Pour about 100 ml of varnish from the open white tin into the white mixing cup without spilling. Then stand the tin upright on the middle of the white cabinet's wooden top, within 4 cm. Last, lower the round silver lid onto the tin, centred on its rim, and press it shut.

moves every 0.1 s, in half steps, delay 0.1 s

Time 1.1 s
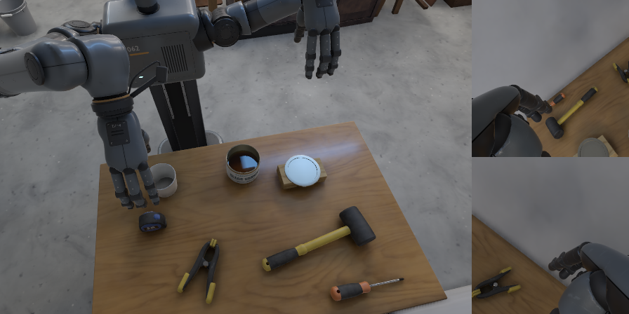C558 R455624316500600501520501402096t517487622i529606624m506607625r482607621e372607369 L538606380499600500480500598096t517513622i529394623m506393625r482393621e557617468

hold
Lt500501499i500498499
Lt500508497i501491496m500495498r500498499
Lt500516492i502484491m500490494r499492495
Lt500520488i502479485m500481487r498485490
Lt500517488i502483487m500481486r498483488
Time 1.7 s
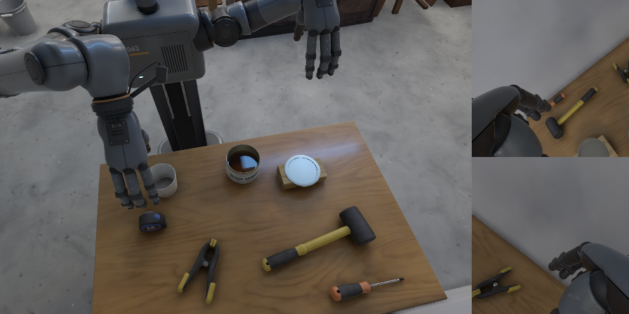C558 R455624315500600501520501402096t517487622i529606624m506607625r482607621e372607369 L538606380499600500480500598096t517524617i530385619m506387621r482389618e557617468

Lt500510491
Li501495494m500493494r499492494
Lr499494495
hold
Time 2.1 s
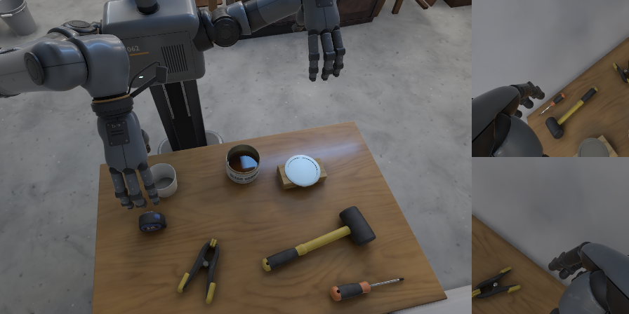C558 R455624315500600501520501402096t517487622i529606624m506607625r482607621e372607369 L538606380499600500480500598096t517536607i532371608m506370609r480374608e557617468

R500500500 L498508498500500502500
L493522495499502506500r500499499
L489544489497504512500
L486566482496506521500
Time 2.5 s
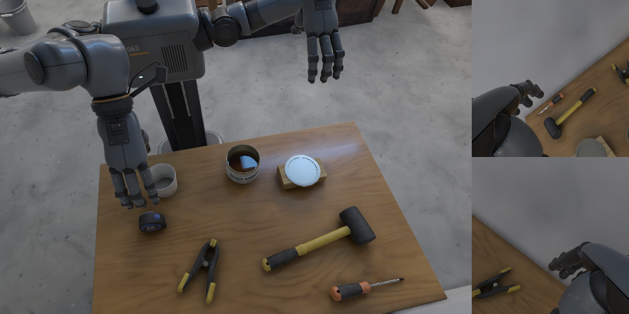C558 R455624316500600501520501402096t517487622i529606624m506607625r482607621e372607369 L537609379496600500481500598096t517537606i532371606m506369608r480370604e559622467

L481584478495506527500
L477596475496508531500
L475600475494510531500
L475602475494510533500e497600510
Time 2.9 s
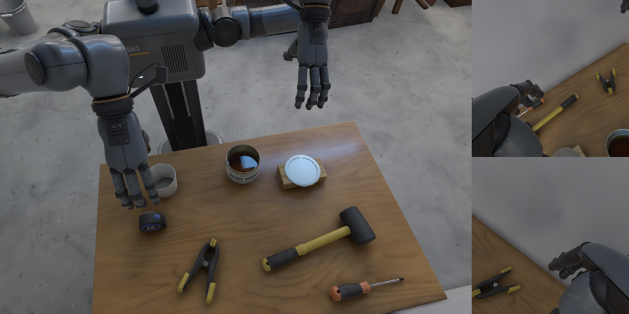C558 R455624315500600501520501402096t517487622i529606624m506607625r482607621e372607369 L532628374476597497487500599096t517537606i532371606m506369608r480369604e561643466

L475598477494510535500e490594515
L477594477494508535500e484588516
L479592478492508535500
L484590480492510535500
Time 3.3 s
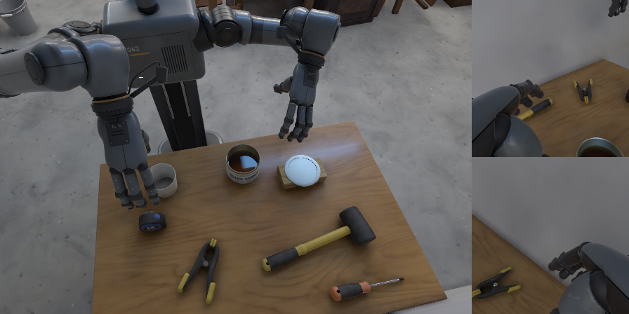C558 R455624315500600501520501402096t517487622i529606624m506607625r482607621e372607369 L525650369451587495494502600096t517537606i532371606m506369608r480369604e558663469

L484586482494510535500
L488582481494510533500
L492576485494508531500
L494564487495506529500
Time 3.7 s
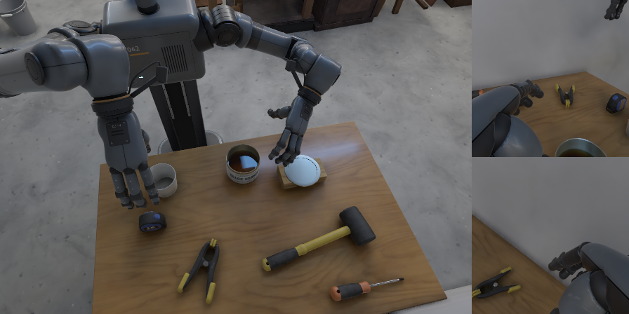C558 R455624315500600501520501402096t517487622i529606624m506607625r482607621e372607369 L522666365432573496500506600096t517537606i532371606m506369608r480369604e553676471

L495550491497506523500
L497534494496504517500
L500518498497502508500
L500506500
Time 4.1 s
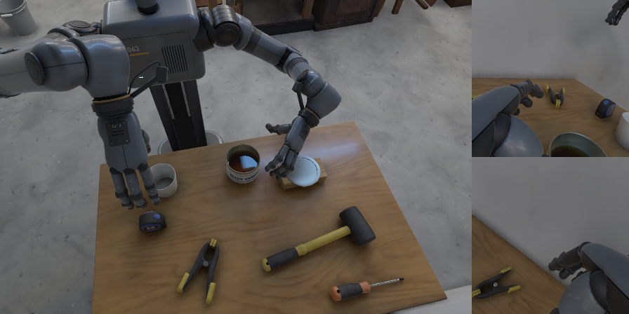C558 R455624315500600501520501402096t517487622i529606624m506607625r482607621e372607369 L520677363419559497503510599096t517537606i532371606m506369608r480369604e546686471

hold
hold
L494506499500500502500t500497502i500503503m500503503r500503503
L484516498501500506500i500502501m500501500
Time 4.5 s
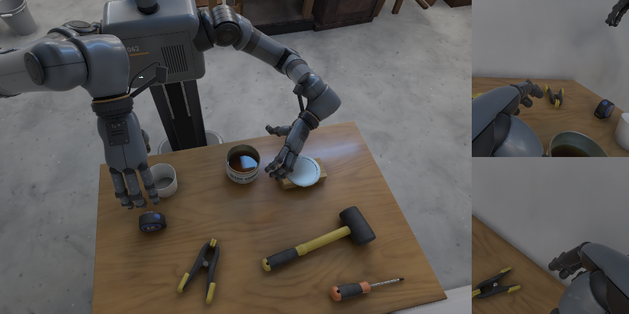C558 R455624315500600501520501402096t517487622i529606624m506607625r482607621e372607369 L520678363419558497503510599096t517537607i532371607m506370608r480370605e546686471

L473528497501500510500t500498501i500501502m500502502r500502502
L466536498500500514500t500497502i500501501m500502501
L459542497500500514500t500493505i500504503m500503502
L456544499499500512500t501500500i500501501m500501501
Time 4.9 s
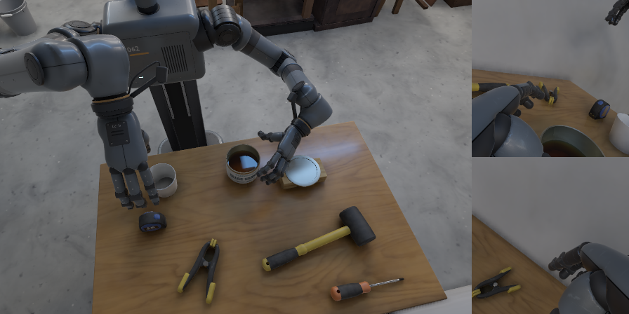C558 R455624315500600501520501402096t517487622i529606624m506607625r482607621e372607369 L512685362414550497503510599096t517532609i531373609m506372610r480372607e542691472

L456542503499500508500t500502499
L460536505
L470526505500500502500
L480516504
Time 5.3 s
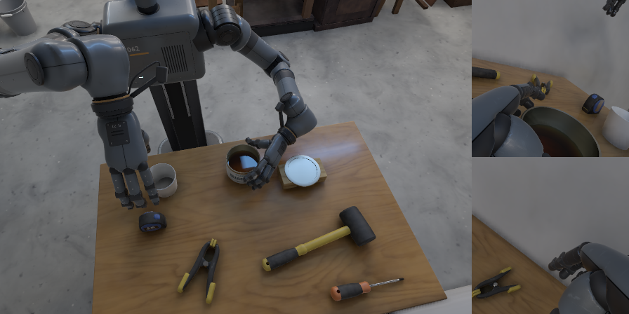C558 R455624315500600501520501402096t517487622i529606624m506607625r482607621e372607369 L504693363412547497502511599096t517534608i531373609m506372610r480372607e537695475

L488508501
hold
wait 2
Lt500497504m500504505r500504505
Lt501490508m500509505
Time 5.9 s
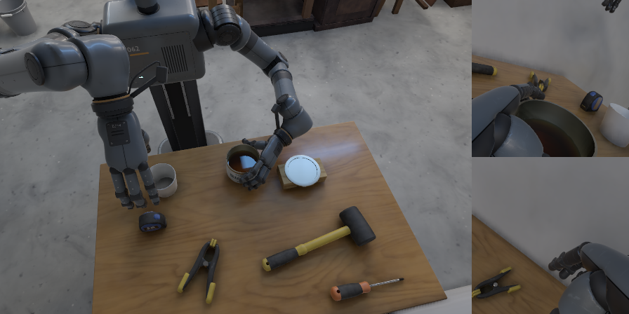C558 R455624315500600501520501402096t517487622i529606624m506607625r482607621e372607369 L502694363411546497502511599096t517534608i531373609m506372611r480372607e537695476

Lt502479513m500511505
Lt502485509m500512505r501507505
Lt503477509m500510504r501508505
L500500500t504467507m500509504r501508505
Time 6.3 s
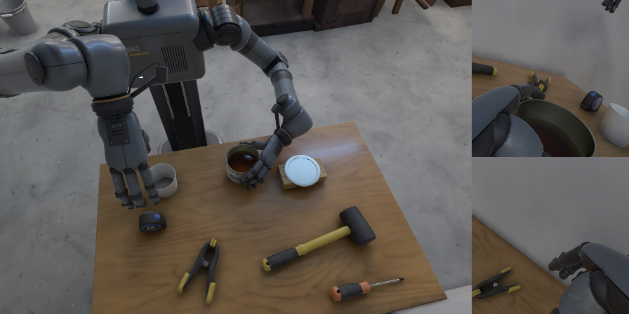C558 R455624316500600501520501402096t517487622i529606624m506607625r482607621e372607369 L502694363411546497502511599096t519517620i531373609m506385617r481378613e537695476

Lt504466505m500509503r501508505
Lt504465501m500510503r501509504
Lt504466498r501509504
Lt503466497r501510504
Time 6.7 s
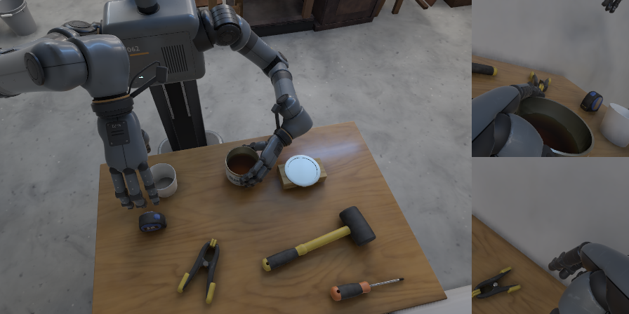C558 R455624315500600501520501402096t517487622i529606624m506607625r482607621e372607369 L502694363411546497502511599096t523495625i532372609m506382618r481387618e537695476

Lt502466496r501510504
Lm500516504
L500498500i500502501
L500490500
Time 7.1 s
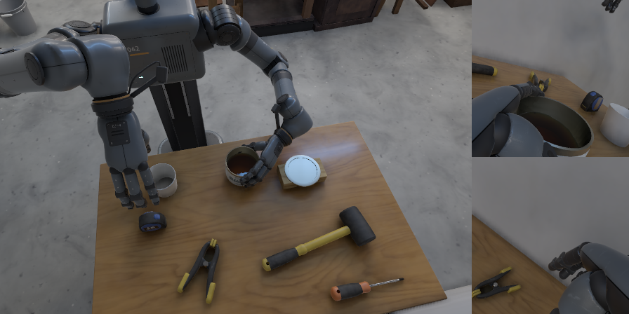C558 R455624315500600501520501402096t517487622i529606624m506607625r482607621e372607369 L502694363412547497502511599096t526493625i532371608m506381618r481386619e537695476

L498478500
L498462500
L498448500
L492432497498502498500
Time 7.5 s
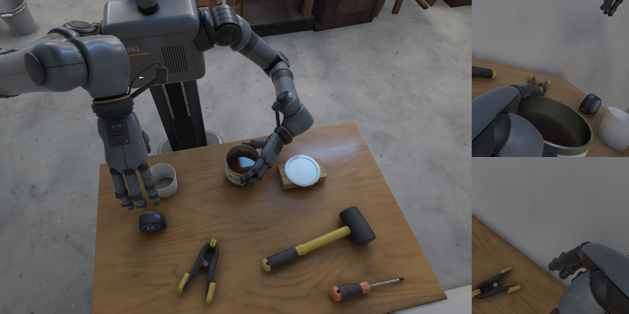C558 R455624315500600501520501402096t517487622i529606624m506607625r482607621e372607369 L502689363412546497502510599096t526492625i532372608m506380618r481386619e539693475

L483424490496504496500
L463428476493508491500
L445438464490512487500
L433456458488516485500
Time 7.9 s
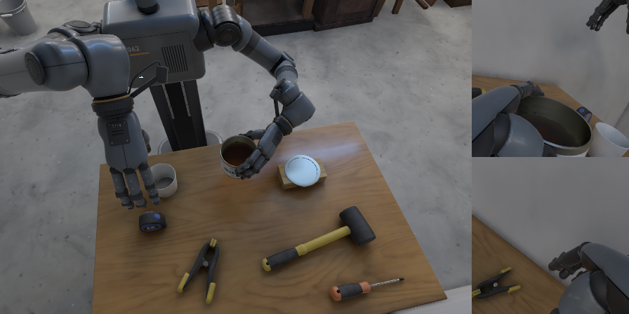C558 R455624316500600500520501402096t517487622i529606624m506607625r482607621e372607369 L496674359414551499507514599096t526492625i532372608m506380618r481386619e544689464

L428476454486516484500
L426486454484516484500
L426490454486516486500
L426492456486516486500
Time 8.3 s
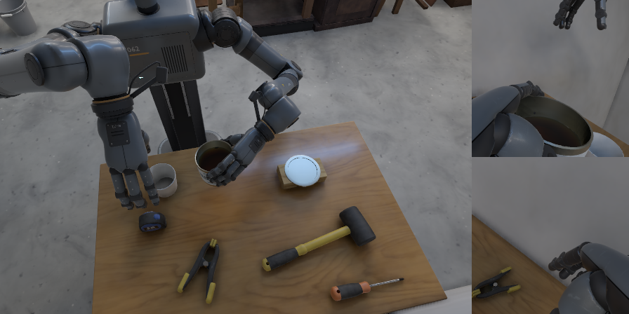C558 R455624315500600501520501402096t517487622i529606624m506607625r482607621e372607369 L481669349421561505522521595096t526492625i532372608m506380618r481386619e546686446

L426492456486516484500
L431494458486514484500
L435494463486512486500
L446496470489510489500
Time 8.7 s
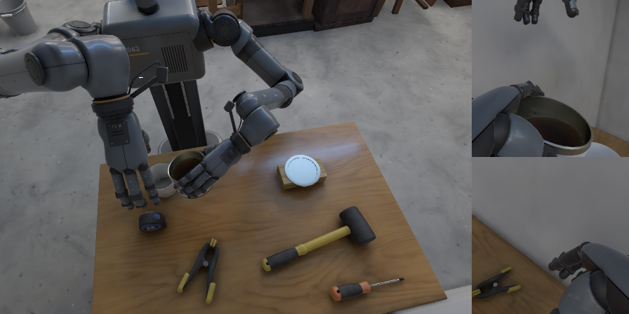C558 R455624315500600501520501402096t517487622i529606624m506607625r482607621e372607369 L465668340430571508537526589096t526492625i532372608m506380618r481386619e542682429

L457496475491510491500
L470496483493508493500
L479496488496504496500
hold
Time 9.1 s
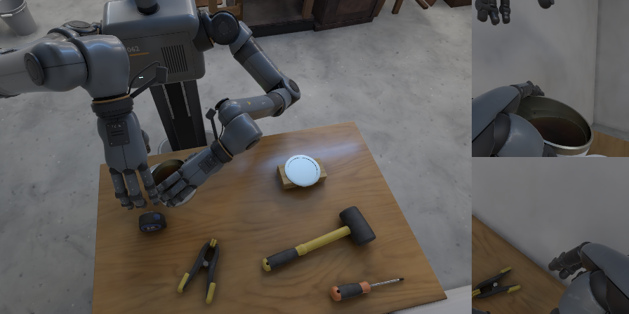C558 R455624315500600501520501402096t517487622i529606624m506607625r482607621e372607369 L457668335435576509545528585096t526492625i532372608m506380618r481386619e539680421

L498498500498500500500
L500498502
hold
hold
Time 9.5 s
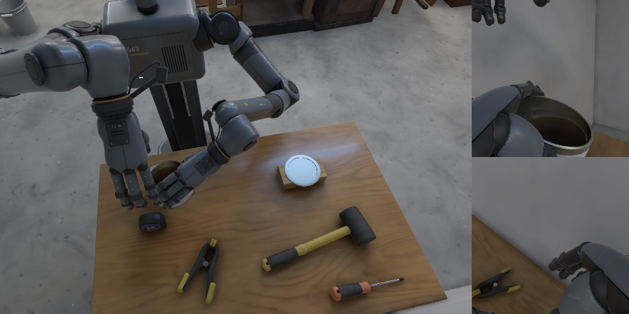C558 R455624315500600501520501402096t517487622i529606624m506607625r482607621e372607369 L456668335435576508545529585096t526492625i532372608m506380618r481386619e538680421

hold
hold
L499498506496500498500
L495498511494500497500
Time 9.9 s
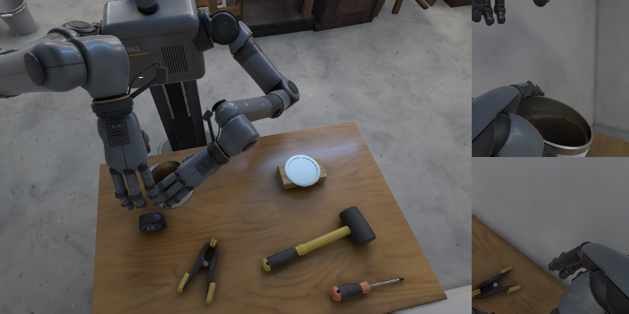C558 R455624315500600501520501402096t517487622i529606624m506607625r482607621e372607369 L456668335435576508545529584096t526492625i532372608m506380618r481386619e539680421

L494496517493500493500
L494496519493500493500
L494498517493500495500
L495498513493500495500
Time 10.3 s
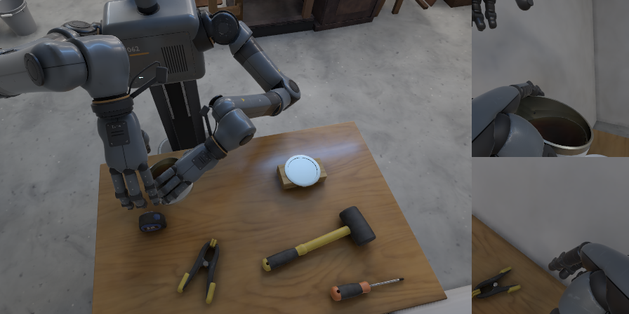C558 R455624315500600501520501402096t517487622i529606624m506607625r482607621e372607369 L455668338439579504546531583096t526492625i532372608m506380618r481386619e540680423

L497498506493500495500
L498498502493500495500
L500498502493500495500
L500498502495500495500
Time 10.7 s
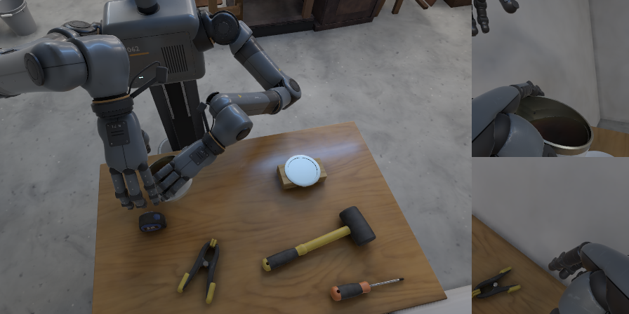C558 R455624315500600501520501402096t517487622i529606624m506607625r482607621e372607369 L454668339442582500547534581096t526492625i532372608m506380618r481386619e540680423

L500498502496500496500
L500496502496500496500
L500496502496500496500
L498496500496500496500
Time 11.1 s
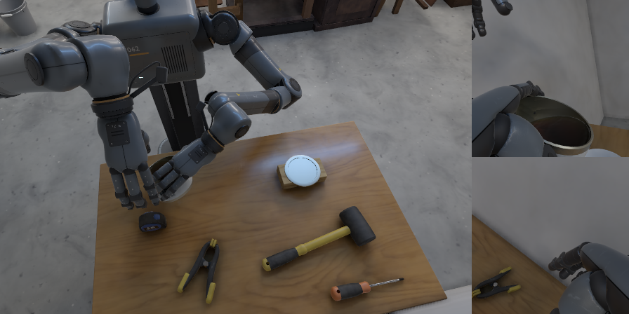C558 R455624315500600501520501402096t517487622i529606624m506607625r482607621e372607369 L454668339445583498548534580096t526492625i532372608m506380618r481386619e541680423

L498496500496500496500
L500496502493500495500
hold
L500498502496500496500
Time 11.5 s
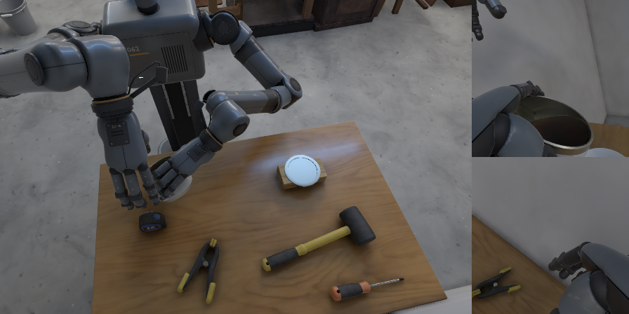C558 R455624315500600501520501402096t517487622i529606624m506607625r482607621e372607369 L454668339447585495549536579096t527492625i532372608m506380618r481386619e541679423

L498496502496500496500
L498496502496500496500
L498496502495500495500
L500496502495500495500
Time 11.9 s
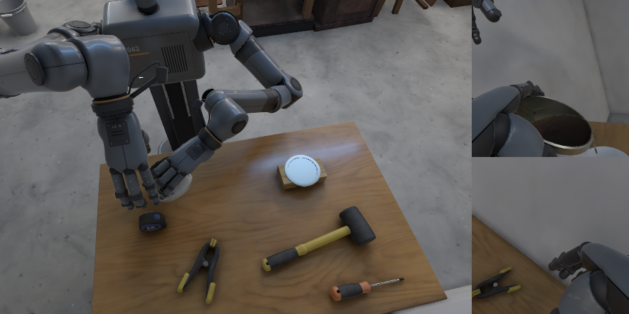C558 R455624315500600501520501402096t517487622i529606624m506607625r482607621e372607369 L454668339450586492550537578096t527492625i532372608m506380618r481386619e541679423

L500498502496500496500
L500498502496500496500
L500498502496500496500
L498496502494500497500
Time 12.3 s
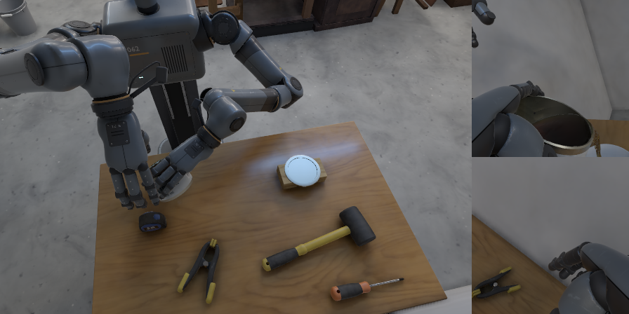C558 R455624315500600501520501402096t517487622i529606624m506607625r482607621e372607369 L454668339452587489552537577096t527492625i532372608m506380618r481386619e541678423

L498496502496500496500
L500498502496500496500
L500498502496500496500
L498498502496500496500
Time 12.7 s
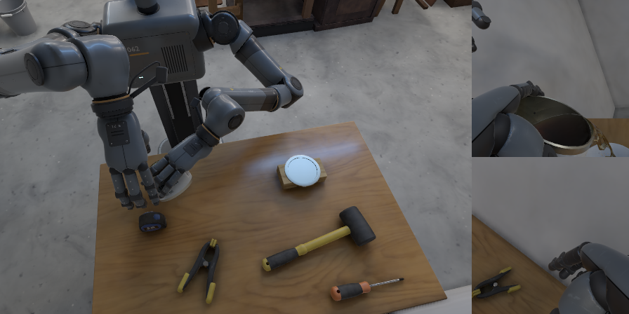C558 R455624315500600501520501402096t517487622i529606624m506607625r482607621e372607369 L454668339455588486553539575096t527492625i532372608m506380618r481386619e542678423

L498498502496500496500
L500498500495500495500
L500498502495500495500
L500496502496500496500
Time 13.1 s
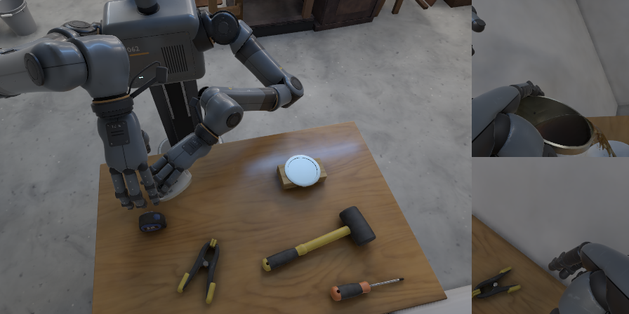C558 R455624315500600501520501402096t517487622i529606624m506607625r482607621e372607369 L454668339458589483554539574096t527492625i532372608m506380618r481386619e542678423

hold
hold
hold
hold
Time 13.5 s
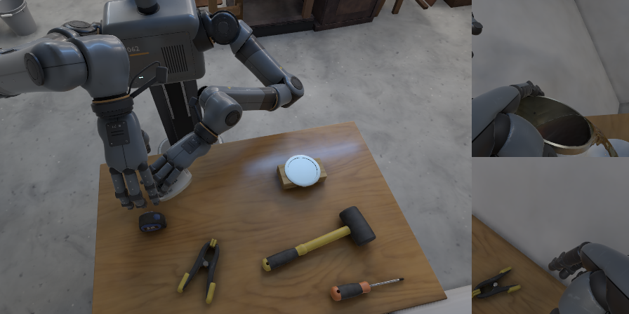C558 R455624315500600501520501402096t517487622i529606624m506607625r482607621e372607369 L454668339459589482555540574096t527492625i532372608m506380618r481386619e542678423

hold
hold
hold
hold
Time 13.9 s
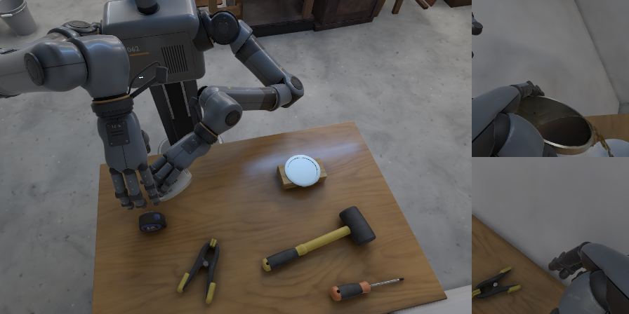C558 R455624315500600501520501402096t517487622i529606624m506607625r482607621e372607369 L454668339459589482555540574096t527492625i532372608m506380618r481386619e542678423

hold
hold
hold
L500498500504502504500
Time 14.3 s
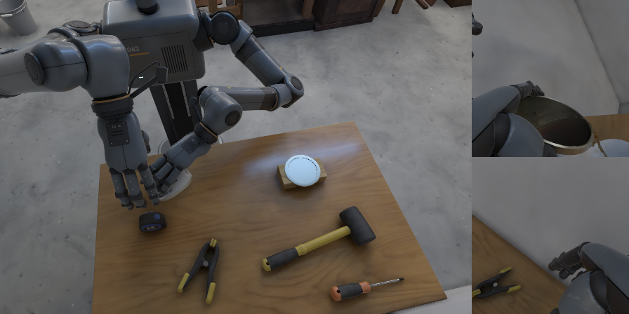C558 R455624315500600501520501402096t517487622i529606624m506607625r482607621e372607369 L454668339459589482555540574096t527492625i532372608m506380618r481386619e542678423

L502496500509502509500
L504496498512500513500
L504498498514500514500
L502498498516500516500
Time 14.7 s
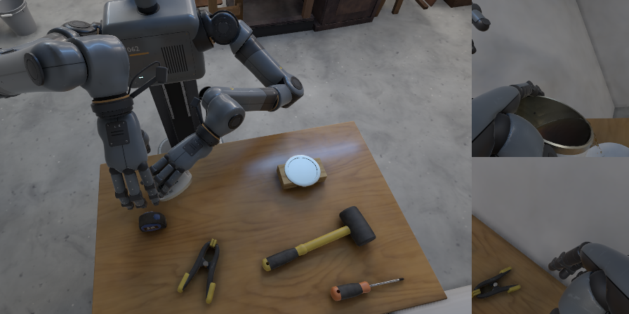C558 R455624315500600501520501402096t517487622i529606624m506607625r482607621e372607369 L454667339453587489552538576096t527492625i532371608m506380618r481386619e541678423

L502498500516500516500
L502498500516500514500
L502498500516500514500
L500500500516500514500
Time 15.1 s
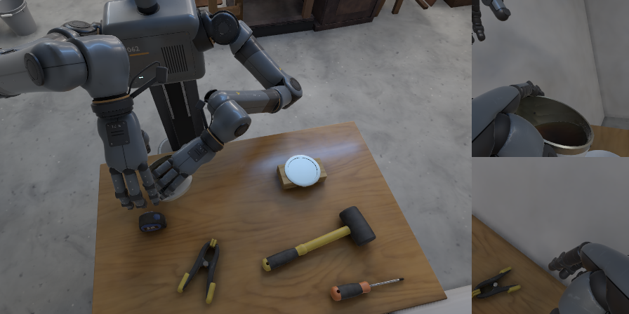C558 R455624315500600501520501402096t517487622i529606624m506607625r482607621e372607369 L454667339443582499548534581096t527492625i532371608m506380618r481386619e540680423

L500500500516500512500
L502498500509500509500
L500498500
hold
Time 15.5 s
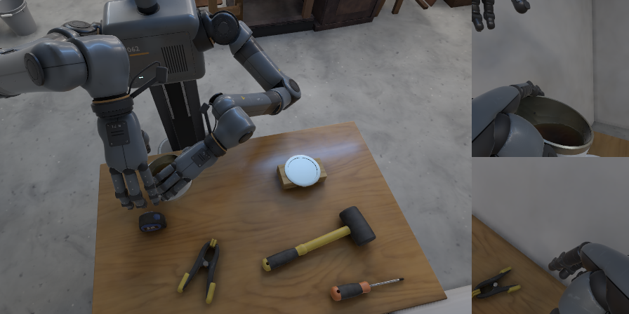C558 R455624315500600501520501402096t517487622i529606624m506607625r482607621e372607369 L454667339436577507546530584096t527492625i532371608m506380618r481386619e540681423

hold
hold
hold
hold
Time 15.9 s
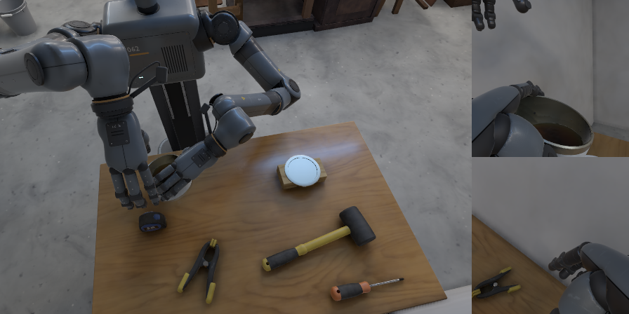C558 R455624315500600501520501402096t517487622i529606624m506607625r482607621e372607369 L454667339436577507546531584096t527492625i532371608m506380618r481386619e540681423

hold
hold
hold
hold
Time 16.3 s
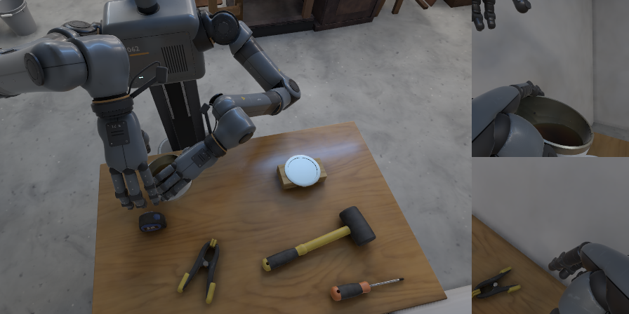C558 R455624315500600501520501402096t517487622i529606624m506607625r482607621e372607369 L454667339436577507546531584096t527492625i532371608m506380618r481386619e540681423

hold
hold
hold
hold
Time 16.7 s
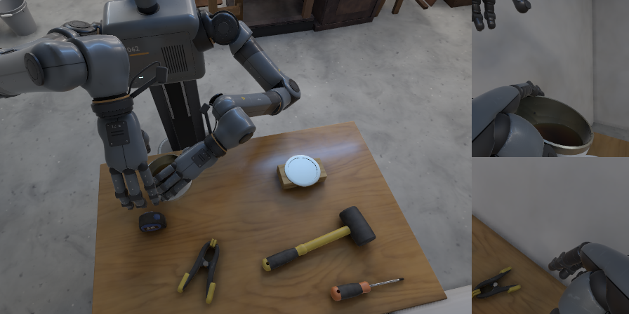C558 R455624315500600501520501402096t517487622i529606624m506607625r482607621e372607369 L454667339436577507546531584096t527492625i532371608m506380618r481386619e540681423

hold
L508498497502498502500
L517500494505498505500
L529502489507498509500
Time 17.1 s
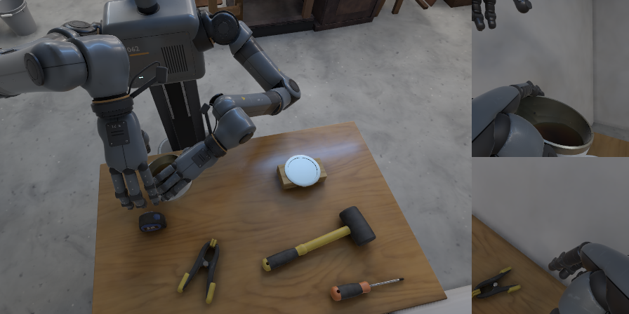C558 R455624315500600501520501402096t517487622i529606624m506607625r482607621e372607369 L455667339436576507545530584096t527492625i532371608m506380618r481386619e540681424

L539502485512496513500
L550504480516494516500
L560506477518494518500
L565508474518494520500
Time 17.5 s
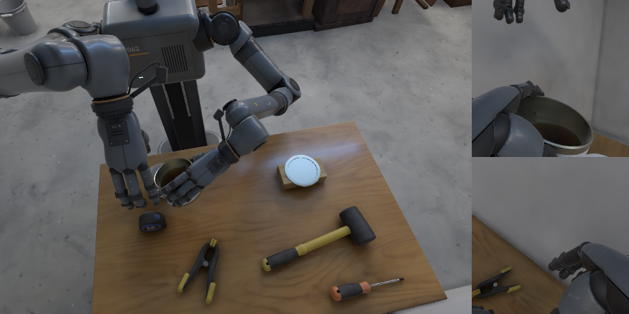C558 R455624315500600501520501402096t517487622i529606624m506607625r482607621e372607369 L464668335428568512539526589096t527492625i532371608m506380618r481386619e540682426

L575512471518492520500
L585518470518490518500
L593522469516490518500
L595526469512490513500
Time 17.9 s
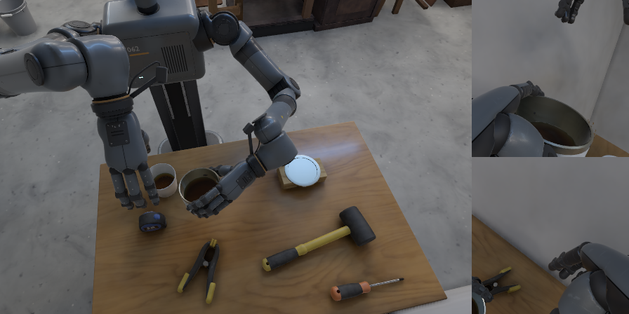C558 R455624315500600501520501402096t517487622i529606624m506607625r482607621e372607369 L481671328418554516530518594096t527492625i532371608m506380618r481386619e540683427

L597532471507488507500
L593536473502488504500
L586544476500488502500
L566554482500492500500
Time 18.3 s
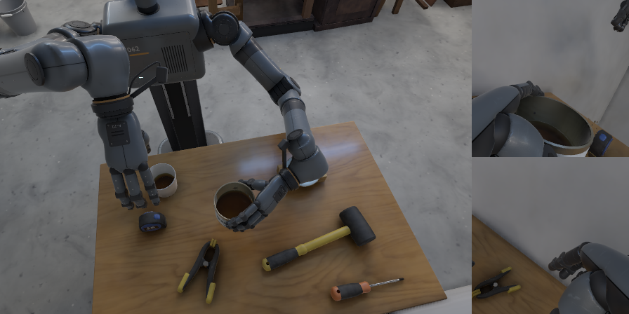C558 R455624315500600501520501402096t517487622i529606624m506607625r482607621e372607369 L502679322413548511520515597096t527492625i532371608m506380618r481386619e541682426

L547562488500494498500
L523554493
L508544497
L502530500
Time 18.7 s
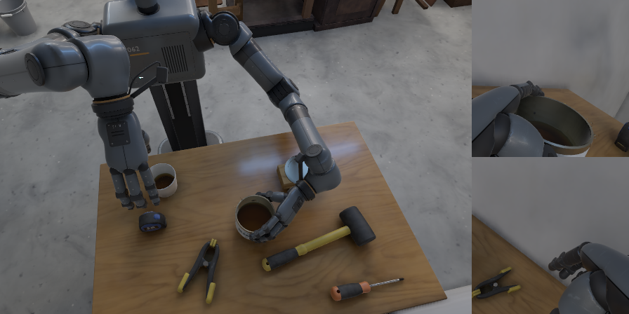C558 R455624315500600501520501402096t517487622i529606624m506607625r482607621e372607369 L511692319413549508517515597096t527492625i532371608m506380618r481386619e539684425

L500518502
hold
L498500500
L500500500
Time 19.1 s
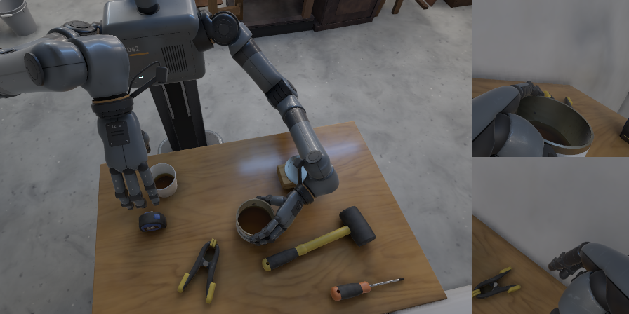C558 R455624315500600501520501402096t517487622i529606624m506607625r482607621e372607369 L511695319413549508517515597096t527492625i532371608m506380618r481386619e538684425

hold
L500500500t499476498i500502501m500513503r501508503
Lt500492500i500501500m500504501r500503501
Lt500501500i500499500m500499500r500499500
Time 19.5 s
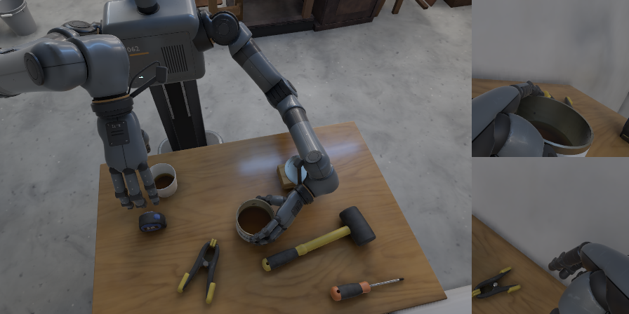C558 R455624315500600501520501402096t517487622i529606624m506607625r482607621e372607369 L511695319413549508517515597096t527492625i532372608m506380618r481386619e538684425

Lt500501500i500498499m500499499r500499499
Lt500501500i500498498m500498498r500498499
Lt500501501m500498498r500498498
Lt499505500m500495495r499494496
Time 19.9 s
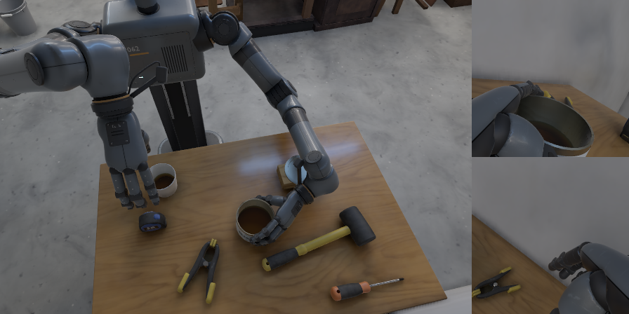C558 R455624315500600501520501402096t517487622i529606624m506607625r482607621e372607369 L511695319413549508517515597096t527496625i532370606m506378617r481384618e538684425

Lt494525492m500491492r499492493
Lt492537485i500500501m500492492r499488490
Lt493535481i500501501r499493493
Lt496520487r499494494
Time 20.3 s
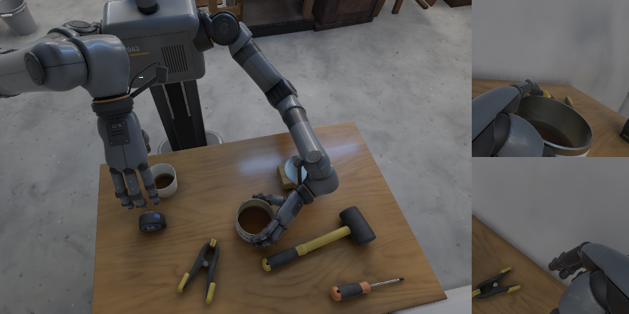C558 R455624315500600501520501402096t517487622i529606624m506607625r482607621e372607369 L511695319413549508517515597096t521524617i532369606m506370609r480374609e538684425

Lt498507493r500496496
Lt499502498
Lt499501499
hold
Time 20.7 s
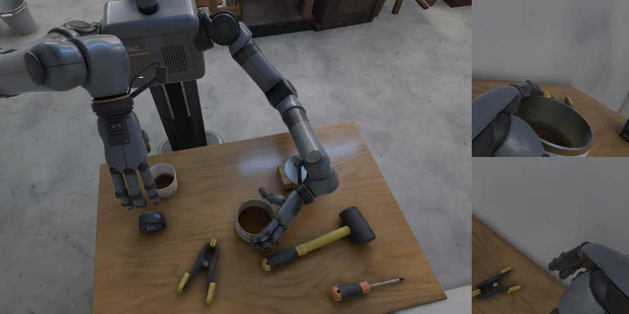C558 R455624315500600501520501402096t517487622i529606624m506607625r482607621e372607369 L511695319413549508517515597096t518536607i532370606m506369607r480369605e538684425

hold
hold
hold
L500496500
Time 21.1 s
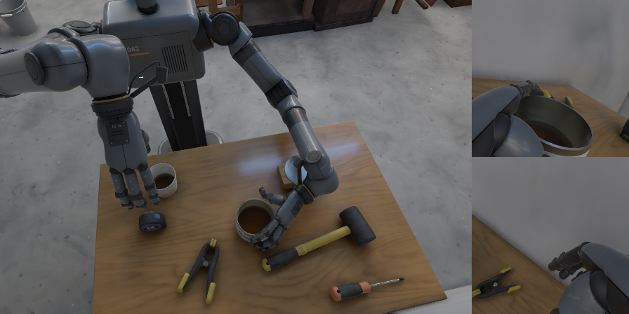C558 R455624315500600501520501402096t517487622i529606624m506607625r482607621e372607369 L511695319413549508517515597096t517536607i532370606m506369607r479369604e538684425

L506486499
L516470500
L530448499
L540436501500498498500e524464495
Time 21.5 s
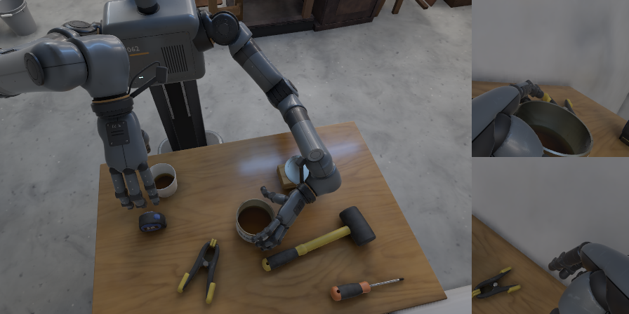C558 R455624315500600501520501402096t517487622i529606624m506607625r482607621e372607369 L513691319413549508517515597096t517536607i532370606m506369607r479369604e540681424

L545446519501494488500
L543468539501492476500
L534492552500490468500
L529508557498488466500
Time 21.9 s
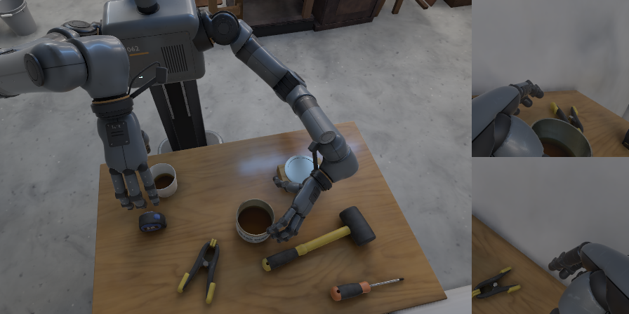C558 R455624315500600501520501402096t517487622i529606624m506607625r482607621e372607369 L523682324420560504514512598096t517536607i532370606m506369607r479369604e548677433

L527514559498488466500
L531514559500488464500
L533510559500488466500
L535508560500490466500
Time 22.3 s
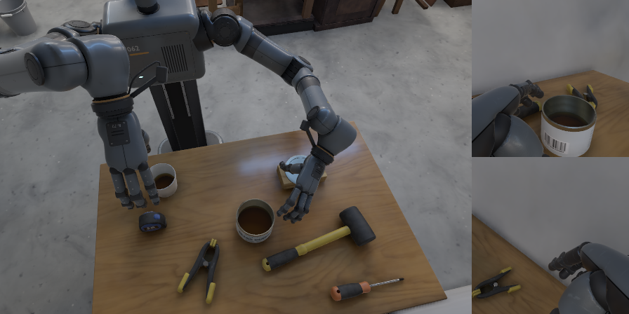C558 R455624315500600501520501402096t517487622i529606624m506607625r482607621e372607369 L531685337439579496507511599096t517536607i532370606m506369607r479369604e554674451

L539504562500490466500
L542500564500490466500
L539496560500490468500
L536494552501490472500
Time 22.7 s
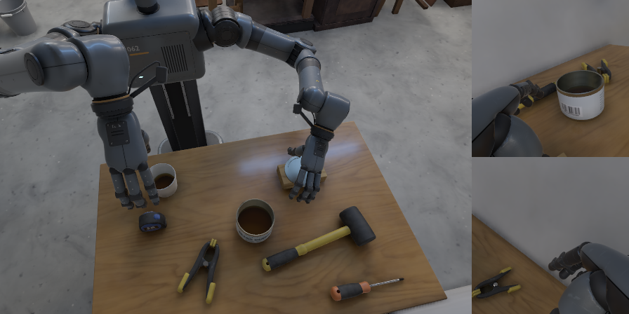C558 R455624315500600501520501402096t517487622i529606624m506607625r482607621e372607369 L541686350462592491501510599096t517536607i532370606m506369607r479369604e556668467

L529494539502494480500
L519496524500496486500
L509498511
L502500504
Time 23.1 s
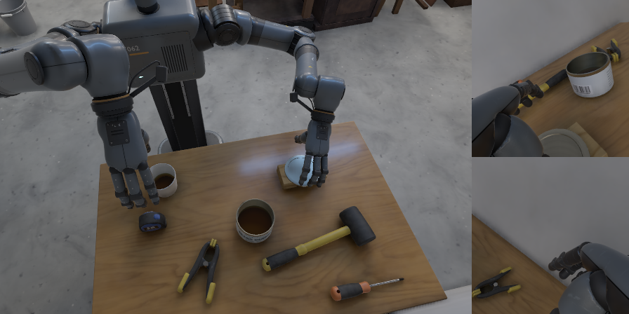C558 R455624316500600501520501402096t517487622i529606624m506607625r482607621e372607369 L547685358476596489498511599096t517536607i532370606m506369607r479369604e556667474

hold
hold
L500508502
L500518504
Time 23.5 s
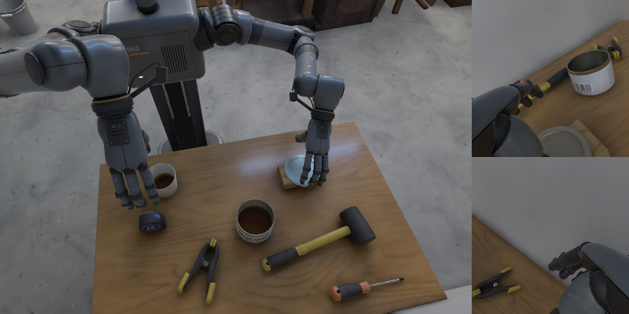C558 R455624315500600501520501402096t517487622i529606624m506607625r482607621e372607369 L547685358476596489498511599096t517536607i532370606m506369607r479369604e556667474

L500530504
L500538504
L500542502
L500542500
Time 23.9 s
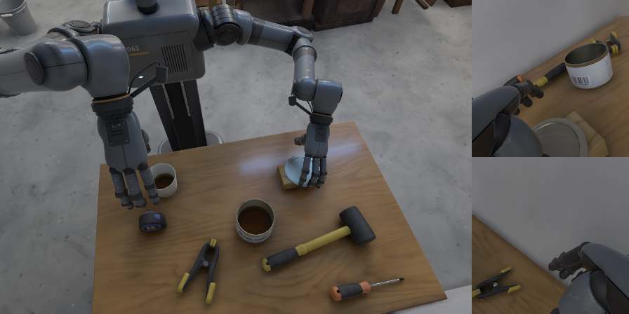C558 R455624315500600501520501402096t517487622i529606624m506607625r482607621e372607369 L547691359476596489498511599096t517536607i532370606m506369607r479369604e555669475

L500532500
L500522500
hold
hold
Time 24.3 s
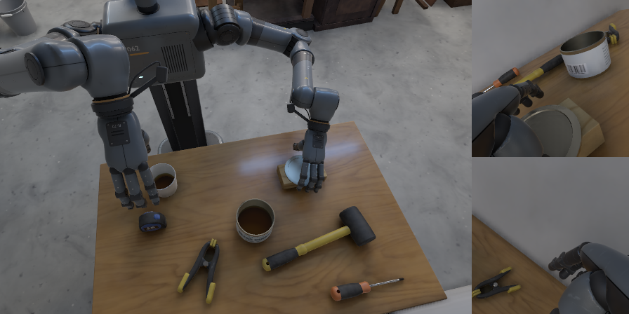C558 R455624315500600501520501402096t517487622i529606624m506607625r482607621e372607369 L547698359476596489498511599096t517536607i532370606m506369607r479369604e554671476

L498500500
hold
Lt500497503m500501502r500501502
Lt500494506
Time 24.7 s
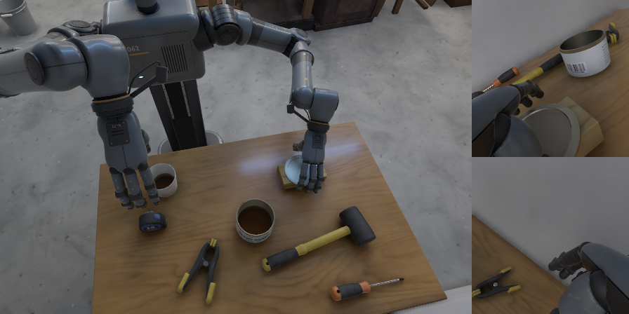C558 R455624315500600501520501402096t517487622i529606624m506607625r482607621e372607369 L547699359476596489498511599096t517536607i532370606m506369607r479369604e554671476

Lt501489508m500504503r501505503
Lt501493506m500505503r501505503
Lt501488507m500505503r501505503
Lt501488506m500505502r501505503
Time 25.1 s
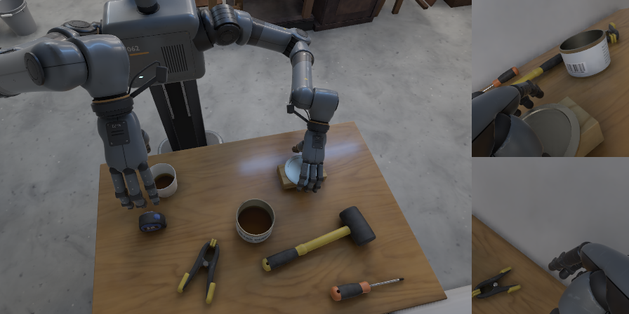C558 R455624315500600501520501402096t517487622i529606624m506607625r482607621e372607369 L547699359476596489498511599096t518527615i532370606m506373611r480374608e554671476

Lt501488506m500505502r501505503
Lt501487505m500505502r501505503
Lt502487505m500504502r501505502
Lt502487504m500504502r501505502
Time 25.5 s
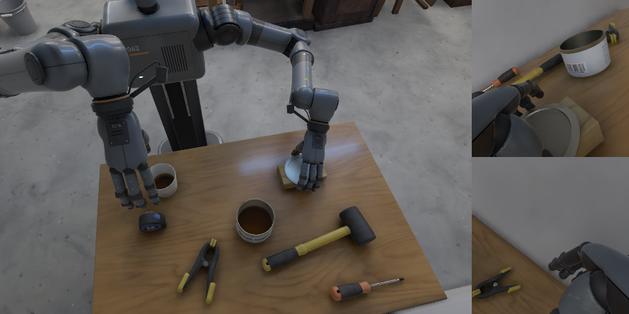C558 R455624315500600501520501402096t517487622i529606624m506607625r482607621e372607369 L547699359476596489498511599096t519513622i532370606m506378613r481380611e554671476

Lt501487504m500505502r501505502
Lt500491502m500506502r501505502
Lm500507503r501505502
L500498502t498496501
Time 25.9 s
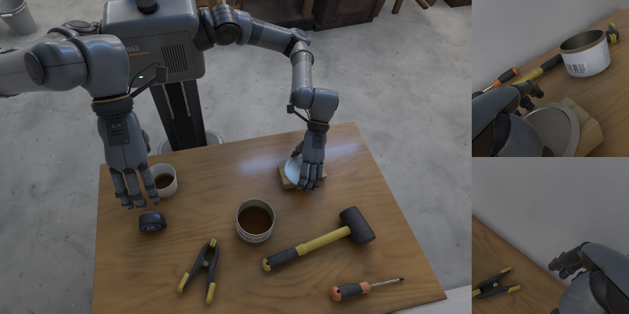C558 R455624315500600501520501402096t517487622i529606624m506607625r482607621e372607369 L547699359476596489498511599096t521505624i532370606m506377613r481384613e554671476

L500488502m500507502
L500476500t498495501r501502501
L500456500
L498440498
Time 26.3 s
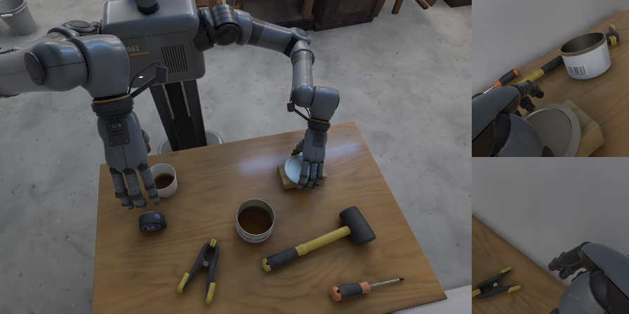C558 R455624315500600501520501402096t517487622i529606624m506607625r482607621e372607369 L547695359476596489498511599096t520507624i532370606m506379614r481385613e554670476

L491424491500502500500
L482416480500506500500e520462467
L463430462500510500500
L445454444502514500500
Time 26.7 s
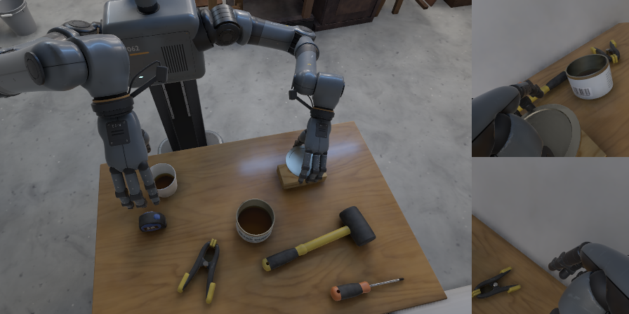C558 R455624316500600500520501402096t517487622i529606624m506607625r482607621e372607369 L544679356476596490501511599096t520507624i532370606m506379614r481385614e558662468

L436476431500516500500
L433490425498516500500
L433496425498518500500
L433496427498518500500
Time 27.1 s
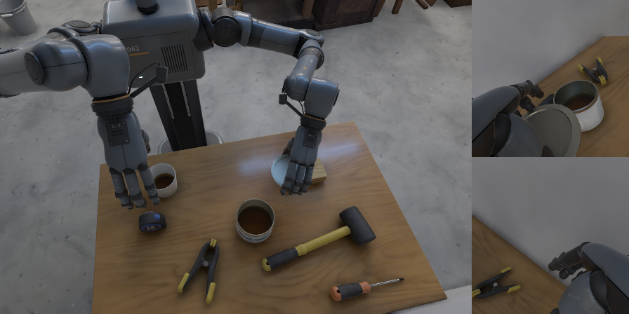C558 R455624315500600500520501402096t517487622i529606624m506607625r482607621e372607369 L530674341475597494513510599096t520507624i532370606m506379614r481385614e559659449

L431498428498516500500
L431498430498516500500
L440498439498516500500
L452498449498512500500
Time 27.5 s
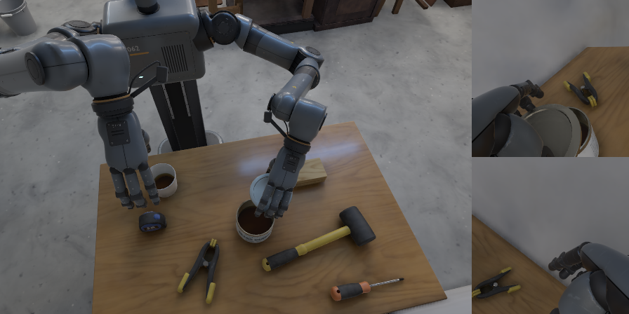C558 R455624315500600500520501402096t517487622i529606624m506607625r482607621e372607369 L515673326474597497526510596096t520507624i532370606m506379614r481385614e554661430

L464498464498508500500
L475498477498506500500
hold
L498500498
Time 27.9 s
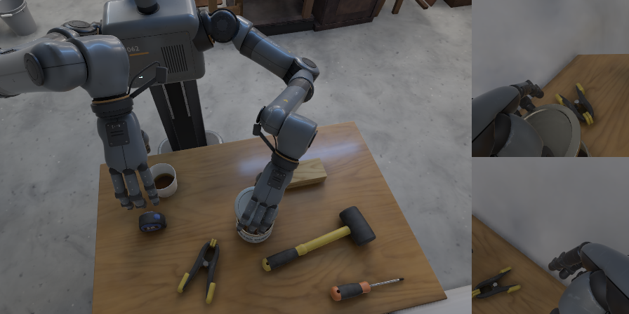C558 R455624315500600501520501402096t517487622i529606624m506607625r482607621e372607369 L508673318474597498532510594096t520507624i532370606m506379614r481385614e550661423

hold
hold
L500508500
L502520500
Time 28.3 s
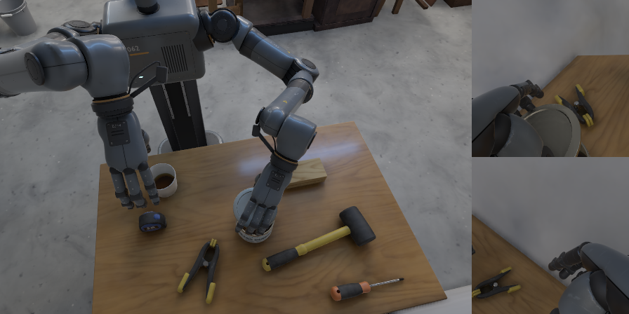C558 R455624315500600501520501402096t517487622i529606624m506607625r482607621e372607369 L508673319474597498532511594096t520507624i532370606m506379614r481385614e550661423

L504532500
L506540499
L504546500500500502500
L502544500
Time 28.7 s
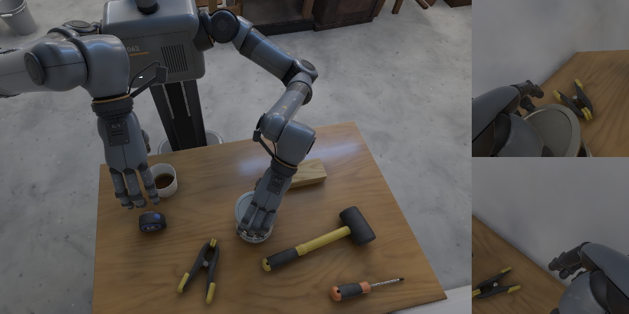C558 R455624315500600501520501402096t517487622i529606624m506607625r482607621e372607369 L509681318474597498532511594096t520507624i532370606m506379614r481385614e550665425

L500534500
L500524500
L500520502
L500514502
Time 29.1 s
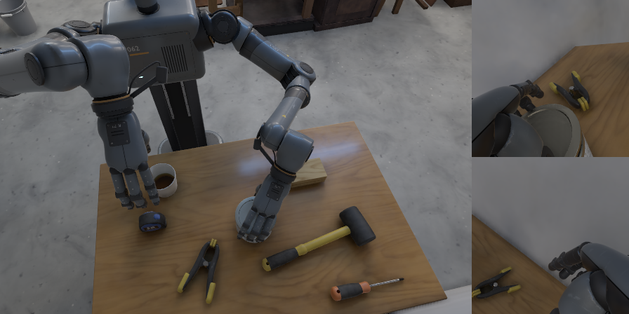C558 R455624315500600501520501402096t517487622i529606624m506607625r482607621e372607369 L509688318473596498532511594096t520507624i532370606m506379614r481385614e550667427

L500506500
L500502500
hold
hold
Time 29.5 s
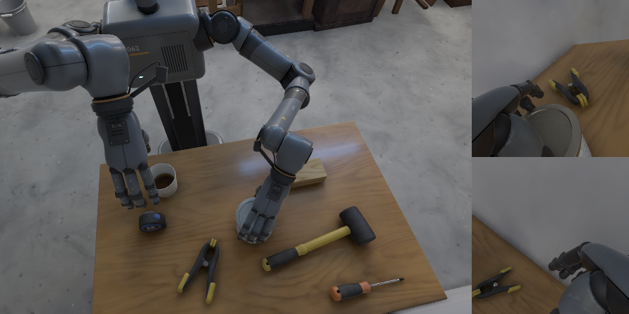C558 R455624316500600501520501402096t517487622i529606624m506607625r482607621e372607369 L509689318473596498532511594096t520507624i532370606m506379614r481385614e550668427

hold
Lt500497501m500503501r500501500
Lt500501500m500499500r500499500
Lt500501499m500499499r500499499
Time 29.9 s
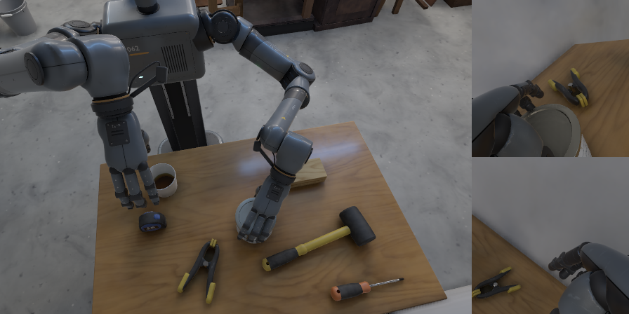C558 R455624315500600501520501402096t517487622i529606624m506607625r482607621e372607369 L509689319473596498532511594096t520507624i532370606m506379614r481385614e550668427

Lt500501499m500498498r500498499
Lt500503498m500498498r500498498
Lt500504498m500497497r500496497
Lt498516494m500494496r499491495
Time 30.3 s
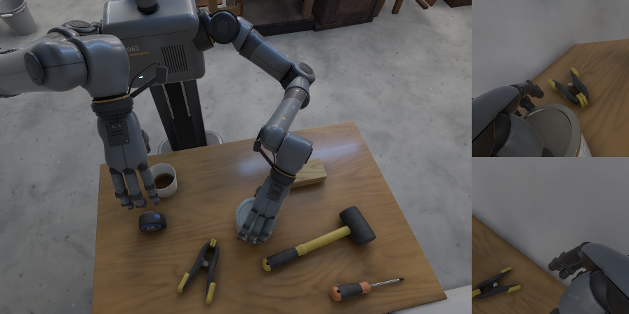C558 R455624315500600501520501402096t517487622i529606624m506607625r482607621e372607369 L509689318473596498532511594096t520510622i532370606m506376612r481383612e550668427

Lt498519490
Lt498517490m500497499r499495498
Lt498510493m500500502
Lm500502503
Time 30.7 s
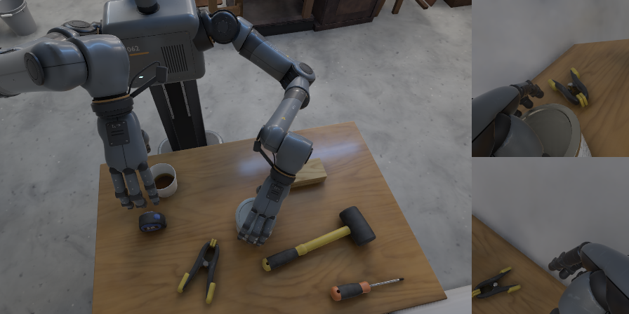C558 R455624315500600501520501402096t517487622i529606624m506607625r482607621e372607369 L509689319473596498532511594096t519521617i532370606m506371609r480374608e550668427

Lr500499500
Lt500501497i500501501
Lt500501498i500502502
L500498500i500503503
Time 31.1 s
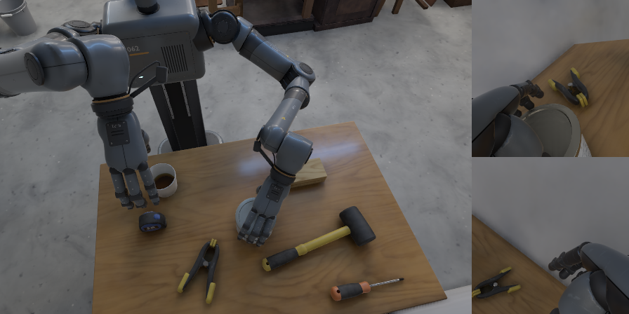C558 R455624315500600501520501402096t517487622i529606624m506607625r482607621e372607369 L509689319473596498532511594096t517532610i532371607m506373611r480374608e550668427

L500494500i500503503
L500486500
L500476502
L500468502
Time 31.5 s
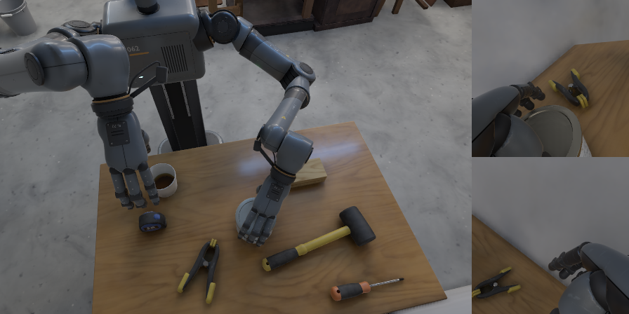C558 R455624315500600501520501402096t517487622i529606624m506607625r482607621e372607369 L509688318473596498532511594096t517532609i531374610m506373611r480373608e550667427

L500464500i500501500
L498468500
L500474500
L500484500
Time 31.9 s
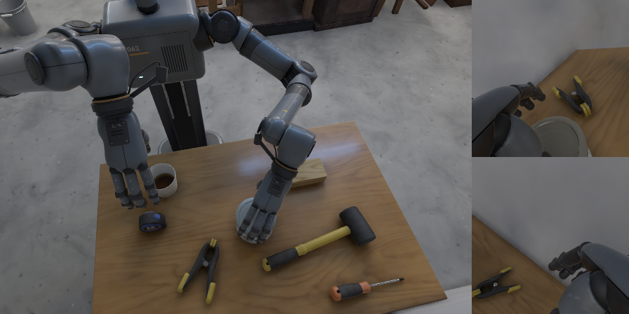C558 R455624315500600501520501402096t517487622i529606624m506607625r482607621e372607369 L509680319473596498532511594096t517532609i531375610m506373611r480373608e550664425

hold
hold
Li500499499m500501500r500501501
L500500500500500498500t500497504i499505504m500507505r501506505
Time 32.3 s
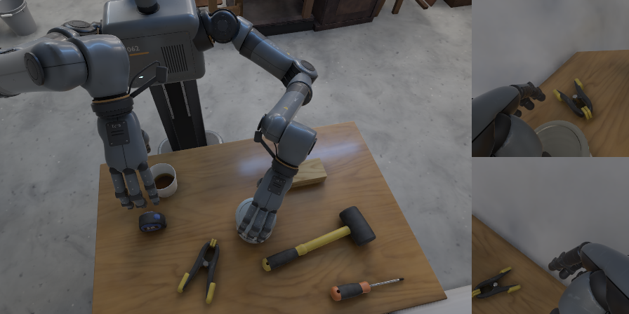C558 R455624315500600501520501402096t517487622i529606624m506607625r482607621e372607369 L509679318473596498532511594096t517532609i531375610m506373611r480373608e550664425

L500500498502500496500t500488508i499510508m500512509r501512509
L498500496501500494500t500488508i499510508m500511509r501512509
L498500496501500494500t500489506i499511508m500512508r501513508
L498500496503500494500i499512507m500513505r501513505
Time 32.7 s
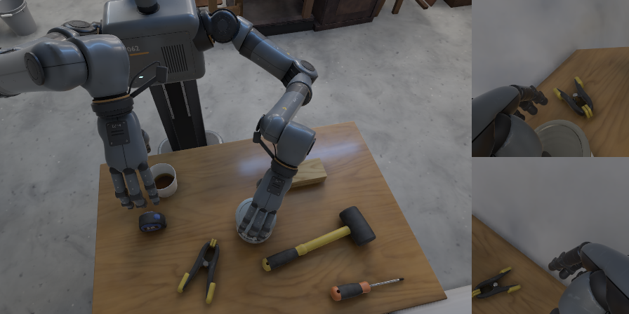C558 R455624315500600501520501402096t517487622i529606624m506607625r482607621e372607369 L509679318477597499532509594096t517522617i530384617m506384620r481385617e550663424

L499500494503498492500i499512506m500513503r501513503
L499500494503498492500t500498501i499514504m500512502r501511501
L499500494503500494500t500496502i499511502m500510501r501510501
L499502494501500492500t500494503
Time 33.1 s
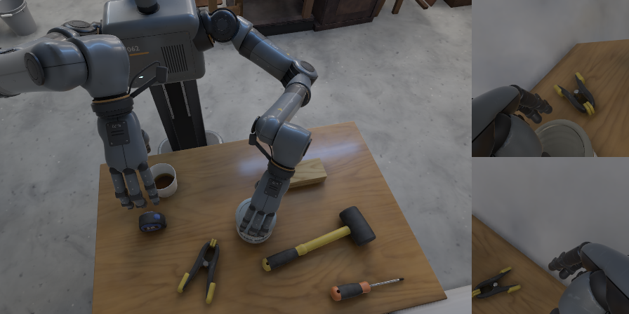C558 R455624315500600501520501402096t517487622i529606624m506607625r482607621e372607369 L509679317482598501532505595096t517517620i529399625m506400624r483400621e549661421

L498500496501500492500t500489504i500505500m500505500r501506500
L498500496503500494500t500488503i500505500m500505500r500504500
L498502496503500494500t500490501r500503500
L498504496501500494500
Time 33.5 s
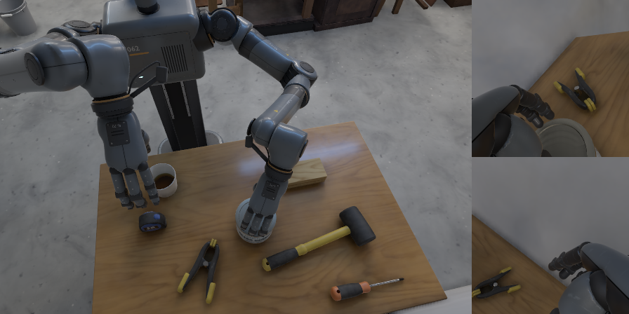C558 R455624315500600501520501402096t517487622i529606624m506607625r482607621e372607369 L509679316488599503532501595082t517505624i528407625m506407625r483407621e548660419

L500506498t499497500i500501500
L500510498t499498500
L500514500t500495501i500503500m500502500
L500516500t500499500i500501500m500501500
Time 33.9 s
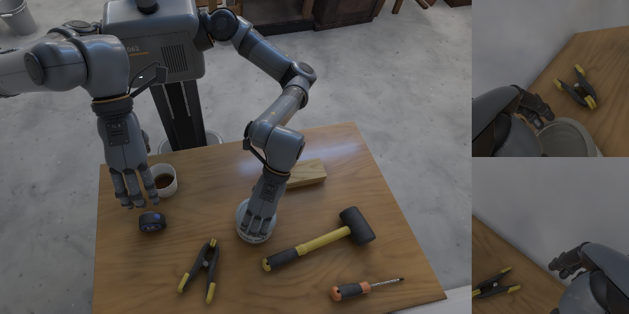C558 R455624315500600501520501402096t517487622i529606624m506607625r482607621e372607369 L509681315490599503532500595076t517501624i528408625m506408625r483408621e547661419

L500518500t500498500i500502500
L500524502t500493500i500504500m500502500
L502530502t500488500i500506500m500503500
L502536500504500500500t500489500i500504500
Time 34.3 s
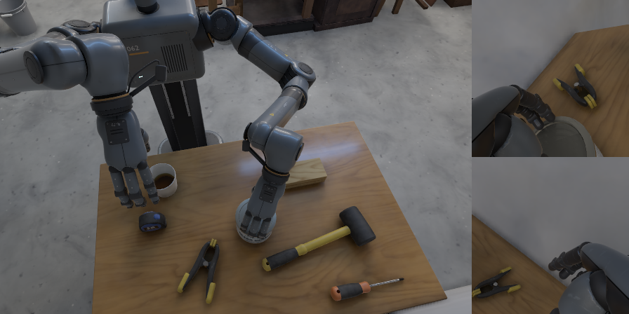C558 R455623316500600500520500402096t517487622i529606624m506607625r482607621e372607369 L509682315490599501532502595072t517499624i527412625m506408624r483408621e547661419

L502538500t500492500i500500501m500503500
L502540500t501493501i500497501m500502501
Lt501495501i500497500
Lt501496500i500498499
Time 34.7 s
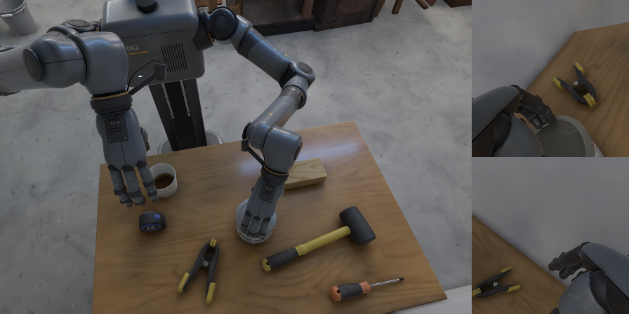C558 R455623316500600500520500402096t517487622i529606624m506607625r482607621e372607369 L509682315491600502532501595071t516498623i527413626m506408623r483408621e547661419

Lt501497500i500498499
L502538500m500501501
L502526500t501497501
L502514500i500499500
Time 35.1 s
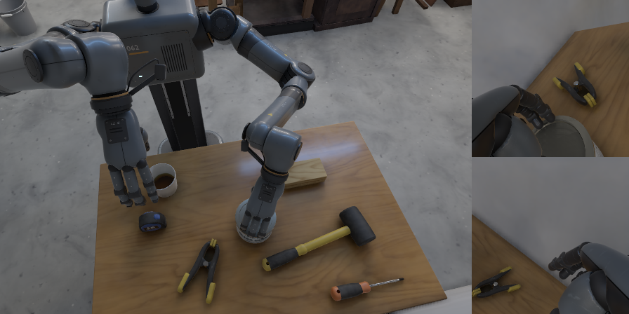C558 R455623316500600500520500402096t517487622i529606624m506607625r482607621e372607369 L509682315491600502532501595073t516499623i527411625m506408623r483408621e547661419

L502500500t500498500
L502488502502500504500t500498500
L503484508499500510500t500501500i500499500
L504484514494500519500
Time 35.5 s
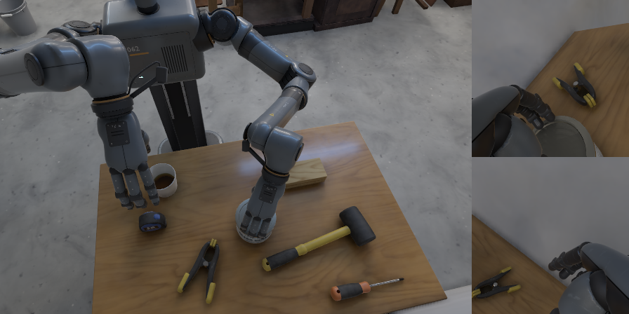C558 R455624315500600501520501402096t517487622i529606624m506607625r482607621e372607369 L509681315489599503532501595071t517497623i528410625m506409624r483408621e548661419

L504490518493502523500
L504492516492502521500
L503496508495500513500
L500500502
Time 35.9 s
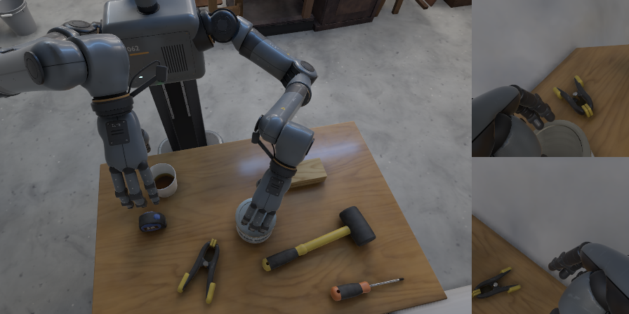C558 R455623316500600501520501402096t517487622i529606624m506607625r482607621e372607369 L510679318474597498532511594073t517498624i528409625m506409624r483408621e550664425

hold
hold
L500484502t500502500i500497500m500497500r500498500
L499464506t500508500i501491500m500491500r499492500
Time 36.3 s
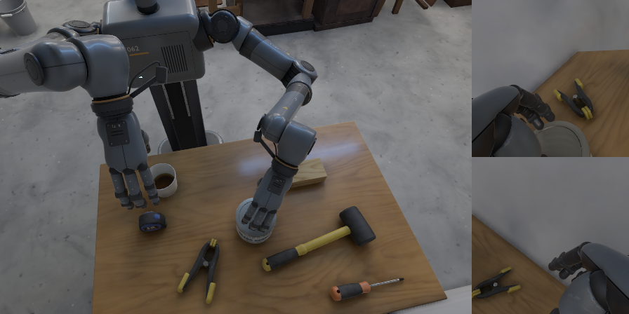C558 R455624315500600501520501402096t517487622i529606624m506607625r482607621e372607369 L509678319474596498532511594073t517498624i528409625m506409624r483408621e550664425

L495446527t500513498i501487499m500486500r499488500
L492436549t500516496i502484496m500483498r499486498
L488442570t500513496i501488496m500487497r499487497
L487454578e526478551
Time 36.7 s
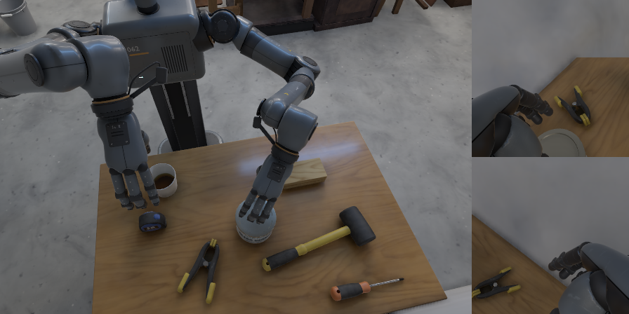C558 R455624315500600501520501402096t517487622i529606624m506607625r482607621e372607369 L508666326474596497531511594096t517512621i529394623m506393624r482395620e554660430

L489470564
L493480541
L496490521
hold
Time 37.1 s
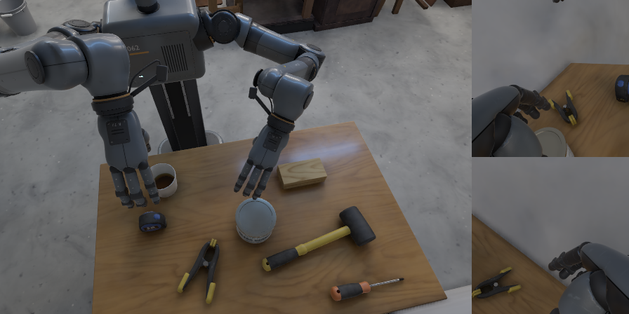C558 R455623316500600501520501402096t517487622i529606624m506607625r482607621e372607369 L506660338474596497531511594096t516518620i530389621m506388622r482388618e557657437

hold
hold
hold
hold
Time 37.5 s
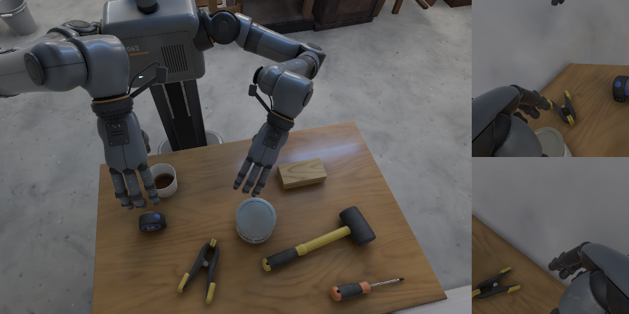C558 R455624315500600501520501402096t517487622i529606624m506607625r482607621e372607369 L506660338473596498531511594096t516518619i530389621m506388622r482388618e557657437

hold
hold
hold
hold
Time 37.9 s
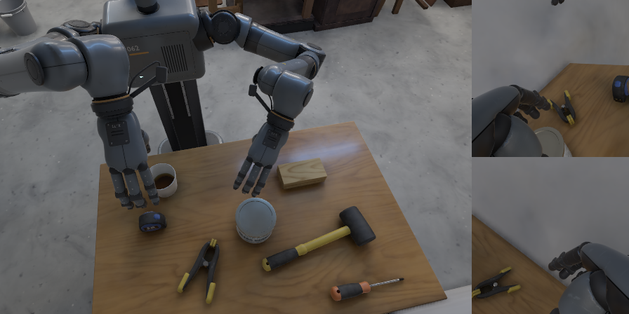C558 R455624315500600501520501402096t517487622i529606624m506607625r482607621e372607369 L506660338473596498531511594096t516518619i530389621m506388622r482388618e557657437

hold
hold
hold
hold
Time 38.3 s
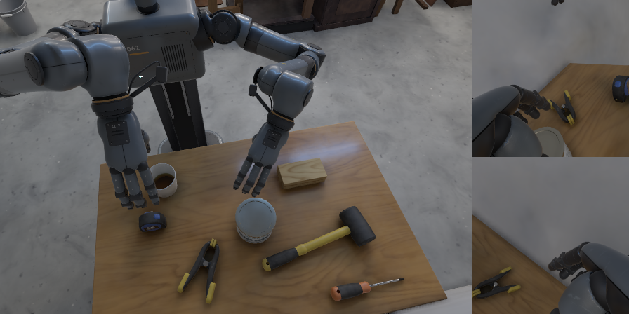C558 R455624315500600501520501402096t517487622i529606624m506607625r482607621e372607369 L506660338473596498531511594096t516518619i530389621m506388622r482388618e557657437

hold
hold
hold
hold
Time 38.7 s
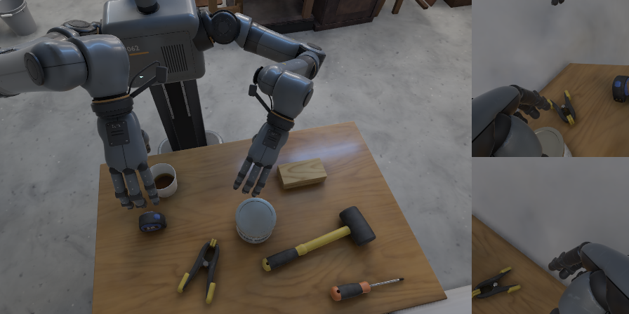C558 R455624315500600501520501402096t517487622i529606624m506607625r482607621e372607369 L506660338473596498531511594096t516518619i530389621m506388622r482388618e557657437

done
